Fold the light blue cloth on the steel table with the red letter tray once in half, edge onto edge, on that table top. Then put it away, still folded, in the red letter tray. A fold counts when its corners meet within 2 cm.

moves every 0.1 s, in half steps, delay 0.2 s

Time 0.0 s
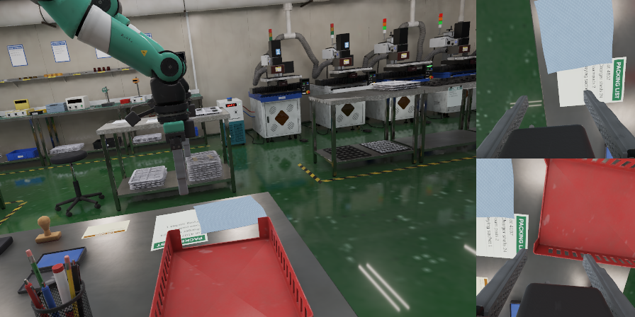C516 R465561418500600500517500401080e426457399 L456561492500600500517500401080e417454484

hold
R504500498
R514500491498504494500
R533502476495512486500e491516488
R556502457491520476500e485526479
R581496437490528465500e474540469
R598486418487534455500e466548462
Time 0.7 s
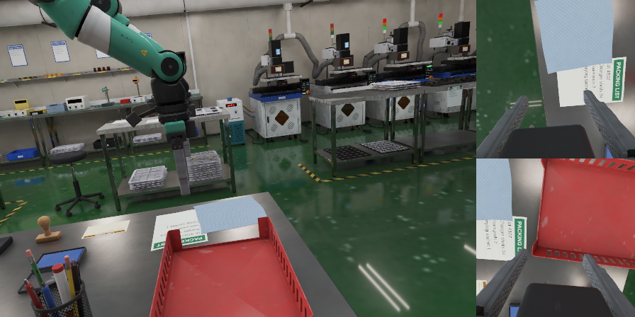C516 R467561417502600499514499401080e425458398 L456561492500600500517500401080e417454484

R607472404487542447500e457552456
R608456390487546441500
R602440384488548437500
R588426383490548434500
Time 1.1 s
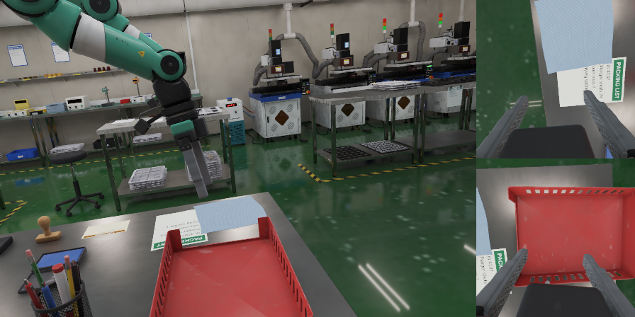C516 R480560405523597490496491400080e421464392 L456561492500600500517500401080e416454484

R570418390493544438500
R553418403495538444500
R536428420495530454500
R523446443498520466500
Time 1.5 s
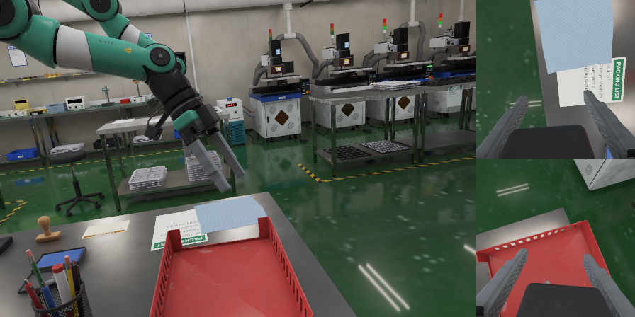C516 R495550387549584476467492406080e412473385 L456561492500600500517500401080e417454484

R512466467499512480500
R505484486
hold
hold
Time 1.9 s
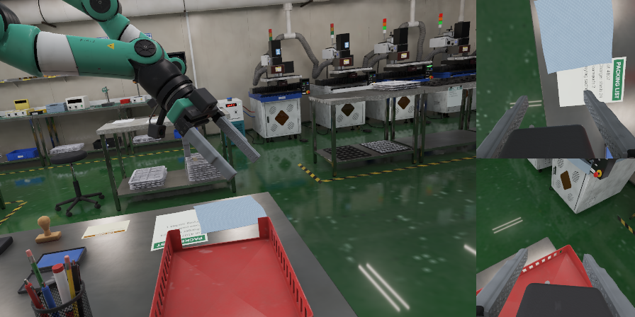C516 R500540376562572468454500411080e406476382 L456561492500600500517500401080e417454484

hold
hold
L508500492500502498500
L521502477502508492500
L539504454501514486500
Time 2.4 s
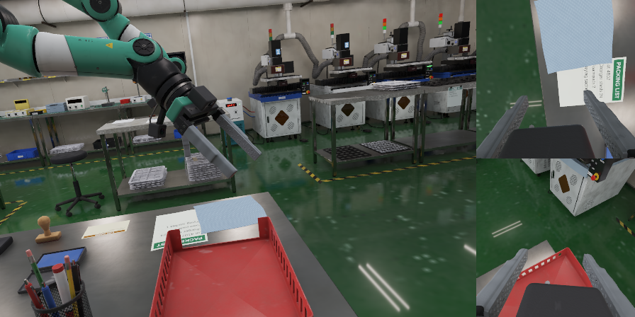C516 R500539376562571467453500412080e406477381 L456561492500600500516500401080e417454484

L560506425503522478500e481532451
L574504394502528470500e468546436
L580498363500536464500e458552426
L579488333498542458500e445556421
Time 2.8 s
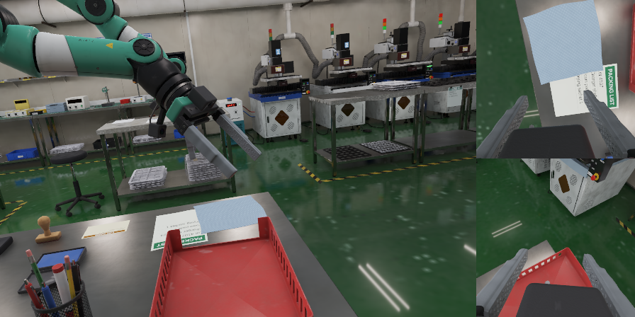C516 R500539376562571466453500412080e406477381 L463562484508600501508500400080e416456479

L569476308495546452500e434558422
L552462287491548450500e422560424
L530450278487550449500
L504438277485548451500
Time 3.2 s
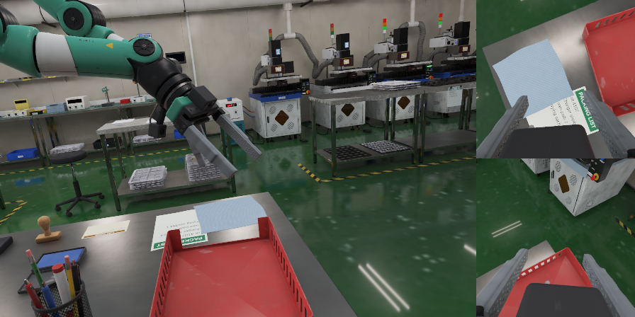C516 R500539376562571466453500412080e406477381 L475560458530595496485501401080e408465467

L480430289481546455500
L463428306482544459500
L453430334480538465500
L450438367482532473500
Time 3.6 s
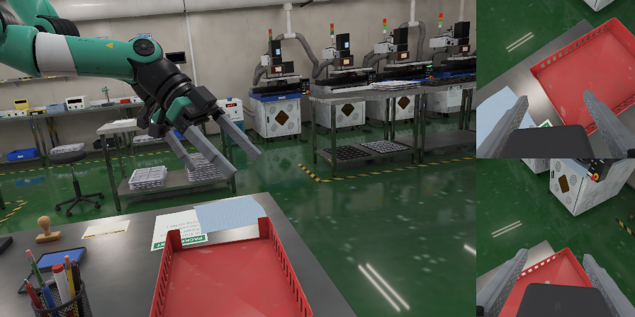C516 R500539375562571466453500412080e406477381 L476550423550584479460501408080e394473457

L456450402485524481500
L470468438489516487500
L484484467
hold
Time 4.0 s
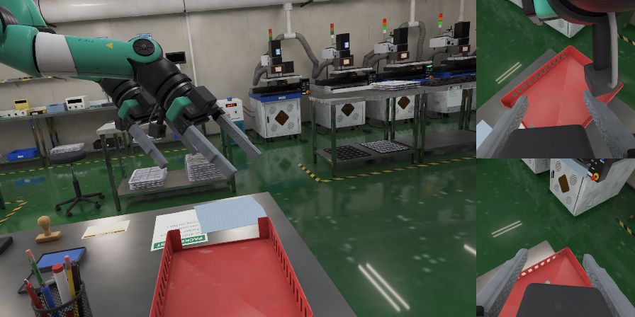C516 R500539376562571467453500412080e406477381 L468541402557573463445500416080e384478455

hold
hold
hold
B500500503
B501500511
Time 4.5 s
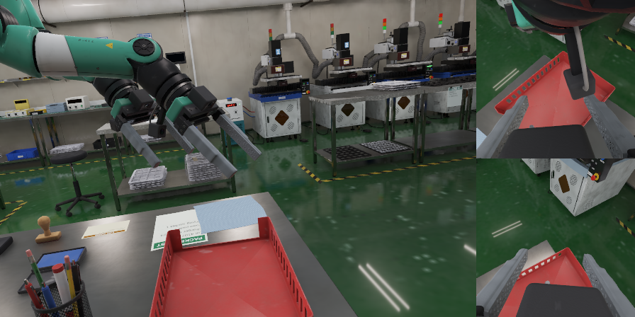C516 R500539376562571467453500412080e406477381 L467539399558571460443500418080e382479455

B503501522
B504502533
B505502544
B506502553
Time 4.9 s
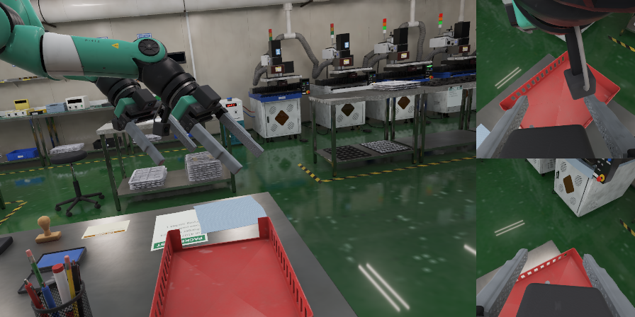C516 R503539382564571469457500410080e408477383 L469539404560571462447500415080e381479456

B507502561
B508503568
B509503574
B509503578
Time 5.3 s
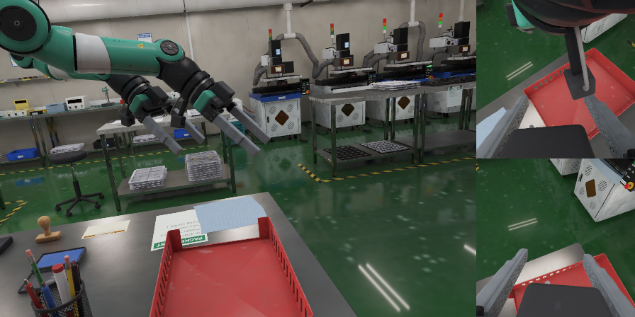C516 R509539402567571478469500405080e415477391 L472539419564571471459500409080e378479459

B509503581
B509504582
B510504581
B510504578
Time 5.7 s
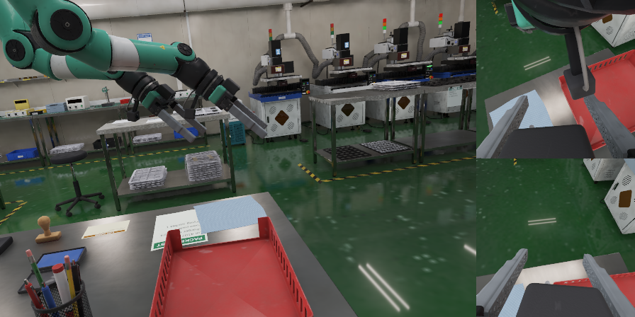C516 R513539437571571494491500400080e424477405 L473539445569571486480500402080e373479463

B509503574
B508503569
B507502563
B506502555
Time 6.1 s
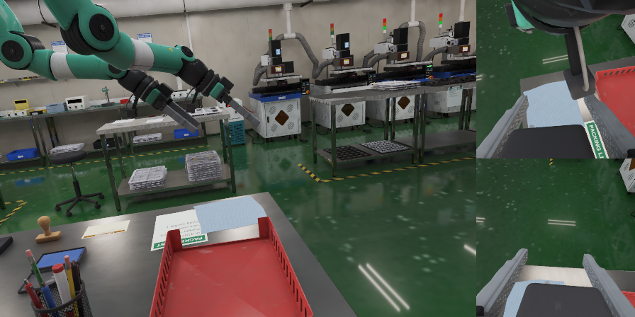C516 R508539477570571512517500401080e430477422 L468539475570571504506500400080e366479466

B505502545
B504502535
B503501524
B501500513
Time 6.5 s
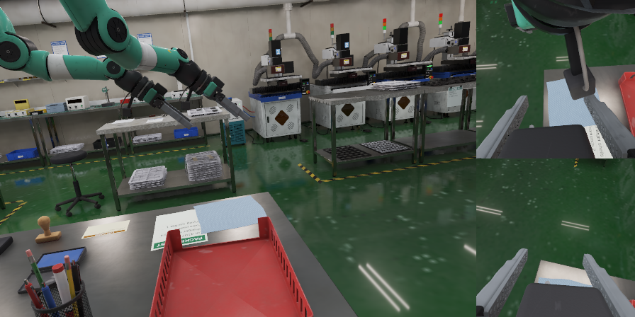C516 R500539500567571523532500405080e432477434 L460539491569571515521500402080e362479467

hold
hold
hold
hold
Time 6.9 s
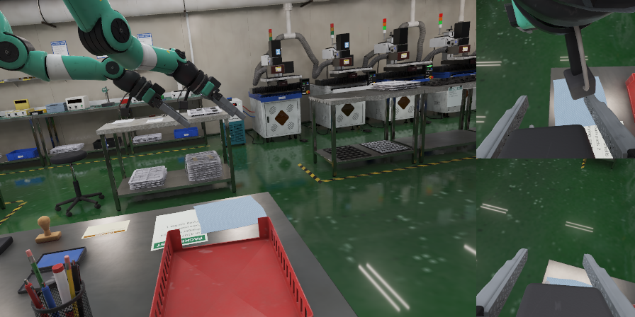C516 R498539504566571525535500406080e432477437 L459539494568571517525500403080e360479467

hold
R500506500 L500506500
R500514500e500514500 L500514500e500514500
R500526500e500528500 L500526500e500528500
R500540500e500544498 L500540500e498544500
R500552500e500552500 L500552500e500552500
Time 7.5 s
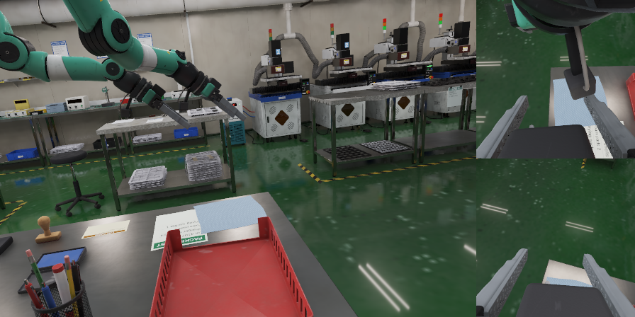C516 R498540504566571525535500406080e432477437 L459541494568571517525500403080e360479467

R500562500e500554502 L500562500e502554500
R500566500e502554504 L500566500e504554502
R500564500e502554504 L500564500e502554500
R500558500e500554502 L500558500e500556500
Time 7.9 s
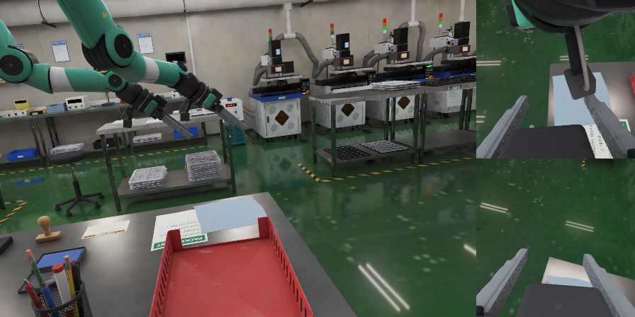C516 R498549504566571525535500406080e432484437 L459549494568571517525500403080e360486467

R500556500e500556500 L500556500e500556500
R500556500e500556500 L500556500e500556500
R500558500e500556502 L500558500e500556500
R500556500e500556500 L500556500e500556500
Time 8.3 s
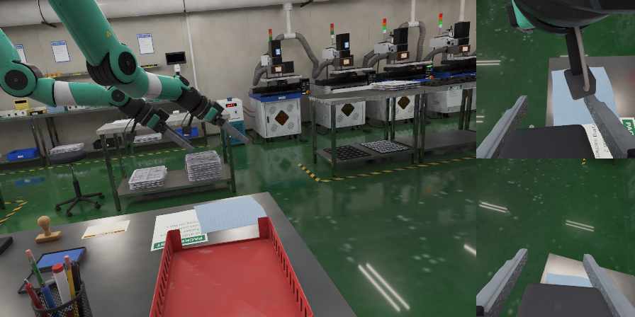C516 R498559504566571525535500406080e432493437 L459559494568571517525500403080e361495467

R500556500e500556500 L500556500e500556500
R500554500e500556500 L500554500e500556500
R500556500e500556500 L500556500e500556500
R500556500e500556500 L500556500e500556500
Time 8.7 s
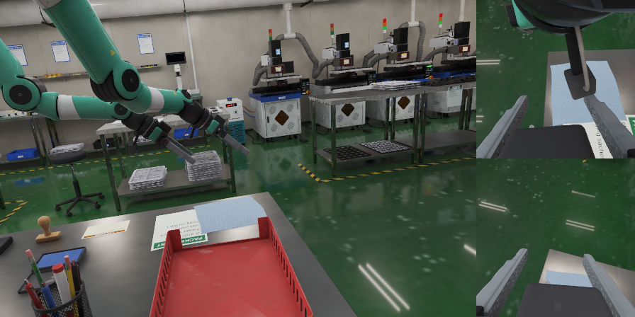C516 R498568504566571525535500406080e432502437 L459568494568571517525500403080e361504467

R500556500e500556500 L500556500e500556500
R500556500e500556500 L500556500e500556500
R500554500e500556500 L500554500e500556500
R500554500e500556500 L500554500e500556500
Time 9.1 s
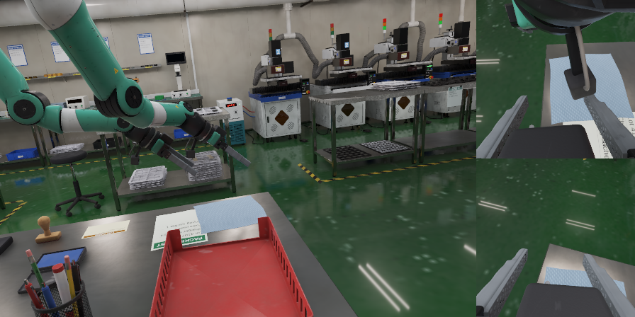C516 R498577504566571525535500406080e432511437 L459577494568571517525500403080e361513467

R500554500e500556500 L500554500e500556500
R500554500e500556500 L500554500e500556500
R500556500e500556500 L500556500e500556500
R500552500e500556500 L500552500e498556500
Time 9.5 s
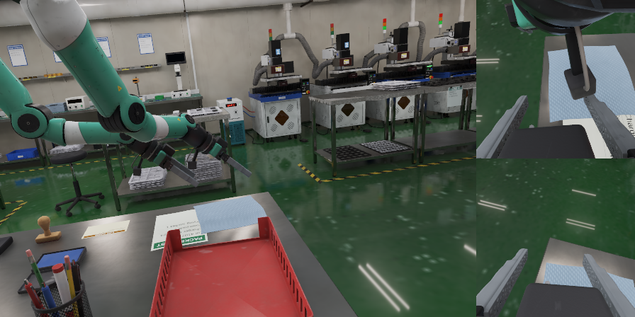C516 R498586504566571525535500406080e432520437 L459586494568571517525500403080e361522467

R500546500e498558496 L500546500e496556498
R500532500e498548496 L500534500e496548498
R500520500e498532496 Le496530498
hold
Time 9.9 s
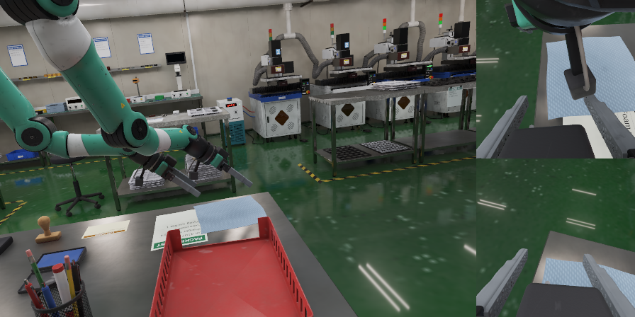C516 R498594504566571525535500406080e432529437 L459594494568571517525500403080e361532467

hold
hold
R500524494500504500477 L498524494500502500477
R499544490498510502500 L497544490500504502500
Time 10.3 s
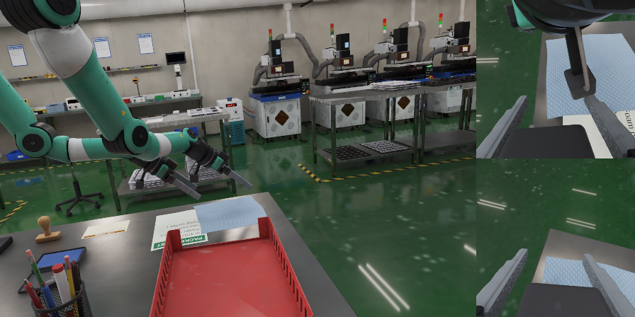C516 R498596504566571525535500406080e432533437 L459596494568571517525500403080e360535467

R499554490 L497554490
R500546494498506502500 L498548494
R500540496 L500540498498502500500
R498534498498500502500 L498534498
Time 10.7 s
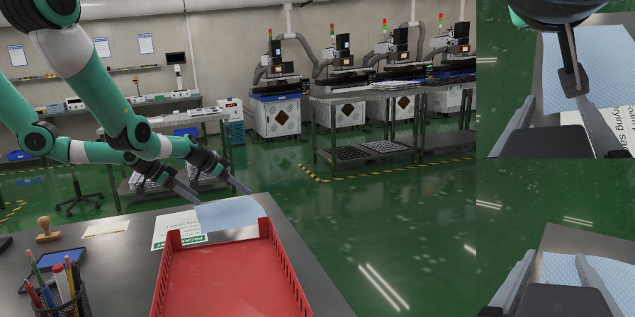C516 R498601503567571522532500405057e433532439 L458601493568572516523500403057e362535467

R498524500498500502500 L498524500
hold
R500506500
hold
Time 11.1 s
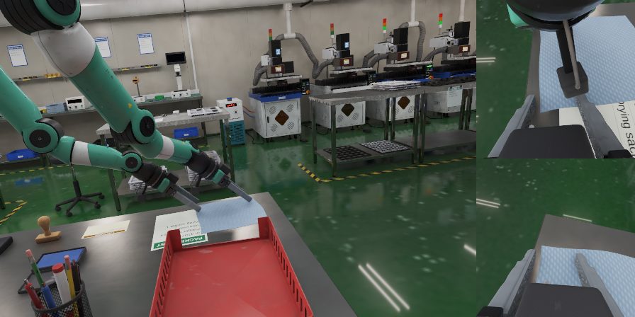C516 R498607502566572521531499405057e435529444 L458607493568572515523499403057e365533468

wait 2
L500502500
R500504500 L500506500
R500506500 L500506500500500502500
R500508500 L500508500
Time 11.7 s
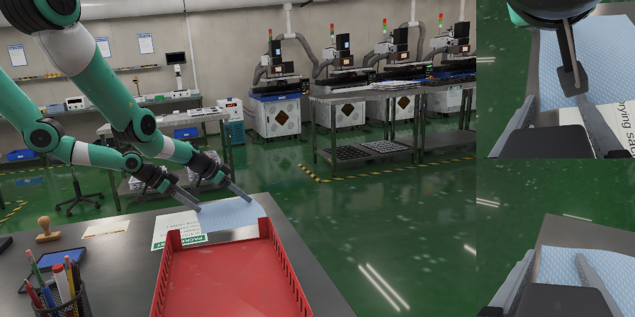C516 R498607503566572521531499405057e435529444 L458607493568572515523499403057e365533468

hold
R498508498
hold
hold
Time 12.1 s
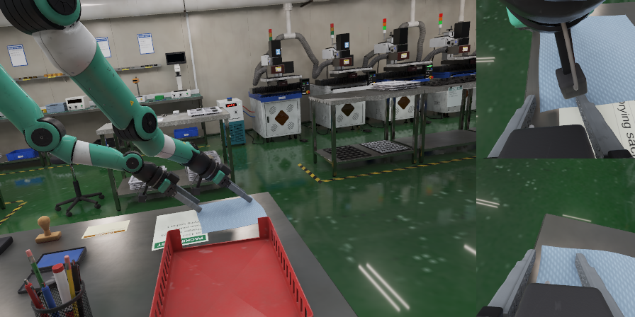C516 R498608503567572520531499405057e435528446 L459607493568572515522499403057e366533469

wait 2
R498506496502500502493 L496508498500500502493
R498506494 L496506496
R499506490502500502486 L498506492500500502486
R499506488 L497506490
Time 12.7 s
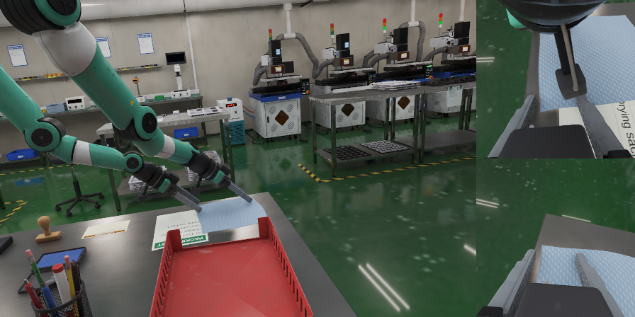C516 R498608503567571520531498405057e435528446 L459607493568572514522498403053e366533469

R499506488500500502490 L497508490502500502490
R501506486500500502490 L497508486502500502490
R501506486500500502490 L497508488502500502490
R501508484500500502490 L497508486
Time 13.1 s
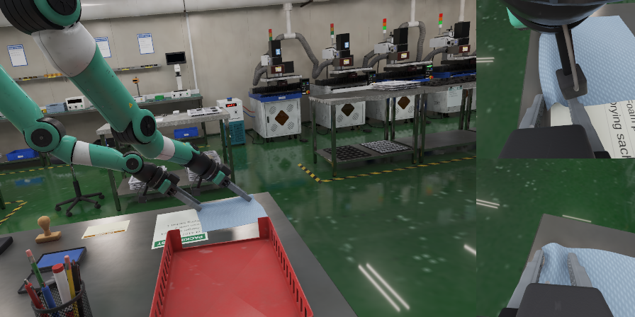C516 R499607502567571521531499405033e435529444 L459607492569571515522499403032e366533468

R501508486500500502495 L497510488500500502496
R501508484 L497510486
R501508484500500502492 L497508486498500504491
R501508482 L497508482498500504491
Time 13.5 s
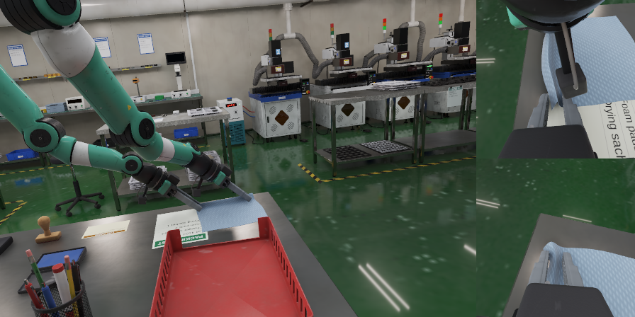C516 R499607500567571521531499405018e434530442 L460607490569571515522499403019e366533467

R501508484498500502495 L497508484500500504495
R503508478498502502495 L497508480500500502495
R503508478 L497508480
R501508480 L497508484
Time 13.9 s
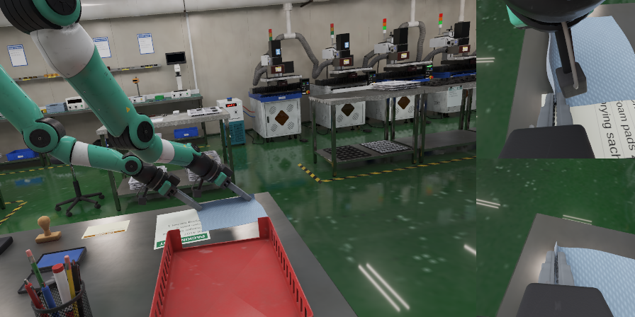C516 R500607499566572521531499405002e434532439 L460607488568571515523499403002e366533467

R499508484
L496510492
hold
hold
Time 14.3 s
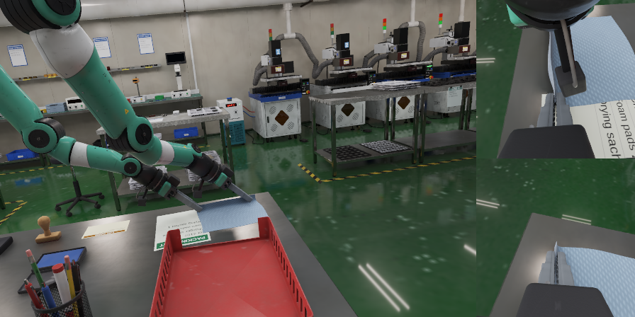C516 R501607497567572521531499405002e434533438 L460607487569571515523499403002e366533466

hold
R499478486502500500500 L497480488502502504500
R503448478506498500500 L499450480506502504500
R508424465514498499500 L506424464512504503500
R515420451520498501500 L513420453520504503500
R518440435526500503500 L518440435524508505500
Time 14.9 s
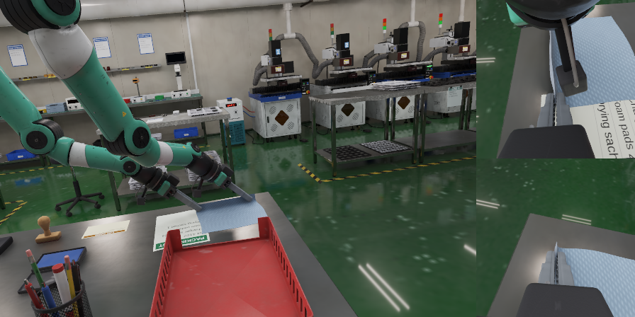C516 R500605495566572522531500405002e432535434 L460605485568572516522501402002e364534465

R522462423528500504500 L520464425528508506500
R520486427526500505500 L520490429526508507500
R519500441522500503500 L517504441522506505500
R512506463516502501500 L512508463514504503500
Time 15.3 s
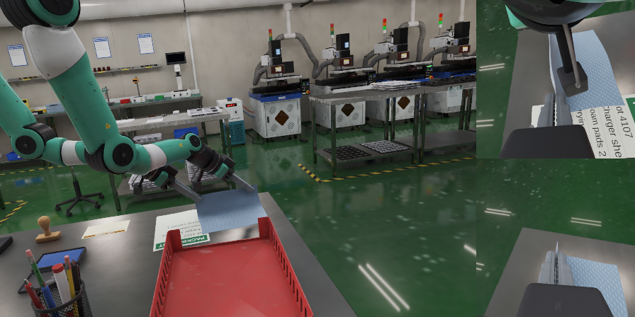C516 R503595486565570531531513406002e427540419 L463594476567571522518513403002e362535460

R507504482
L502502494502502502500
hold
hold
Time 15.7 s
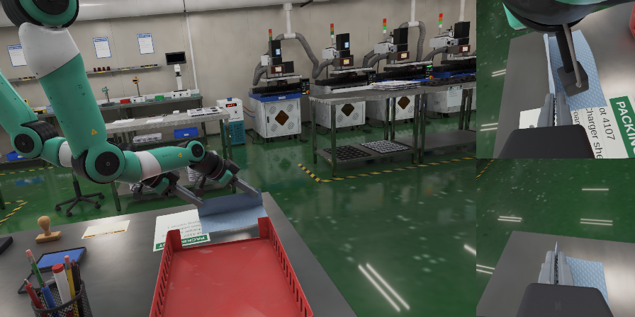C516 R505595478564567538530523408002e423541413 L465595469566570527515523404002e366533456

hold
R507518482504500504500 L507518484506502502500
R512534467508500506500 L512534469510502503500
R516546459510500505500 L516544461510502503500
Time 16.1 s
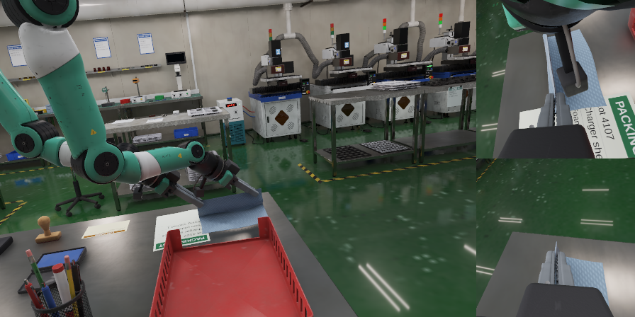C516 R505595478564567538530523408002e423541413 L465595468565571527515523404002e366533456

R512546463 L514544463508502504500
R507532478504500502500 L507532478504502504500
R503518488
hold
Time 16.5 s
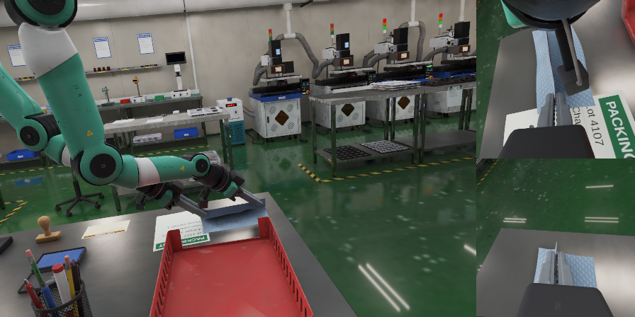C516 R507602472562567541530529409002e423541411 L467602463565570531513529405002e374528452

hold
hold
hold
hold
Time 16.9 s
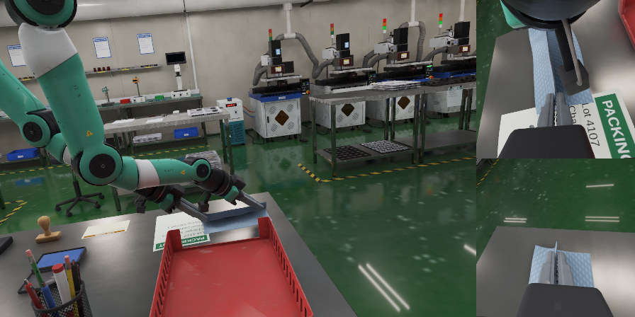C516 R508603471562567541530529409002e423541411 L467603462564571530513529405002e377526451

R500500500500500500528 L500500500500500500528
hold
hold
hold
hold
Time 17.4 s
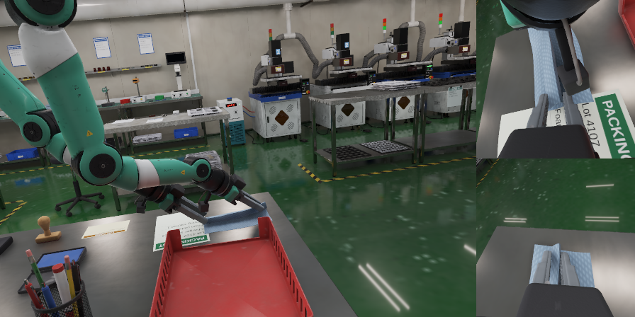C516 R508603471562567541530529409019e423541411 L467603462564571530513529405028e377526451

hold
hold
R502496494 L502496492
R503490486498500500500 L503490484498502498500
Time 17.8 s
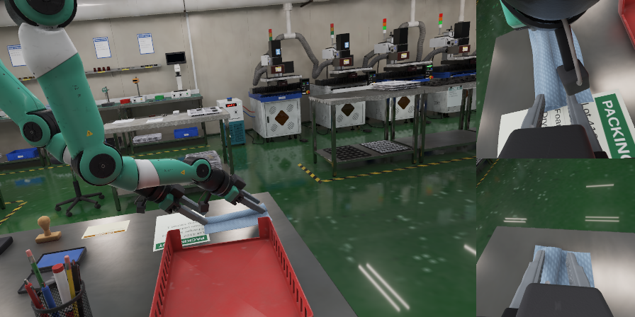C516 R508603471562567541530529409030e423541411 L467603462564571530513529405030e377526451

R505482480494500498500 L505482478494502496500
R505474478492500496531 L505474478490502497531
R503466484486500495500 L505466484486500495500
R501462490482500493500 L504460492480500495500
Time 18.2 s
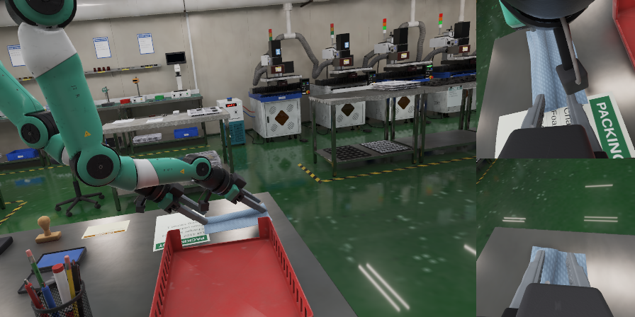C516 R508601469562567540530527409030e423541410 L468601460565570529512528405030e376527451

R495472516474500493500 L497470518474500493500
R487486549469500492500 L491484549467500492500
R484498567467500492500 L486498567469500492500
R482502569472500494500 L488502567473500491500
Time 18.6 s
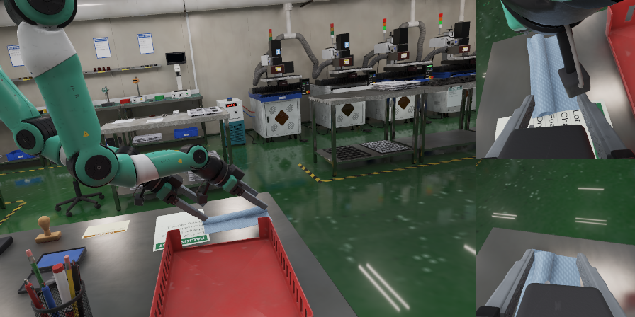C516 R508596469564569533531516406061e422541410 L468596459567572520513516402061e371531453

R487502547480500495500 L493502546482500493500
R493500526 L495502526
L499500510494500498500
L500500502498500500500
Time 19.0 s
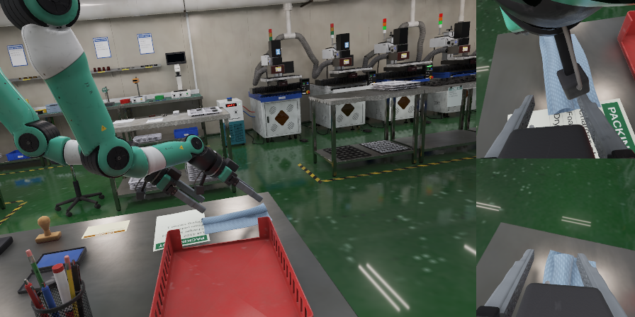C516 R505596479567571522531501405061e426540418 L466596469570571510513501401061e365534460

L500500500
hold
R500506494 L500508494
R503524474 L503528480500500502500
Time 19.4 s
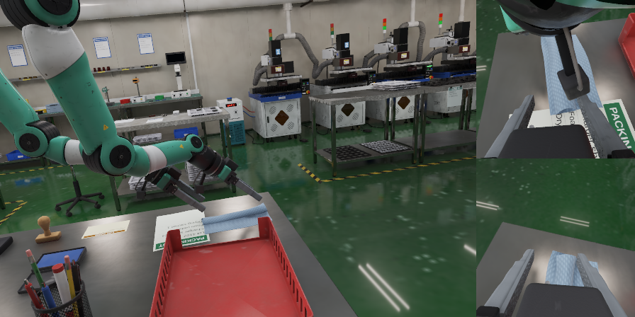C516 R505596479567571522531500405061e427539419 L466596470570571509513500401061e365534461

R506540458500502502500 L506546468
R506546460 L506550468500500502500
R503540474 L505544478
R503532484 L503532486500500502500
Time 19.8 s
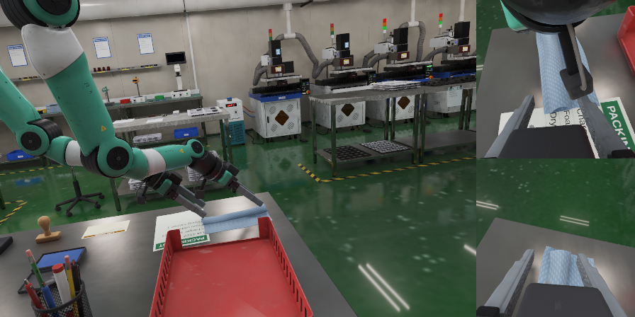C516 R506600475567571521531500405061e427540418 L467601467569571509513500401061e367533460

R503524486 L503522486
R505514482 L503514480
R505506478 L505506476
R505500474 L505500474
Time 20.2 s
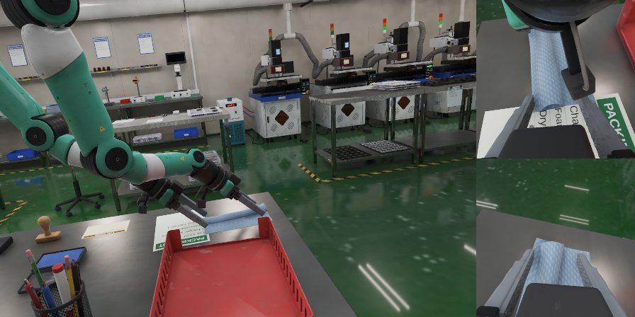C516 R506605472567571521530500405061e427540417 L467606464569572509513500401061e372530459

R505496474 L506494472
R507492474 L506490472
R507490474 L506490472
R506488472 L507488474
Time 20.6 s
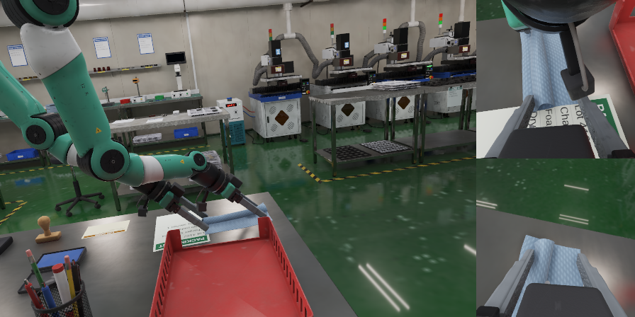C516 R507605468567572521530500405061e425540415 L468606460569572509513500401061e374529457

R507490476 L507490476
R505492484 L505492484
hold
hold
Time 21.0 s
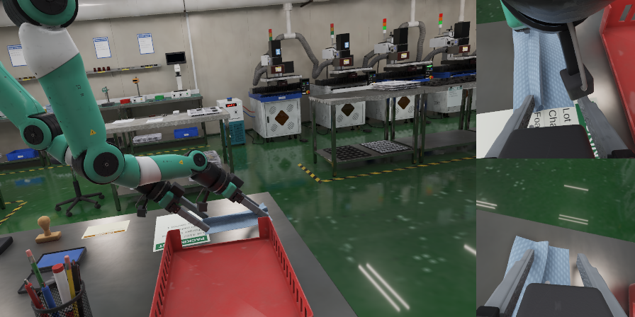C516 R508604464567572521530500405061e424541412 L469604455569572509513500401061e374528455

hold
hold
hold
R494496528 L495494522
R489492555500498500500 L491490547500498500500
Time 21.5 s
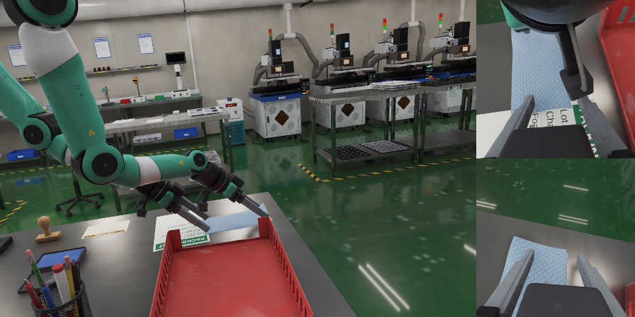C516 R508603463567571521530500405061e423541412 L469604455569572509513500401061e375528454

R485490581 L484488569
R485494585 L484492573
R487506563498498502500 L489506555
R492520539 L494520532498498500500
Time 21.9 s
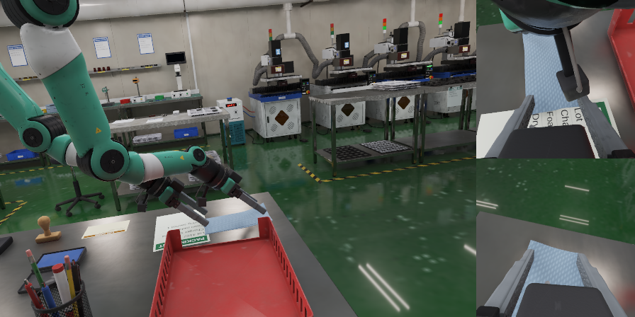C516 R507602472567571522531500405061e425540415 L468602462569572510514500401061e371530457

R497530514 L499530514
R498532504 L500530504
R498524502 L500522500
hold
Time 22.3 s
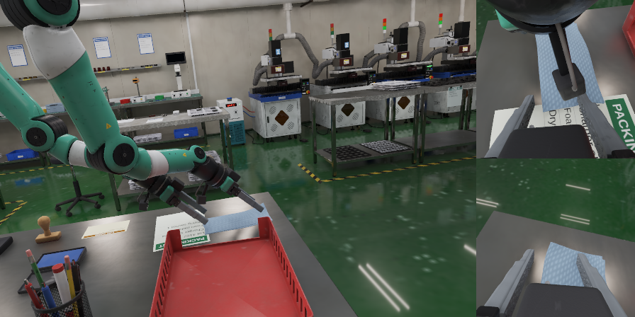C516 R506605478566572522532499405061e429539421 L467605467568572510515499401061e371531460

hold
hold
L498502500
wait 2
R500504498 L498504500
L498506500
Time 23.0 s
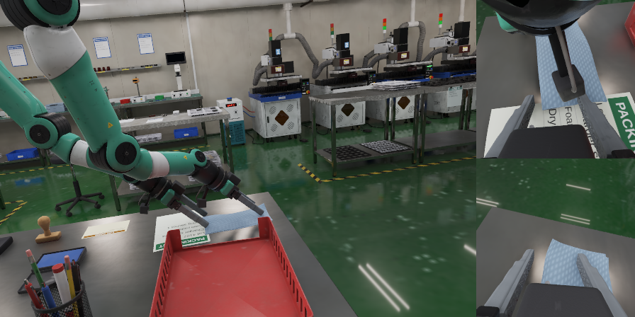C516 R506607478566572522532499405061e429539422 L467607467569572510515499401061e373529460

R500506498
hold
L496508500
R498506498500500502492 L496506500500500502492
R500506496 L496506498
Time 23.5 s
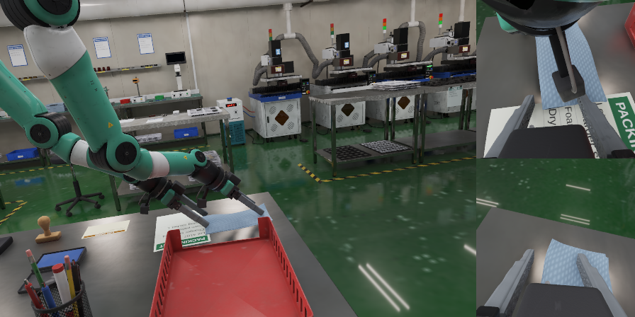C516 R506607478566572522532499405061e429539422 L467607467569572509515499401061e374529460

R500506494500500502488 L496506494500500502488
R501506490 L496506492
R501506488500500502490 L495506490502500502490
R501506486500500502490 L495508486
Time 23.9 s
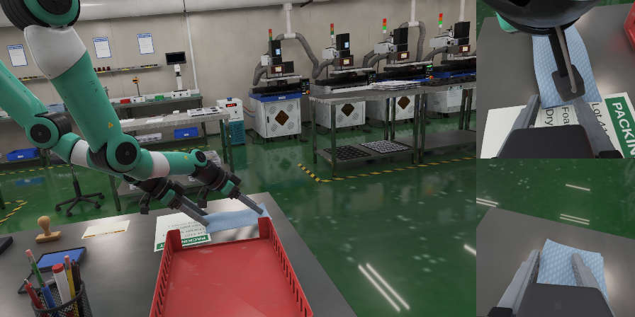C516 R506607478566572521532499405046e429539422 L468607467569572509515498401046e374529460

R501508486500500502490 L495508486500500502490
R501508486500500502490 L495508486500500502490
R501506486500500502495 L495508488500500502495
R501508484500500502492 L495508486500500504492
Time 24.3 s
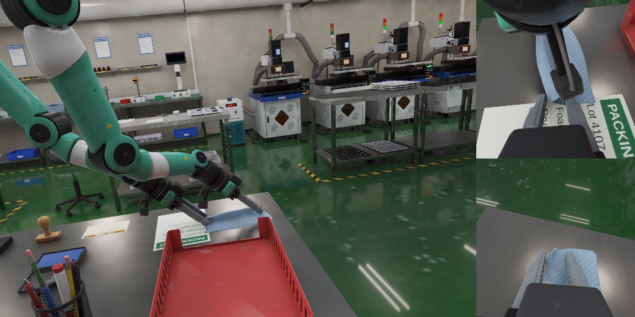C516 R507607476566572521532499405026e429539421 L468607465569571509515499401026e374528459

R501508484500500500490 L495508486500500504490
R501508484 L495508486500500504491
R501508484500502502487 L493508486500500502493
R503506482 L493508486500500502495
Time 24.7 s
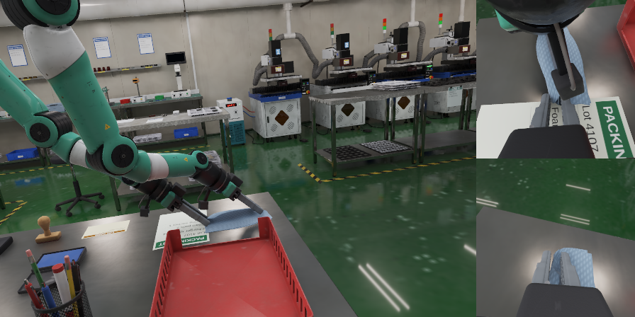C516 R507607475566572522532499405013e429539419 L468607463569571509515499401011e375528458

R503508482 L493508484
R503508480 L495508482
R501508484498500500500
L493508490500500504490
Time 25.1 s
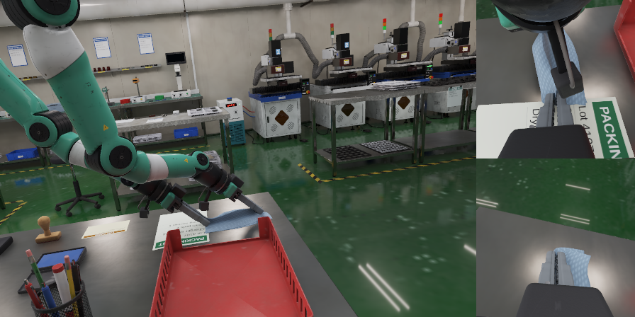C516 R508607473566572522531500405002e428539418 L469607462570571510515499401004e376528457

hold
L492508496
hold
hold
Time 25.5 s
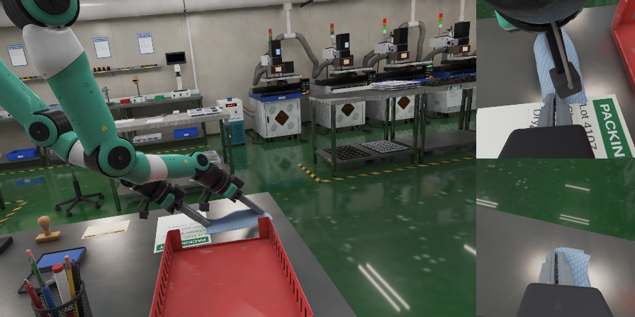C516 R508607472566572522532499405002e428540418 L469607460569571510515499401002e377527456

L490508505500500502512
L490506509500500502524
L489506515
L489506517498500502521
L491506517
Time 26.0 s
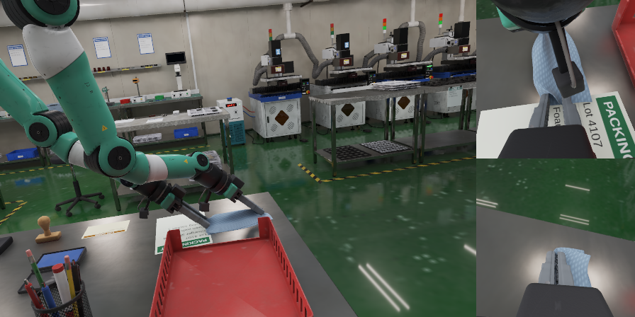C516 R508607472566572522532499405002e428540418 L469607461569571510515499401024e376527457

L491506517500502502512
L491506519
L491506519500500502512
L491506519
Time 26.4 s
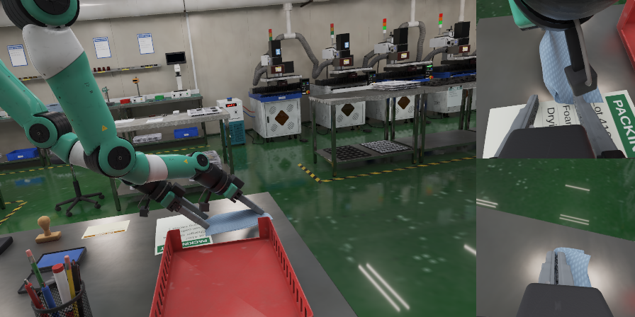C516 R508607472566572522532499405002e428540418 L468607464569571509515499401050e375528458

L491506517
hold
hold
hold
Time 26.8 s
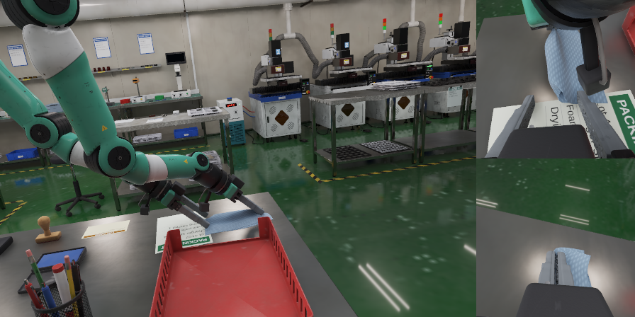C516 R508607472566572522532499405002e428540418 L468607467570571509515498401061e374529460

hold
R498506496
Le494510500
Re498516496 Le486524501
Re496524494 Le480534499
R498508496e496524494 Le482534499
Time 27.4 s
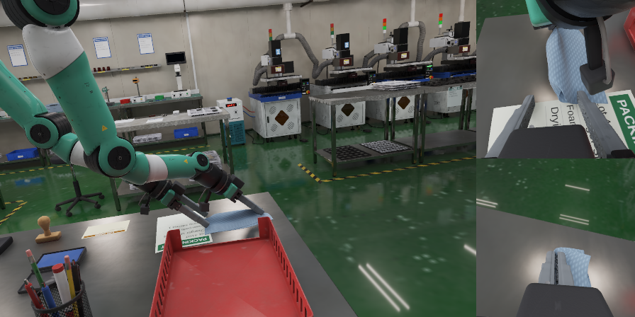C516 R508607472566572522532499405002e428540418 L468607467570571509515498401061e374529460

Re498518496
hold
hold
hold
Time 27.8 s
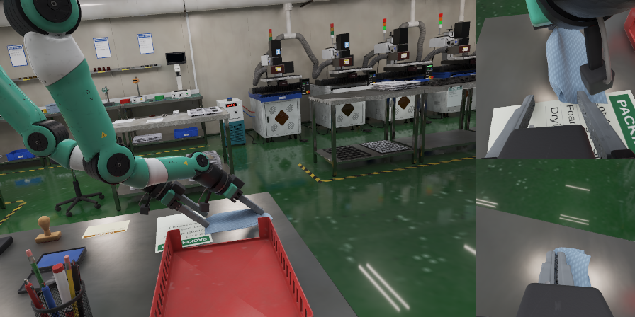C516 R508607472566572522532499405002e427543417 L468607467570571509515498401061e371534460

hold
R500506494498500508500 L496498498502502500493
R500506496497500514500 L500488494504504498487
R500506496497500514500 L510486491
L522488491
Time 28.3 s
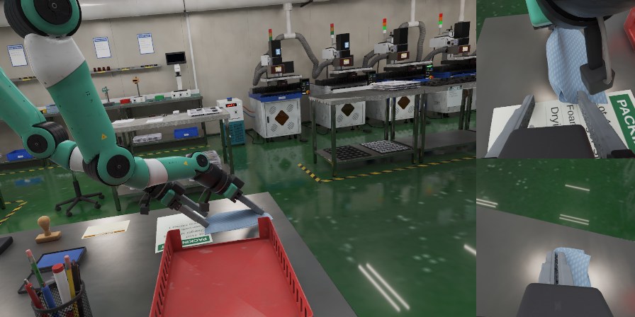C516 R508607472566572522532499405002e427544417 L467607467569571509515499401061e370535460

R498504496 L522500495
L516508497
L508514500
L502516502498502500500
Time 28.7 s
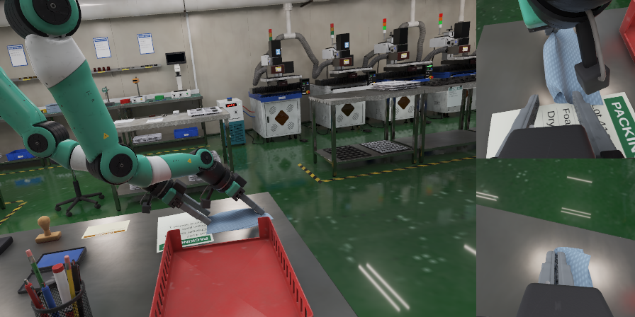C516 R508607471562576521532500405002e428543418 L470606466570570509513500401048e372534459

hold
hold
L496508500
hold
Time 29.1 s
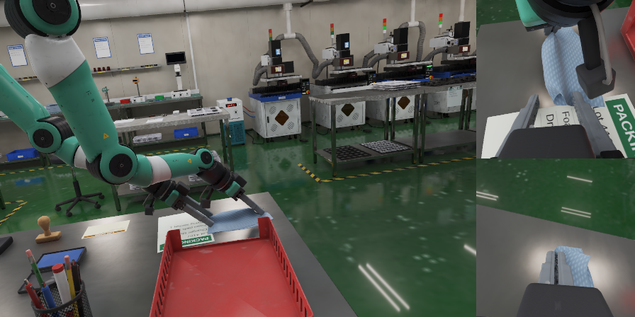C516 R508607471562576521532500405002e428543417 L471607466571570508512499401048e375532460

hold
L494508500
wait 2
L494506498502500502495
L496506496
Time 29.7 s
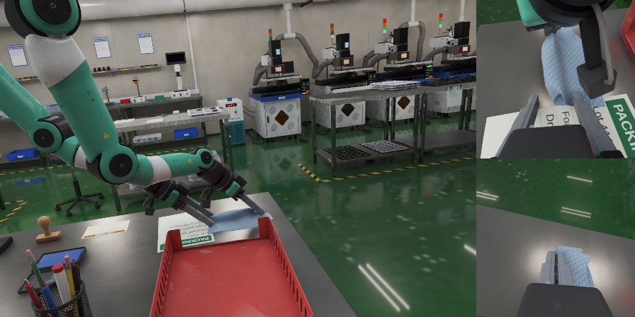C516 R508607471562576521532500405002e428543417 L471607466571570508512498401048e375532460

L496508494502500502489
L496508494
L496508492502498504494
L495508490
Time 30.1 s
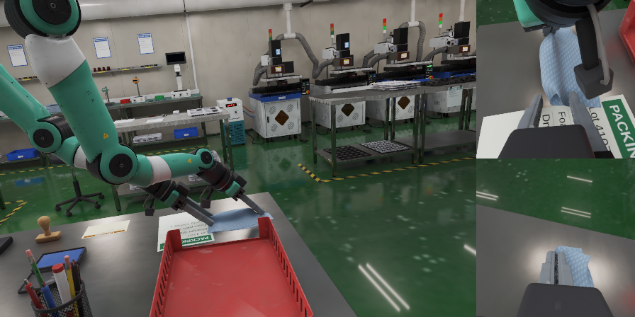C516 R508607471562576521532500405002e428543417 L471607465571569508512499401037e375532460

L496506492500500504495
L494506492500500502500
L494508492500500502490
L495508490500500502490
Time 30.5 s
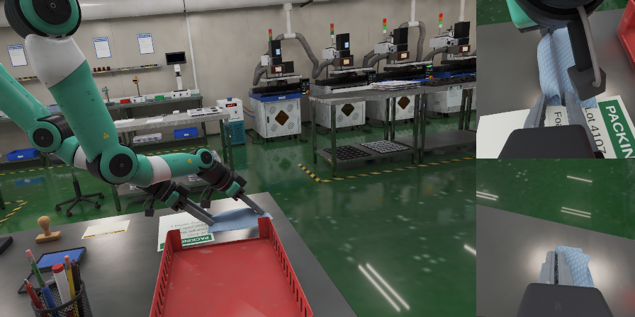C516 R508607471562576521532500405002e428543417 L472607464571570509513499401026e376531459

L495508490500500502496
L495508490
L495508488502500502494
L495508484500500504494
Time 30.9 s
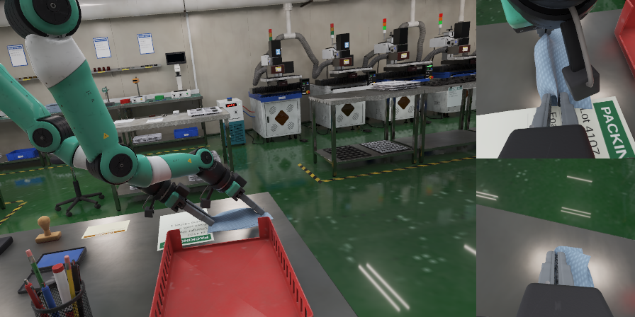C516 R508607471562576521532500405002e428543417 L472607463571570508513499401012e376531458

L495508486
L493508488
L494508492500500502500
hold
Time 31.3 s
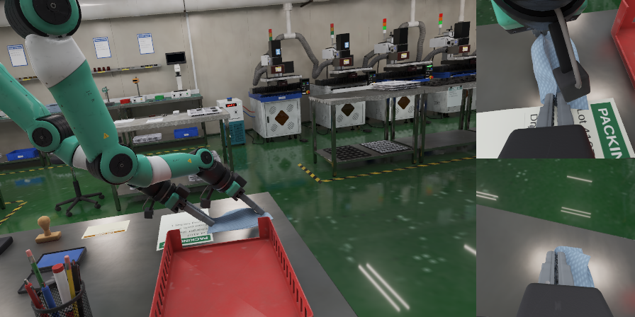C516 R508607471562576521532500405002e428543417 L472607461571570509513499401004e377531457

hold
hold
hold
L488508497
L482508495
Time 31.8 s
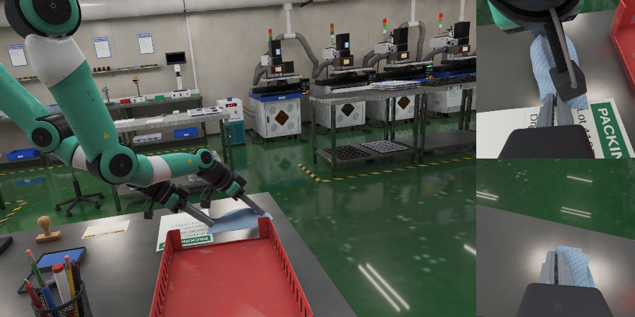C516 R508607471562576521532500405002e428543417 L472607460571570509513499401004e377531457

L476508493
L474506493
L476506495
L478508495500500502510
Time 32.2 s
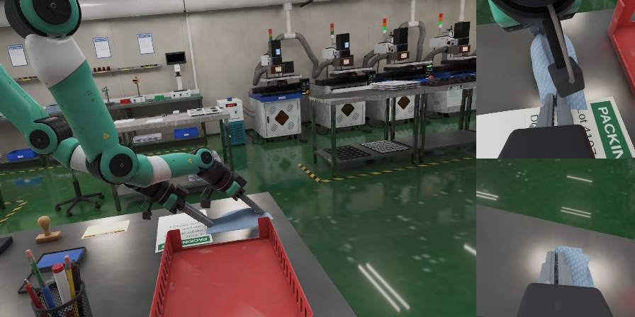C516 R508607471561576521532500405002e428543417 L471607460571570509513499401004e374532457

L482508501
L486508509500500502522
L489506515
L491506517500500504516
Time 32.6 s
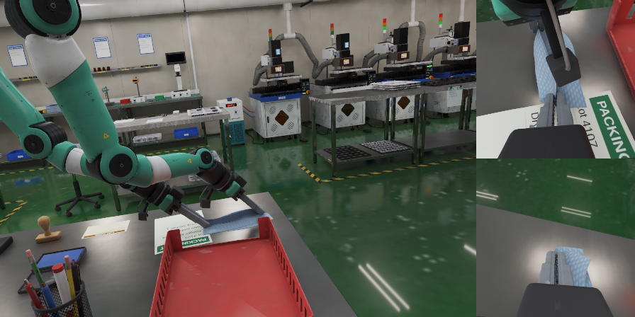C516 R508607471561576521532500405002e428543417 L468607459571569509513499401007e371535457

L491506517
L491506517500500502511
L491506519500500502500
L491506517
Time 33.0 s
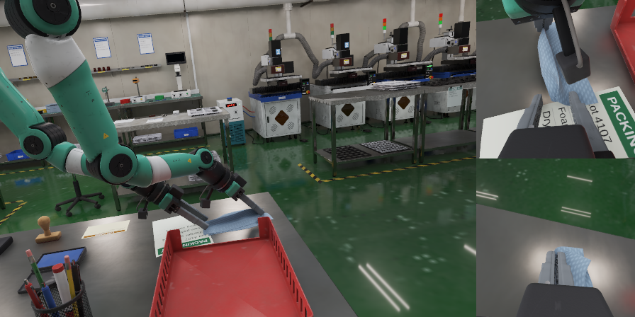C516 R508607471561576521532500405002e428543417 L468607462571570509513499401038e370535458

hold
hold
hold
hold
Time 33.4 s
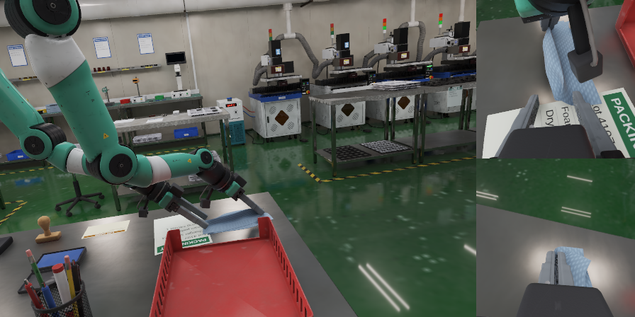C516 R508607471561576521532500405002e428543417 L467607464571570509513499401048e369536459

hold
Re500506502 Le496510500
Re500514500 Le492518500
hold
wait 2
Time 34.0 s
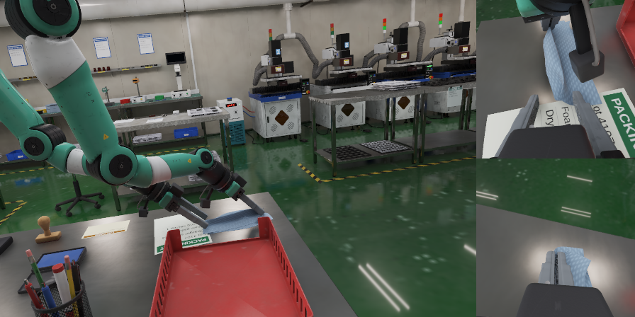C516 R508607471561576521532500405002e428544417 L467607464571570509513499401048e368537459

hold
R500504498498502504500 L500494498502506502500
R500504498496502506500 L506484496502512500500
L520482497
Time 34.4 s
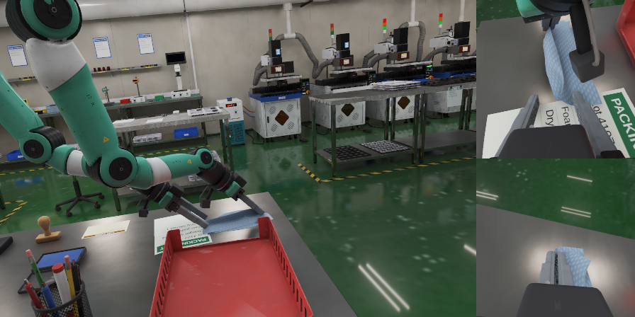C516 R508607471561576521532500405002e428545417 L467607464571570508513499401048e368538459

L532488502
L536500504
L530508506
L518516507498500500500e540478506
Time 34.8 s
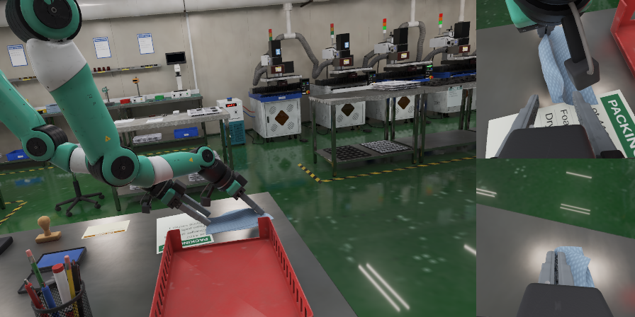C516 R508607471560578519531500405002e429545418 L470605464572570506508500400048e370537459

L508520508496500500500
L502516506
hold
hold
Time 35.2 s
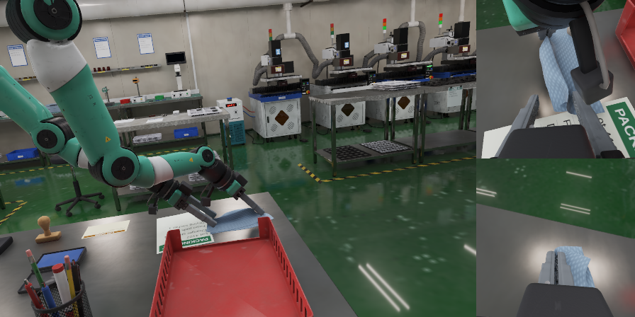C516 R508607471560578519531500405002e429545418 L474607465572569504507499400048e377533460

hold
hold
hold
hold
L496506500502500502494
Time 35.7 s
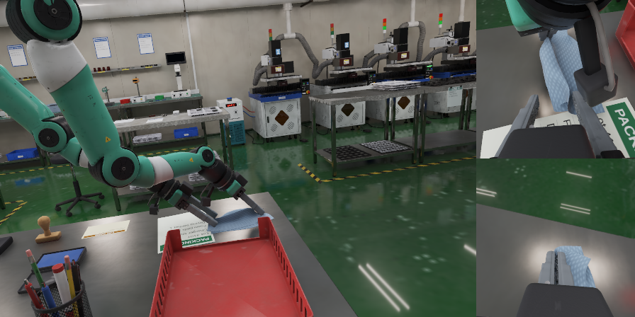C516 R508607471560578519531500405002e429545418 L474607465572569504507497400048e378532461

L496506498
L496506494502500502488
L496508494
L496508492502500502495
L495508490
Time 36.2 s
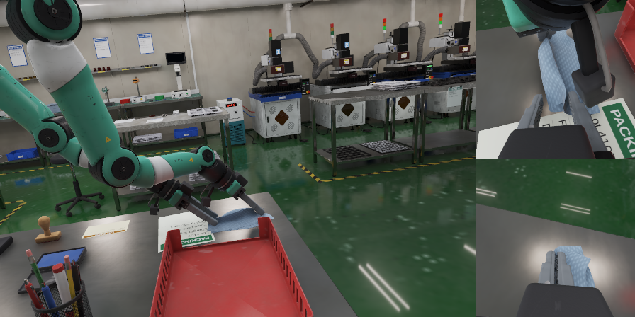C516 R508607471560578519531500405002e429545418 L474607465572569504507498400036e378532461

L493508490500500502490
L493508490500500504490
L493508490500500504493
L493508488
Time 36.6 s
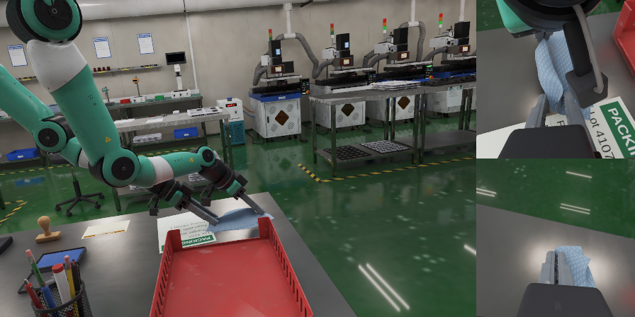C516 R508607471560578519531500405002e429545418 L475607464573568504507498400023e378532460

L493508488500500502492
L493510488
L493510488500500502494
L495508484500500504494
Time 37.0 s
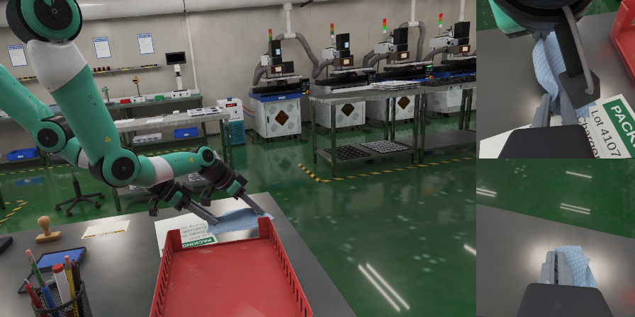C516 R508607471560578519531500405002e429545418 L475607462572569504508498400012e378532459

L493508482
hold
L493510490500500502500
hold
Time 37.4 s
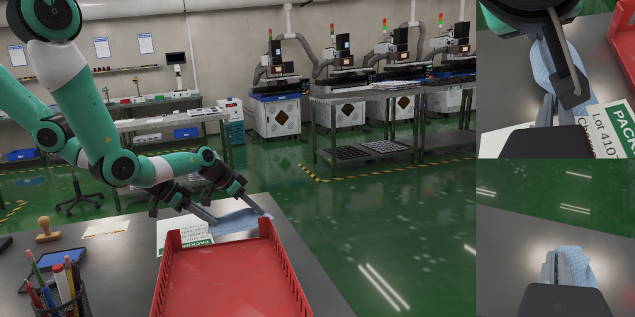C516 R508607471560578519531500405002e429545418 L475607460572569504508498400006e379531458

hold
hold
hold
hold
hold
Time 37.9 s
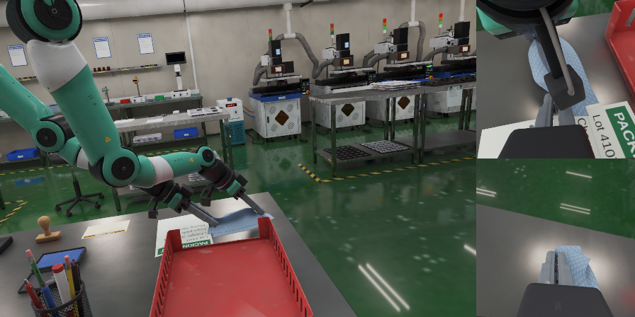C516 R508607471560578519531500405002e429545418 L475607460573568504508498400006e379531458

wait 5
R498502498 L492506498
R498494498e500490500 L492500498e500490500
R498482498e500478500 L492488498e502476500
R500466500e500462500 L494470500500500502490e504460500
R500452500e500452500 L498452500e498452500
R502438500e500446498 L500438500e490452501
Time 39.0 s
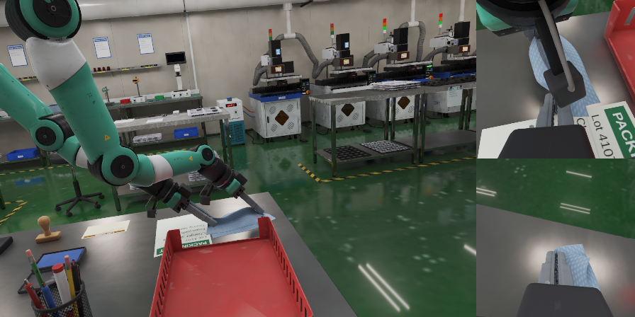C516 R508606471560578519531499405002e429544418 L474606460572569504508498400004e379530458

R500434500e498444498 L498434500e486454501
R500436500e498444498 L500436500e490450501
R500442500e500444500 L500440500e496448500
R500444500e500444500 L500442500e500446500
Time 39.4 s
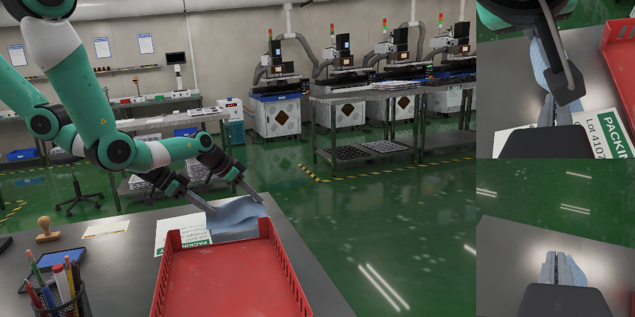C516 R508597471559578519531500405002e429536418 L474598460572569504508498400002e378523458

R500444500e500444500 L500444500e500444500
R500442500e500444500 L500444500e498444500
R500446500e500444500 L500446500e502444502
R500446500e500444500 L500444500e500444500
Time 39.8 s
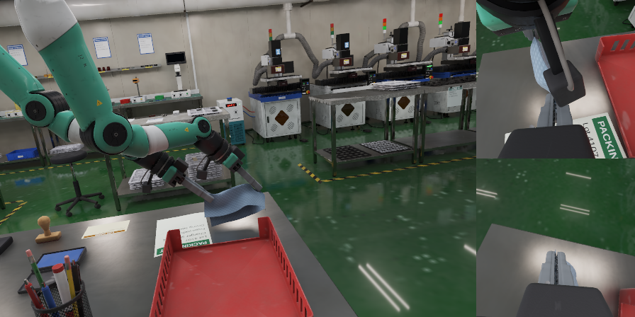C516 R508587471559578519531499405002e429527418 L474587460572569504508499400002e377514458

R500446500e500444500 L500446500e500444500
R500444500e500446500 L500444500e500446500
R500446500e500446500 L500446500e500446500
R500446500e500446500 L500446500e500446500
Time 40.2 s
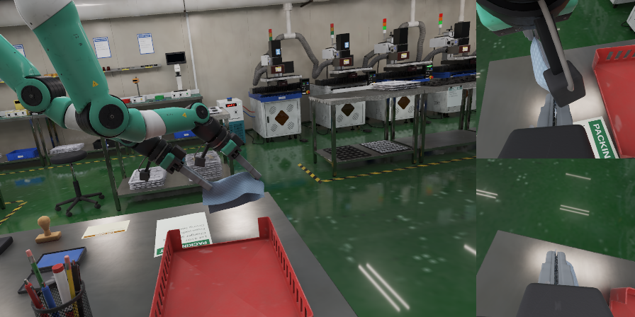C516 R508578471559578519531499405002e429518418 L474578460572569504508498400002e377505458

R500448500e500446500 L498448500e500446500
R500446500e500446500 L500446500e502444502
R500446500e500444500 L500446500e502444502
R500450500e500444500 L500450500e506440502
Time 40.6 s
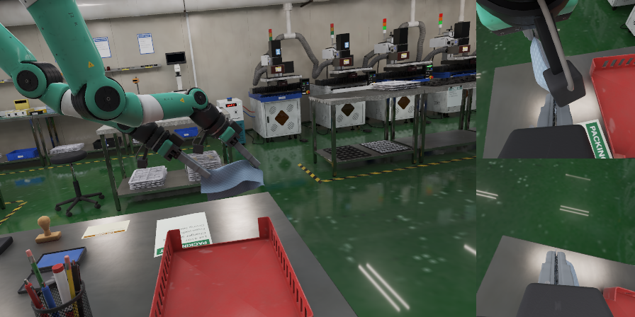C516 R508570471559578519531499405002e429509418 L474570460572569504508499400002e377497458

R500460500e502446502 L500460500e516434501
R500474500e502460502 L500474500e514450501
L500486500
hold
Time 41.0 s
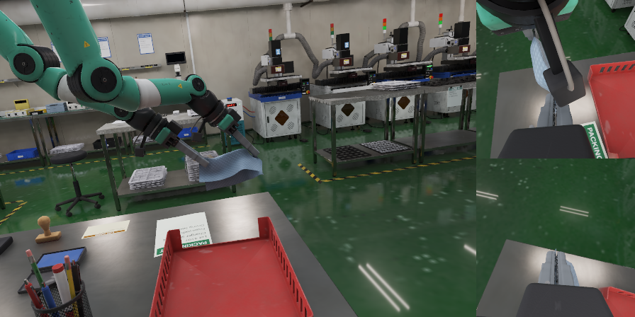C516 R508561471560578519531499405002e429500418 L474562460572569504508499400002e378487458

hold
hold
hold
hold
R489502515498486498500 L488504505496486502500
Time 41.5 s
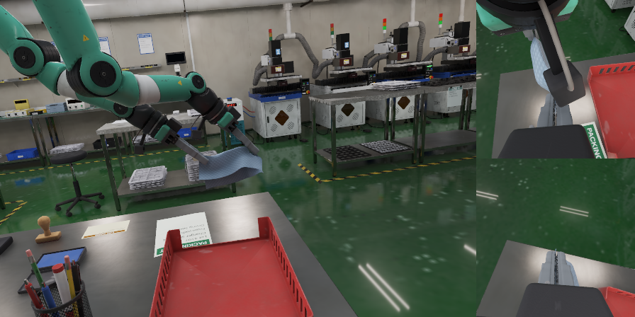C516 R508560471559578519531499405002e429498418 L474561460572569504508499400002e379484458

R476506529496472496500 L479506511494472504500
R462510544494460494500 L467508516492460504500
R457510551494456494500 L463508518492456502500
R455510553494458494500 L463506518492456502500
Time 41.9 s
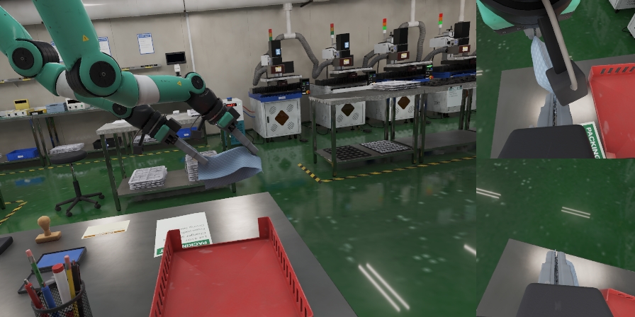C516 R507561473559578522536498407002e428498418 L473561460571570507513497401002e378485457

R459508548496464494500 L465506518492460502500
R470506534498476496500 L475502511
L486500507498486500500
R494500506
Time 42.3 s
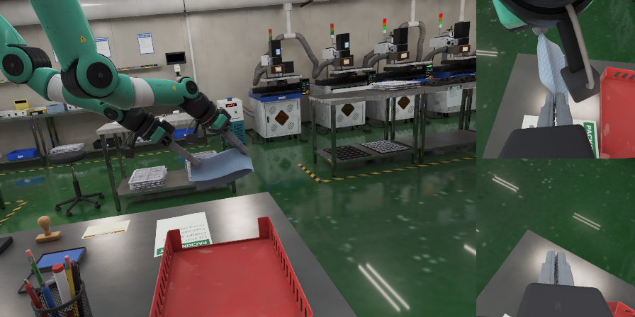C516 R500562480556577531555494416002e427498417 L468562463567572519534493406002e373487455

R500500502500498500500 L498502500500498500500
hold
hold
hold
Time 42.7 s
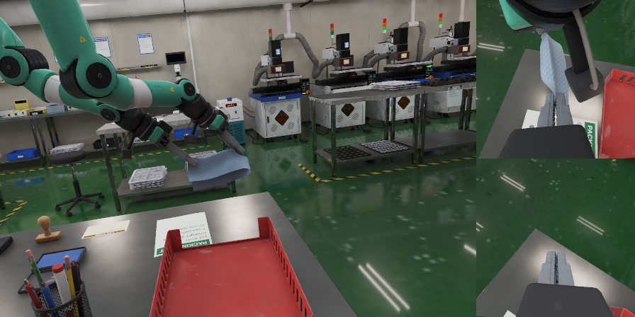C516 R498563483554577535561493421002e426498417 L465562464565572524542492410002e372488454

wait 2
B498499496
B493495485
B486489470
B479484454
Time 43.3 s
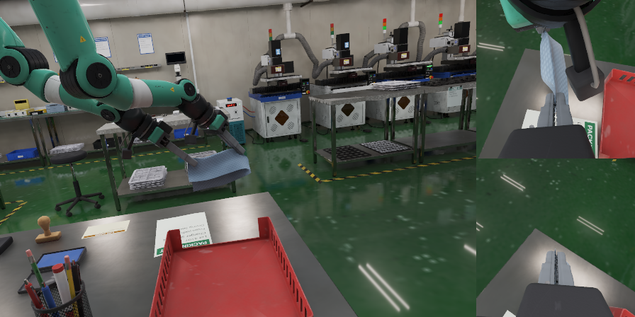C516 R498563483554577534561493421002e426498417 L465563464565572524542492409002e372488454

B473481442
B468478433
B466477429
B466477428
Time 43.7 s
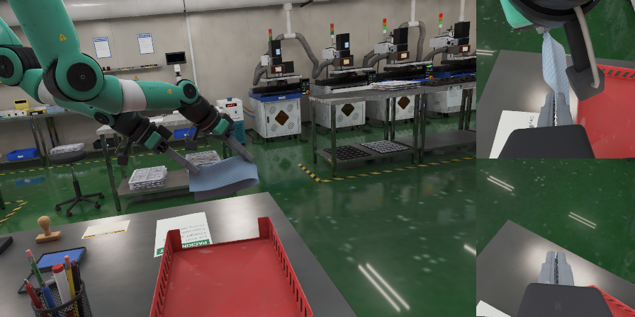C516 R504563457558577528551493414002e425498401 L469563442567572516530492405002e375488444

B469478432
B472481440
B478484452
L498500502 B484489466
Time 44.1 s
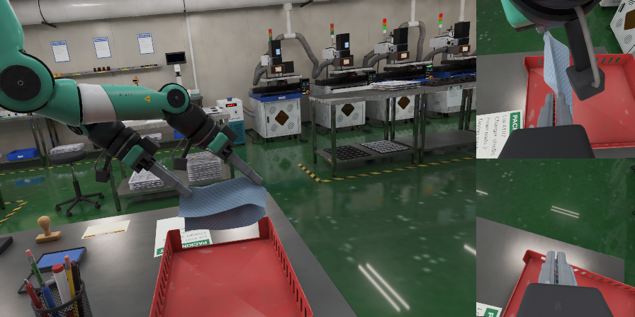C516 R506563413562577515532493406002e417498374 L469563405569572502510492401002e378488427

B492494482
hold
hold
hold
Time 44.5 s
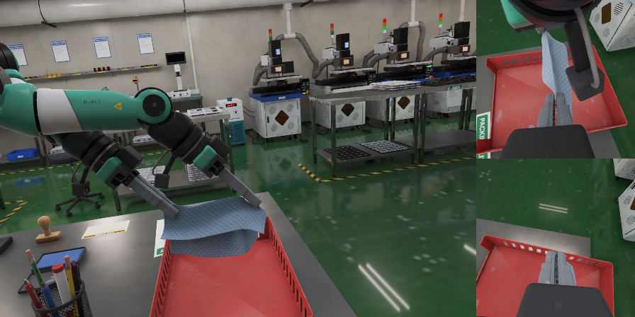C516 R503563389564577508522493403002e411498361 L466563386569572494499492400002e378488418

hold
hold
R500500500 L500500500
hold
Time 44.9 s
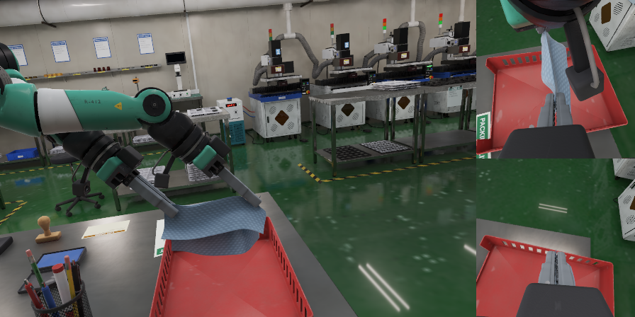C516 R504563390564577508522492403002e411498361 L466563387569572494500492400002e378488418

hold
hold
hold
L500502500
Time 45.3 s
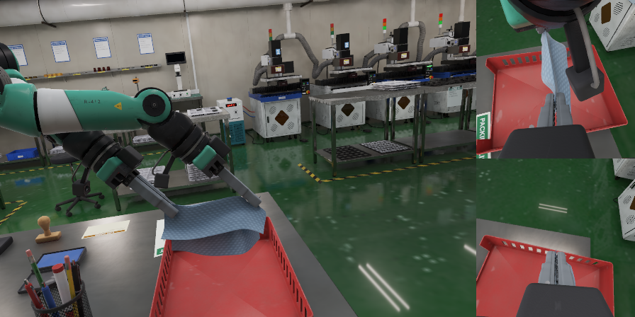C516 R504563390564577508522493403002e411498361 L466563387569572494499492400002e378488418

R500510500e500510500 L500510500e500510500
R500524500e500524500 L500524500e500524500
R500542500e500540500 L500540500e500540500
R500556500e502550502 L500556500e506546498
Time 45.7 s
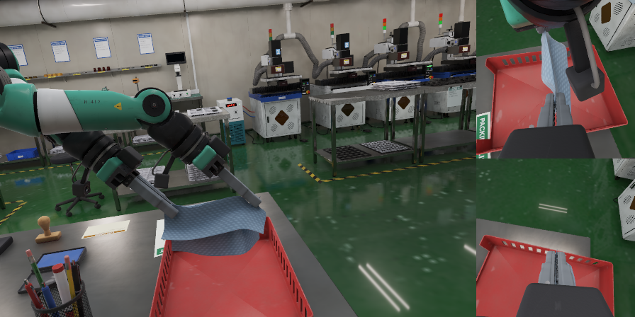C516 R504563390564577508522493403002e411498361 L466563387569572494499492400002e378488418

R500564500e504554502 L500564500e508548496
R502564500e504554502 L500566500e508548496
R500560500e502554502 L500560498e504552498
R500554500e500556500 L500556498e500554500
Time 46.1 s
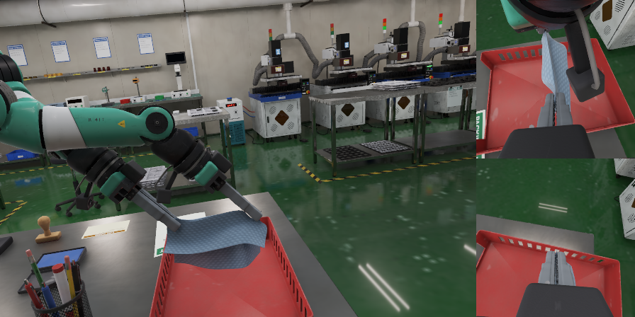C516 R504571390564577508522492403002e411505361 L466571387569572494500492400002e379495417

R500554500e500556500 L500554498e498556500
R500554500e500556500 L500556500e500556500
R500556500e500556500 L500556500e500556500
R500552500e500556500 L500552500e496558502
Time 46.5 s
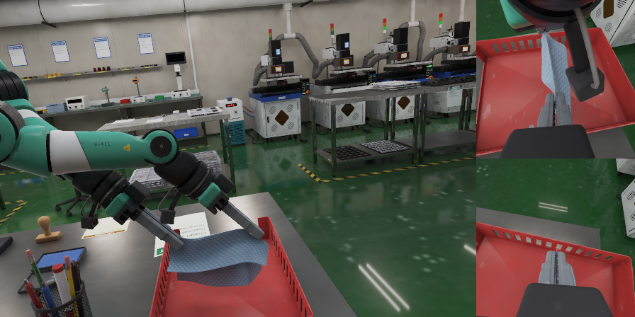C516 R504581390564577508522493403002e411514361 L466580387569572494499492400002e379503417

R500542500e498556498 L500542500e488564507
Le488546507
hold
R502504500
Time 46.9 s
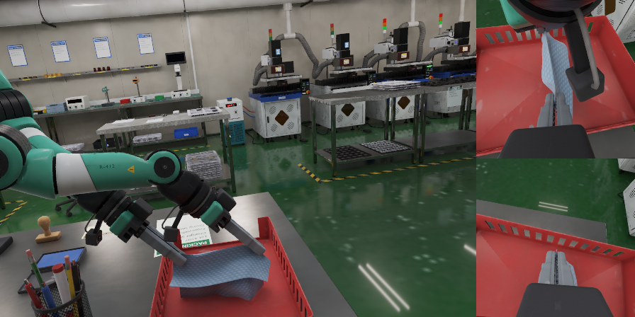C516 R504589390564577508522493403002e411523361 L466589387569572494499492400002e379513417

hold
hold
hold
hold
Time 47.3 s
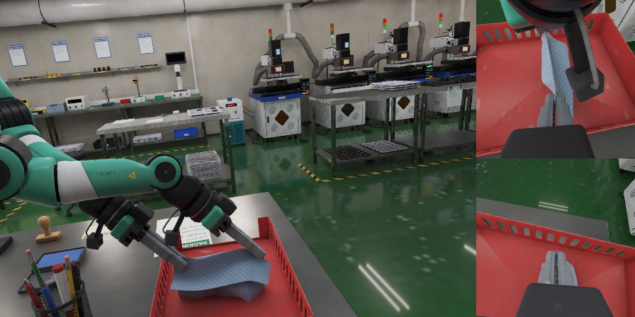C516 R504590390564577508522493403002e411526361 L466590387569572494499492400002e378516418

R499496510500498496500 L499498510498500498500
R497492522498496494500 L495496520
R496494530498496494500 L494496528498498498500
R496498534 L496498530498498498500
R500508530496500498500 L500506528496500498500
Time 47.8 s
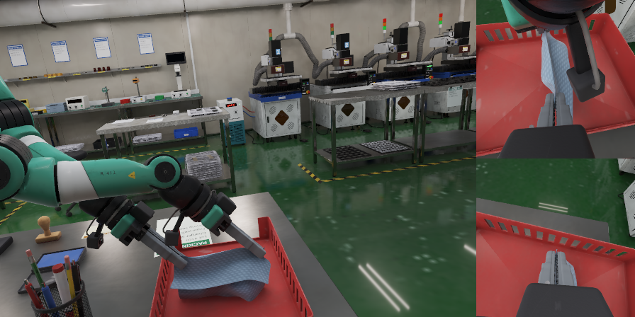C516 R504590391565576508522492403002e411526361 L466590388569572494499492400002e377517419

R504516528494500500500 L501516524
R505524526490500503500 L503524518494500498500
R505528522488500505500 L505528514494500500500
R503528522486500507500 L505528510492500500500
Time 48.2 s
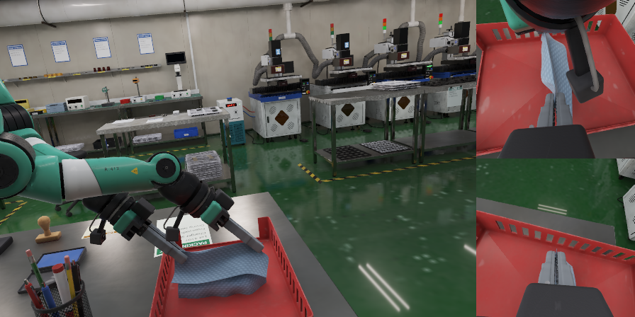C516 R503591396566575507523489403002e412526363 L466591392570571492500490401002e374519422

R503526524484502507500 L503528510490500501500
R501526526484502507500 L503528512488500499500
R501526526486502507500 L501526516486500499500
R501524526490502507500 L501524520486500499500
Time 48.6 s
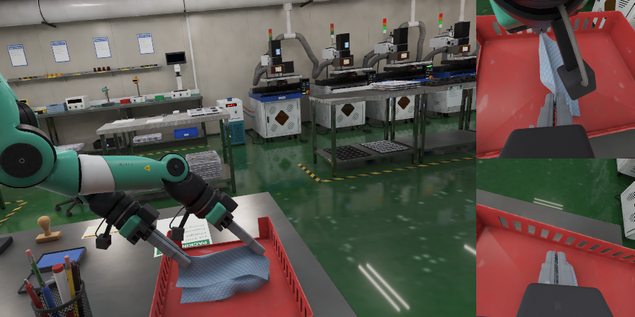C516 R504595400563577502523483404002e418524368 L466595394570571490500486401002e377518423

R501522524492500506500 L499522520486500499500
R501516518 L499516514
L500510506
R500504504
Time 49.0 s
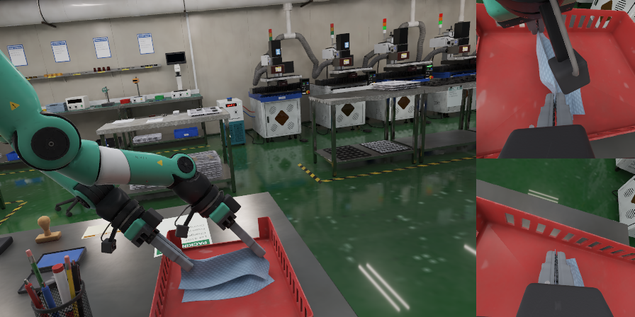C516 R504599404561579496523477405002e424520375 L467599397571569485500478402002e379517424

hold
hold
hold
R500500500500500500540 L498502500500500500540
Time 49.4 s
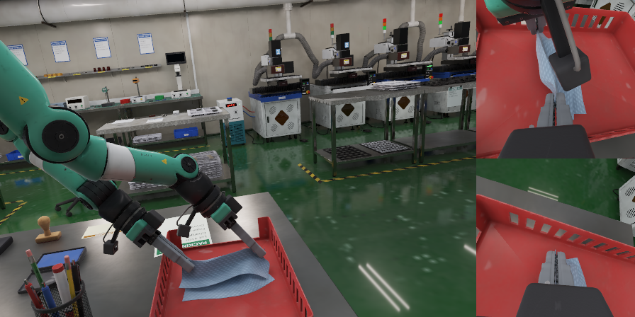C516 R504600405560580495523477406002e426519377 L467600398571568483500476403002e381516424

R500500500500502500540 L498500500500500500540
R500500500500502500540 L498500500500500500540
R500500500500500500539 L500500500500500500533
hold
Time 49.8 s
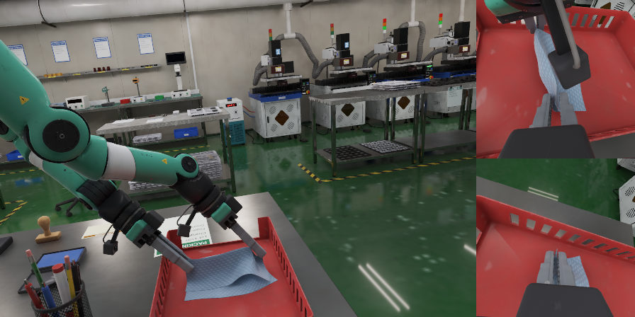C516 R504600406560580495523477405012e426519377 L467600398571568483500476403018e381516425

hold
hold
R494494500500500498500 L496494502
R486482503500500494500 L486484507
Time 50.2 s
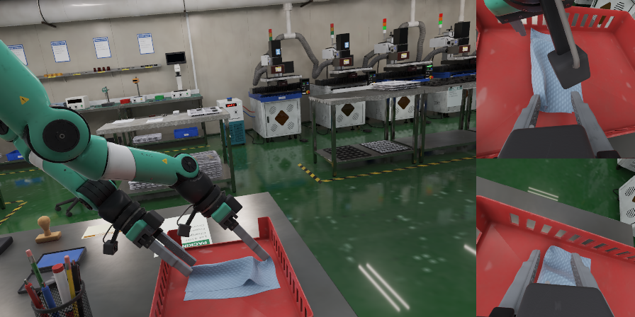C516 R504600406560580495523477406044e426518377 L467600398571568483500476403044e381516425

R478472503498500492500 L474476509
R474466505499500490500 L467470510
R476464505499500490500 L468470510
R478468505499500490500 L472472510
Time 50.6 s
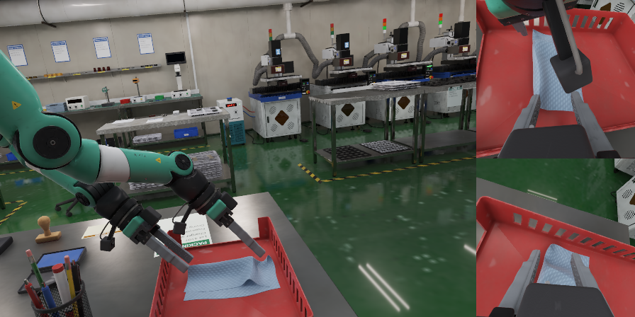C516 R502597406562578495523476406044e423520376 L464598399571569483500476403044e375519427

R482476505 L480480507
R490486503
L496494502
hold
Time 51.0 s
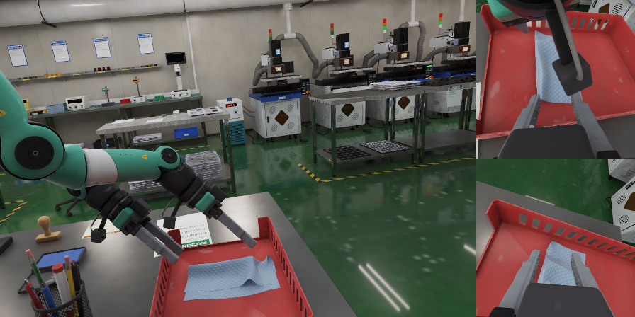C516 R499593407566575495522474406044e417523372 L460594401571569483500476403044e366524430

hold
L500500500
R498500500504500500460 L500498502
R490502499516500501460 L495488516
R484502497532500504460 L490478531
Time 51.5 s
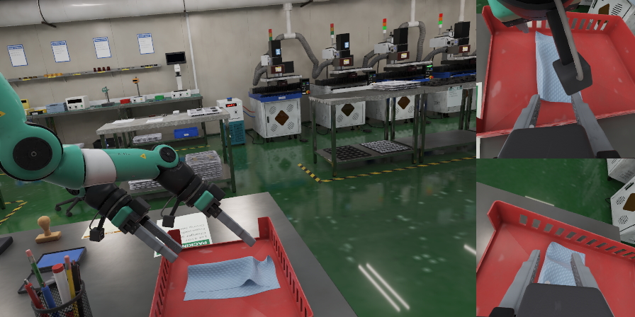C516 R498592407566575495521474406044e416523372 L460593401571569483500476403044e365524431

R478502495542498506460 L484470541
R476500495548498505473 L482466545
R474500495546498505500 L483464549504500502500
R470500496540496504500 L481466555510496501500
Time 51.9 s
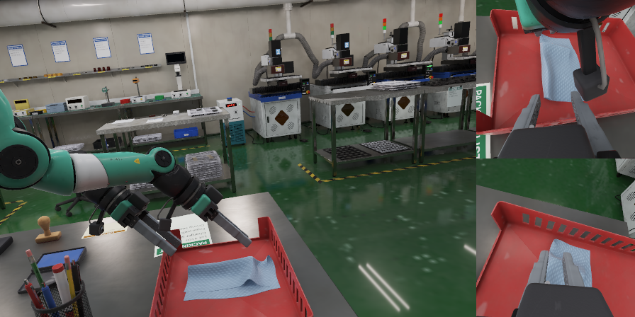C516 R496592407564576505522488403012e412525367 L458590405571569483500476403044e361525433

R464502496522494503500 L477470561520490503500
R456504496506492504500 L474474570532484504500
R450508499492492502500 L472476576540478506500
R444510499488492505500 L473474582540478506500
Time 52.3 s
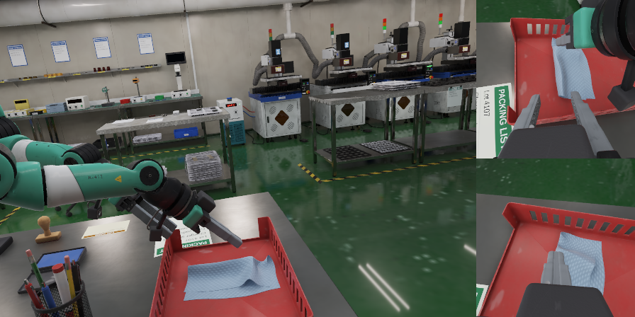C516 R492593406562575523524510403000e405527360 L455585413570570487502480402044e355526436

R432516500486492505500 L471474590530480502500
R422524498484494507500 L471474594516486501500
R418532497486496507500 L471478592504490500500
R426536496486498507500 L477482581494496498500
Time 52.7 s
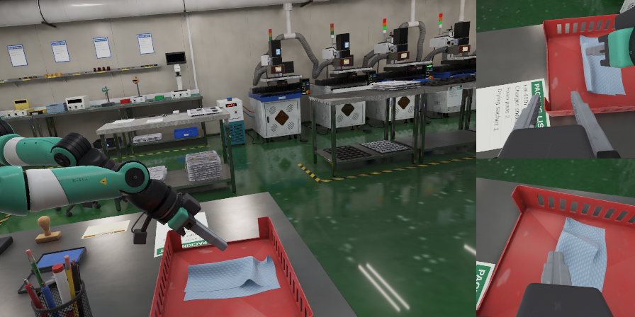C516 R483594406559577522528506404000e400527357 L451581426568572509512501401044e351527437

R450538493 L485488553494498498500
R473536491 L494494528
R493530490
R501524490
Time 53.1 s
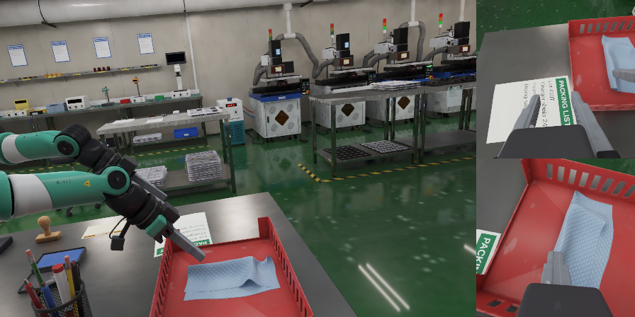C516 R470599405556581518530500404000e397527353 L447578439568572511516500401044e344527439

R503522488
R501520488
hold
hold
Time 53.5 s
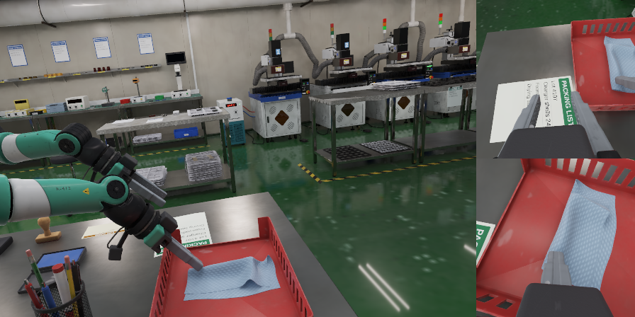C516 R470604403556581517530500405000e397527354 L446578440568572511516500401044e344527439

hold
R500500498
R502500492
R503496488
R507486486
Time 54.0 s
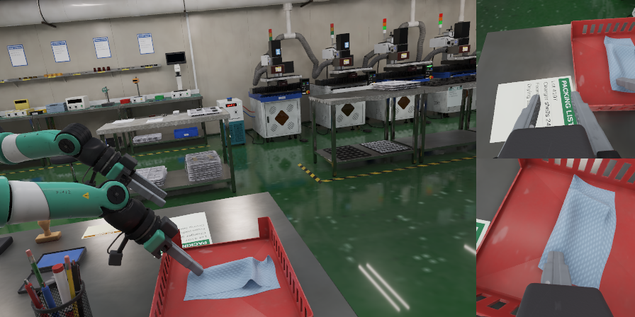C516 R470606402556581517530500405000e397527354 L446578440568572511516500401044e344527439

R513474485
R527462488
R545456487
R573466484500502498500
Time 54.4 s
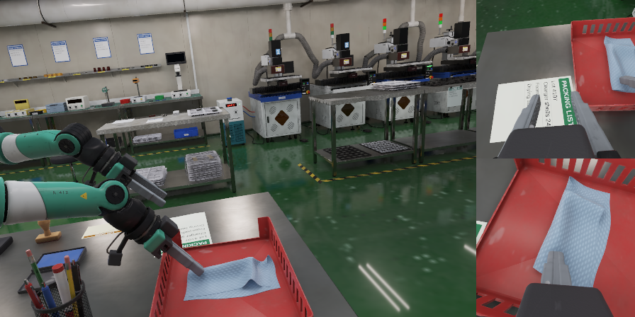C516 R471604400556581517530500405000e396527353 L446578440568572511516500401044e344527439

R595480479500504498500
R605496476
R601504476500506500500
R581514481
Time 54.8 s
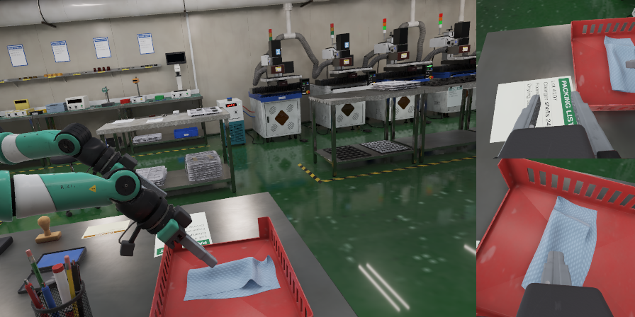C516 R480598398556581517529500404000e398527355 L446578440568572511516500401044e344527439

R561520487
R543524488
R531524488
R526522491
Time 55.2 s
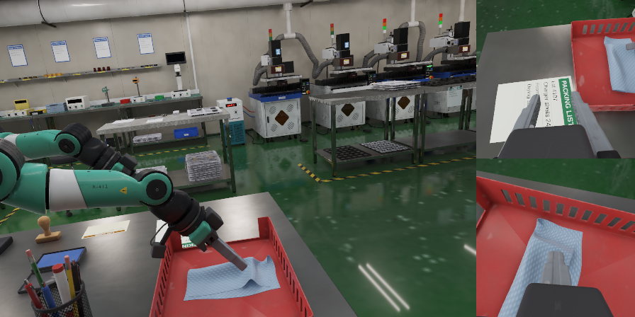C516 R495600395557581516527500404000e409526361 L447577440568572511516500401044e344527439

R522520491
R522516493
R520514493
R516510495
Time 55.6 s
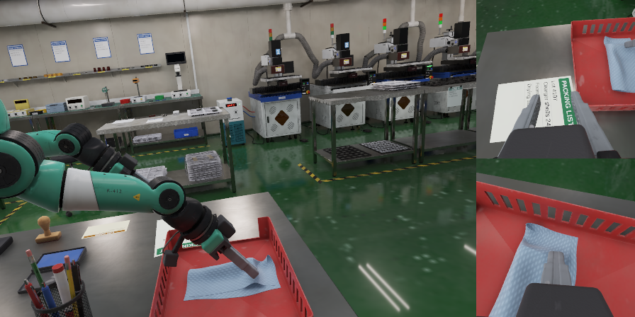C516 R500604393557581516527500404000e415525362 L446578440568572511516500401044e344527439

hold
hold
R500500500
hold
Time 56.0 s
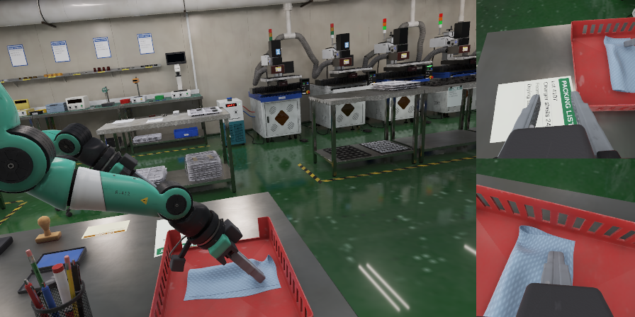C516 R502606392557581516527500404000e419524363 L446578440568572511516500401044e344527439

hold
hold
hold
R500502502
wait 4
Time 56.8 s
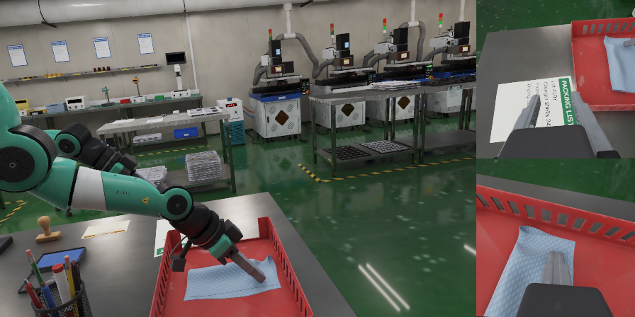C516 R503606393557581516527500404000e419524364 L446578440568572511516500401044e344527439

R500486500500500498500
R498470498502500496540
R496452496504500492540
R492436494505502486540
R481422491505502480540
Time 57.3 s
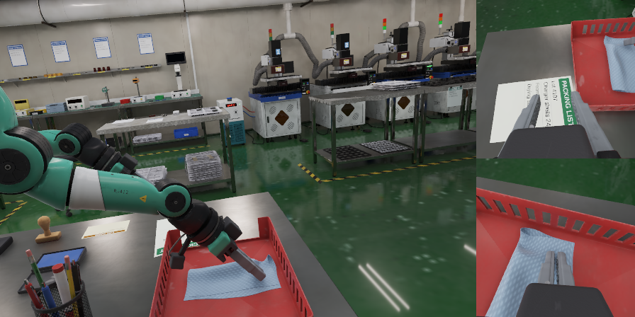C516 R502603392558580516527500404010e418524363 L447578440568572511516500401044e344527439

R469412488505504476538
R459412484507504476500
R455416482507504478500
R457430484505502480500
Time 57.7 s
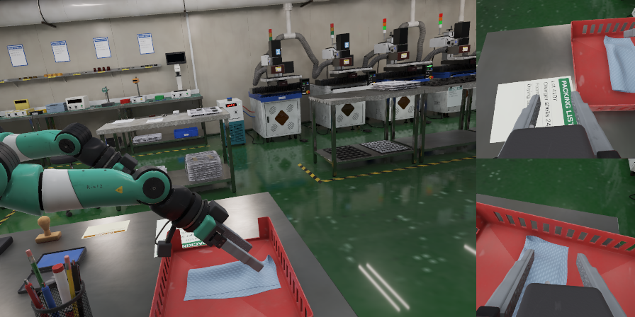C516 R499591391566573517525500403068e407527359 L447578440568572511516500401044e344527439

R465444488503502484500
R478466493
R490482497502500494500
hold
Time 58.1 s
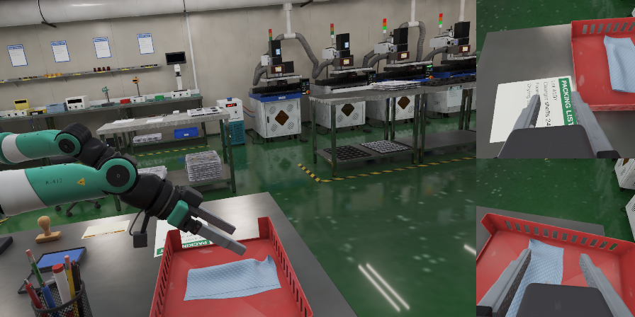C516 R492580389573566518524500403070e394527353 L446578440568572511516500401044e344527439

hold
hold
hold
hold
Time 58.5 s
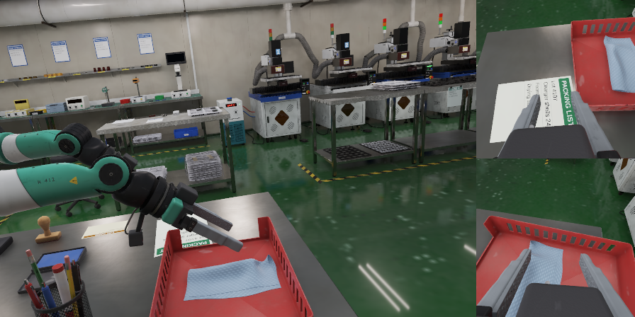C516 R492578388574564518524500403070e391527352 L446578440568572511516500401044e344527439

hold
hold
hold
hold
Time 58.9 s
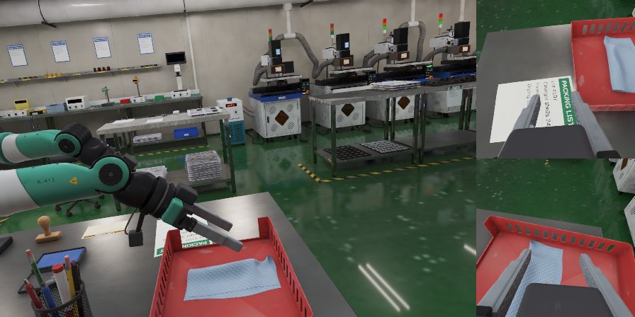C516 R492578388574564518524500403070e391527352 L446578440568572511516500401044e344527439

hold
hold
hold
hold
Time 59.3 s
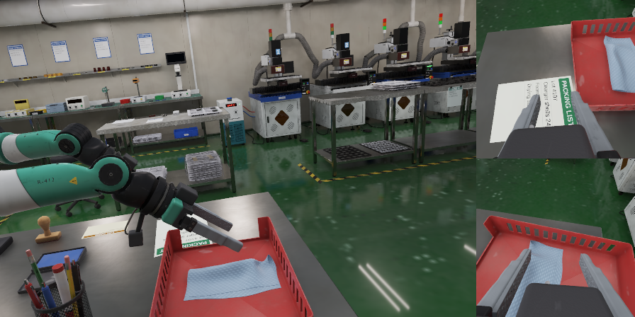C516 R492578388574564518524500403070e391527352 L446578440568572511516500401044e344527439

done
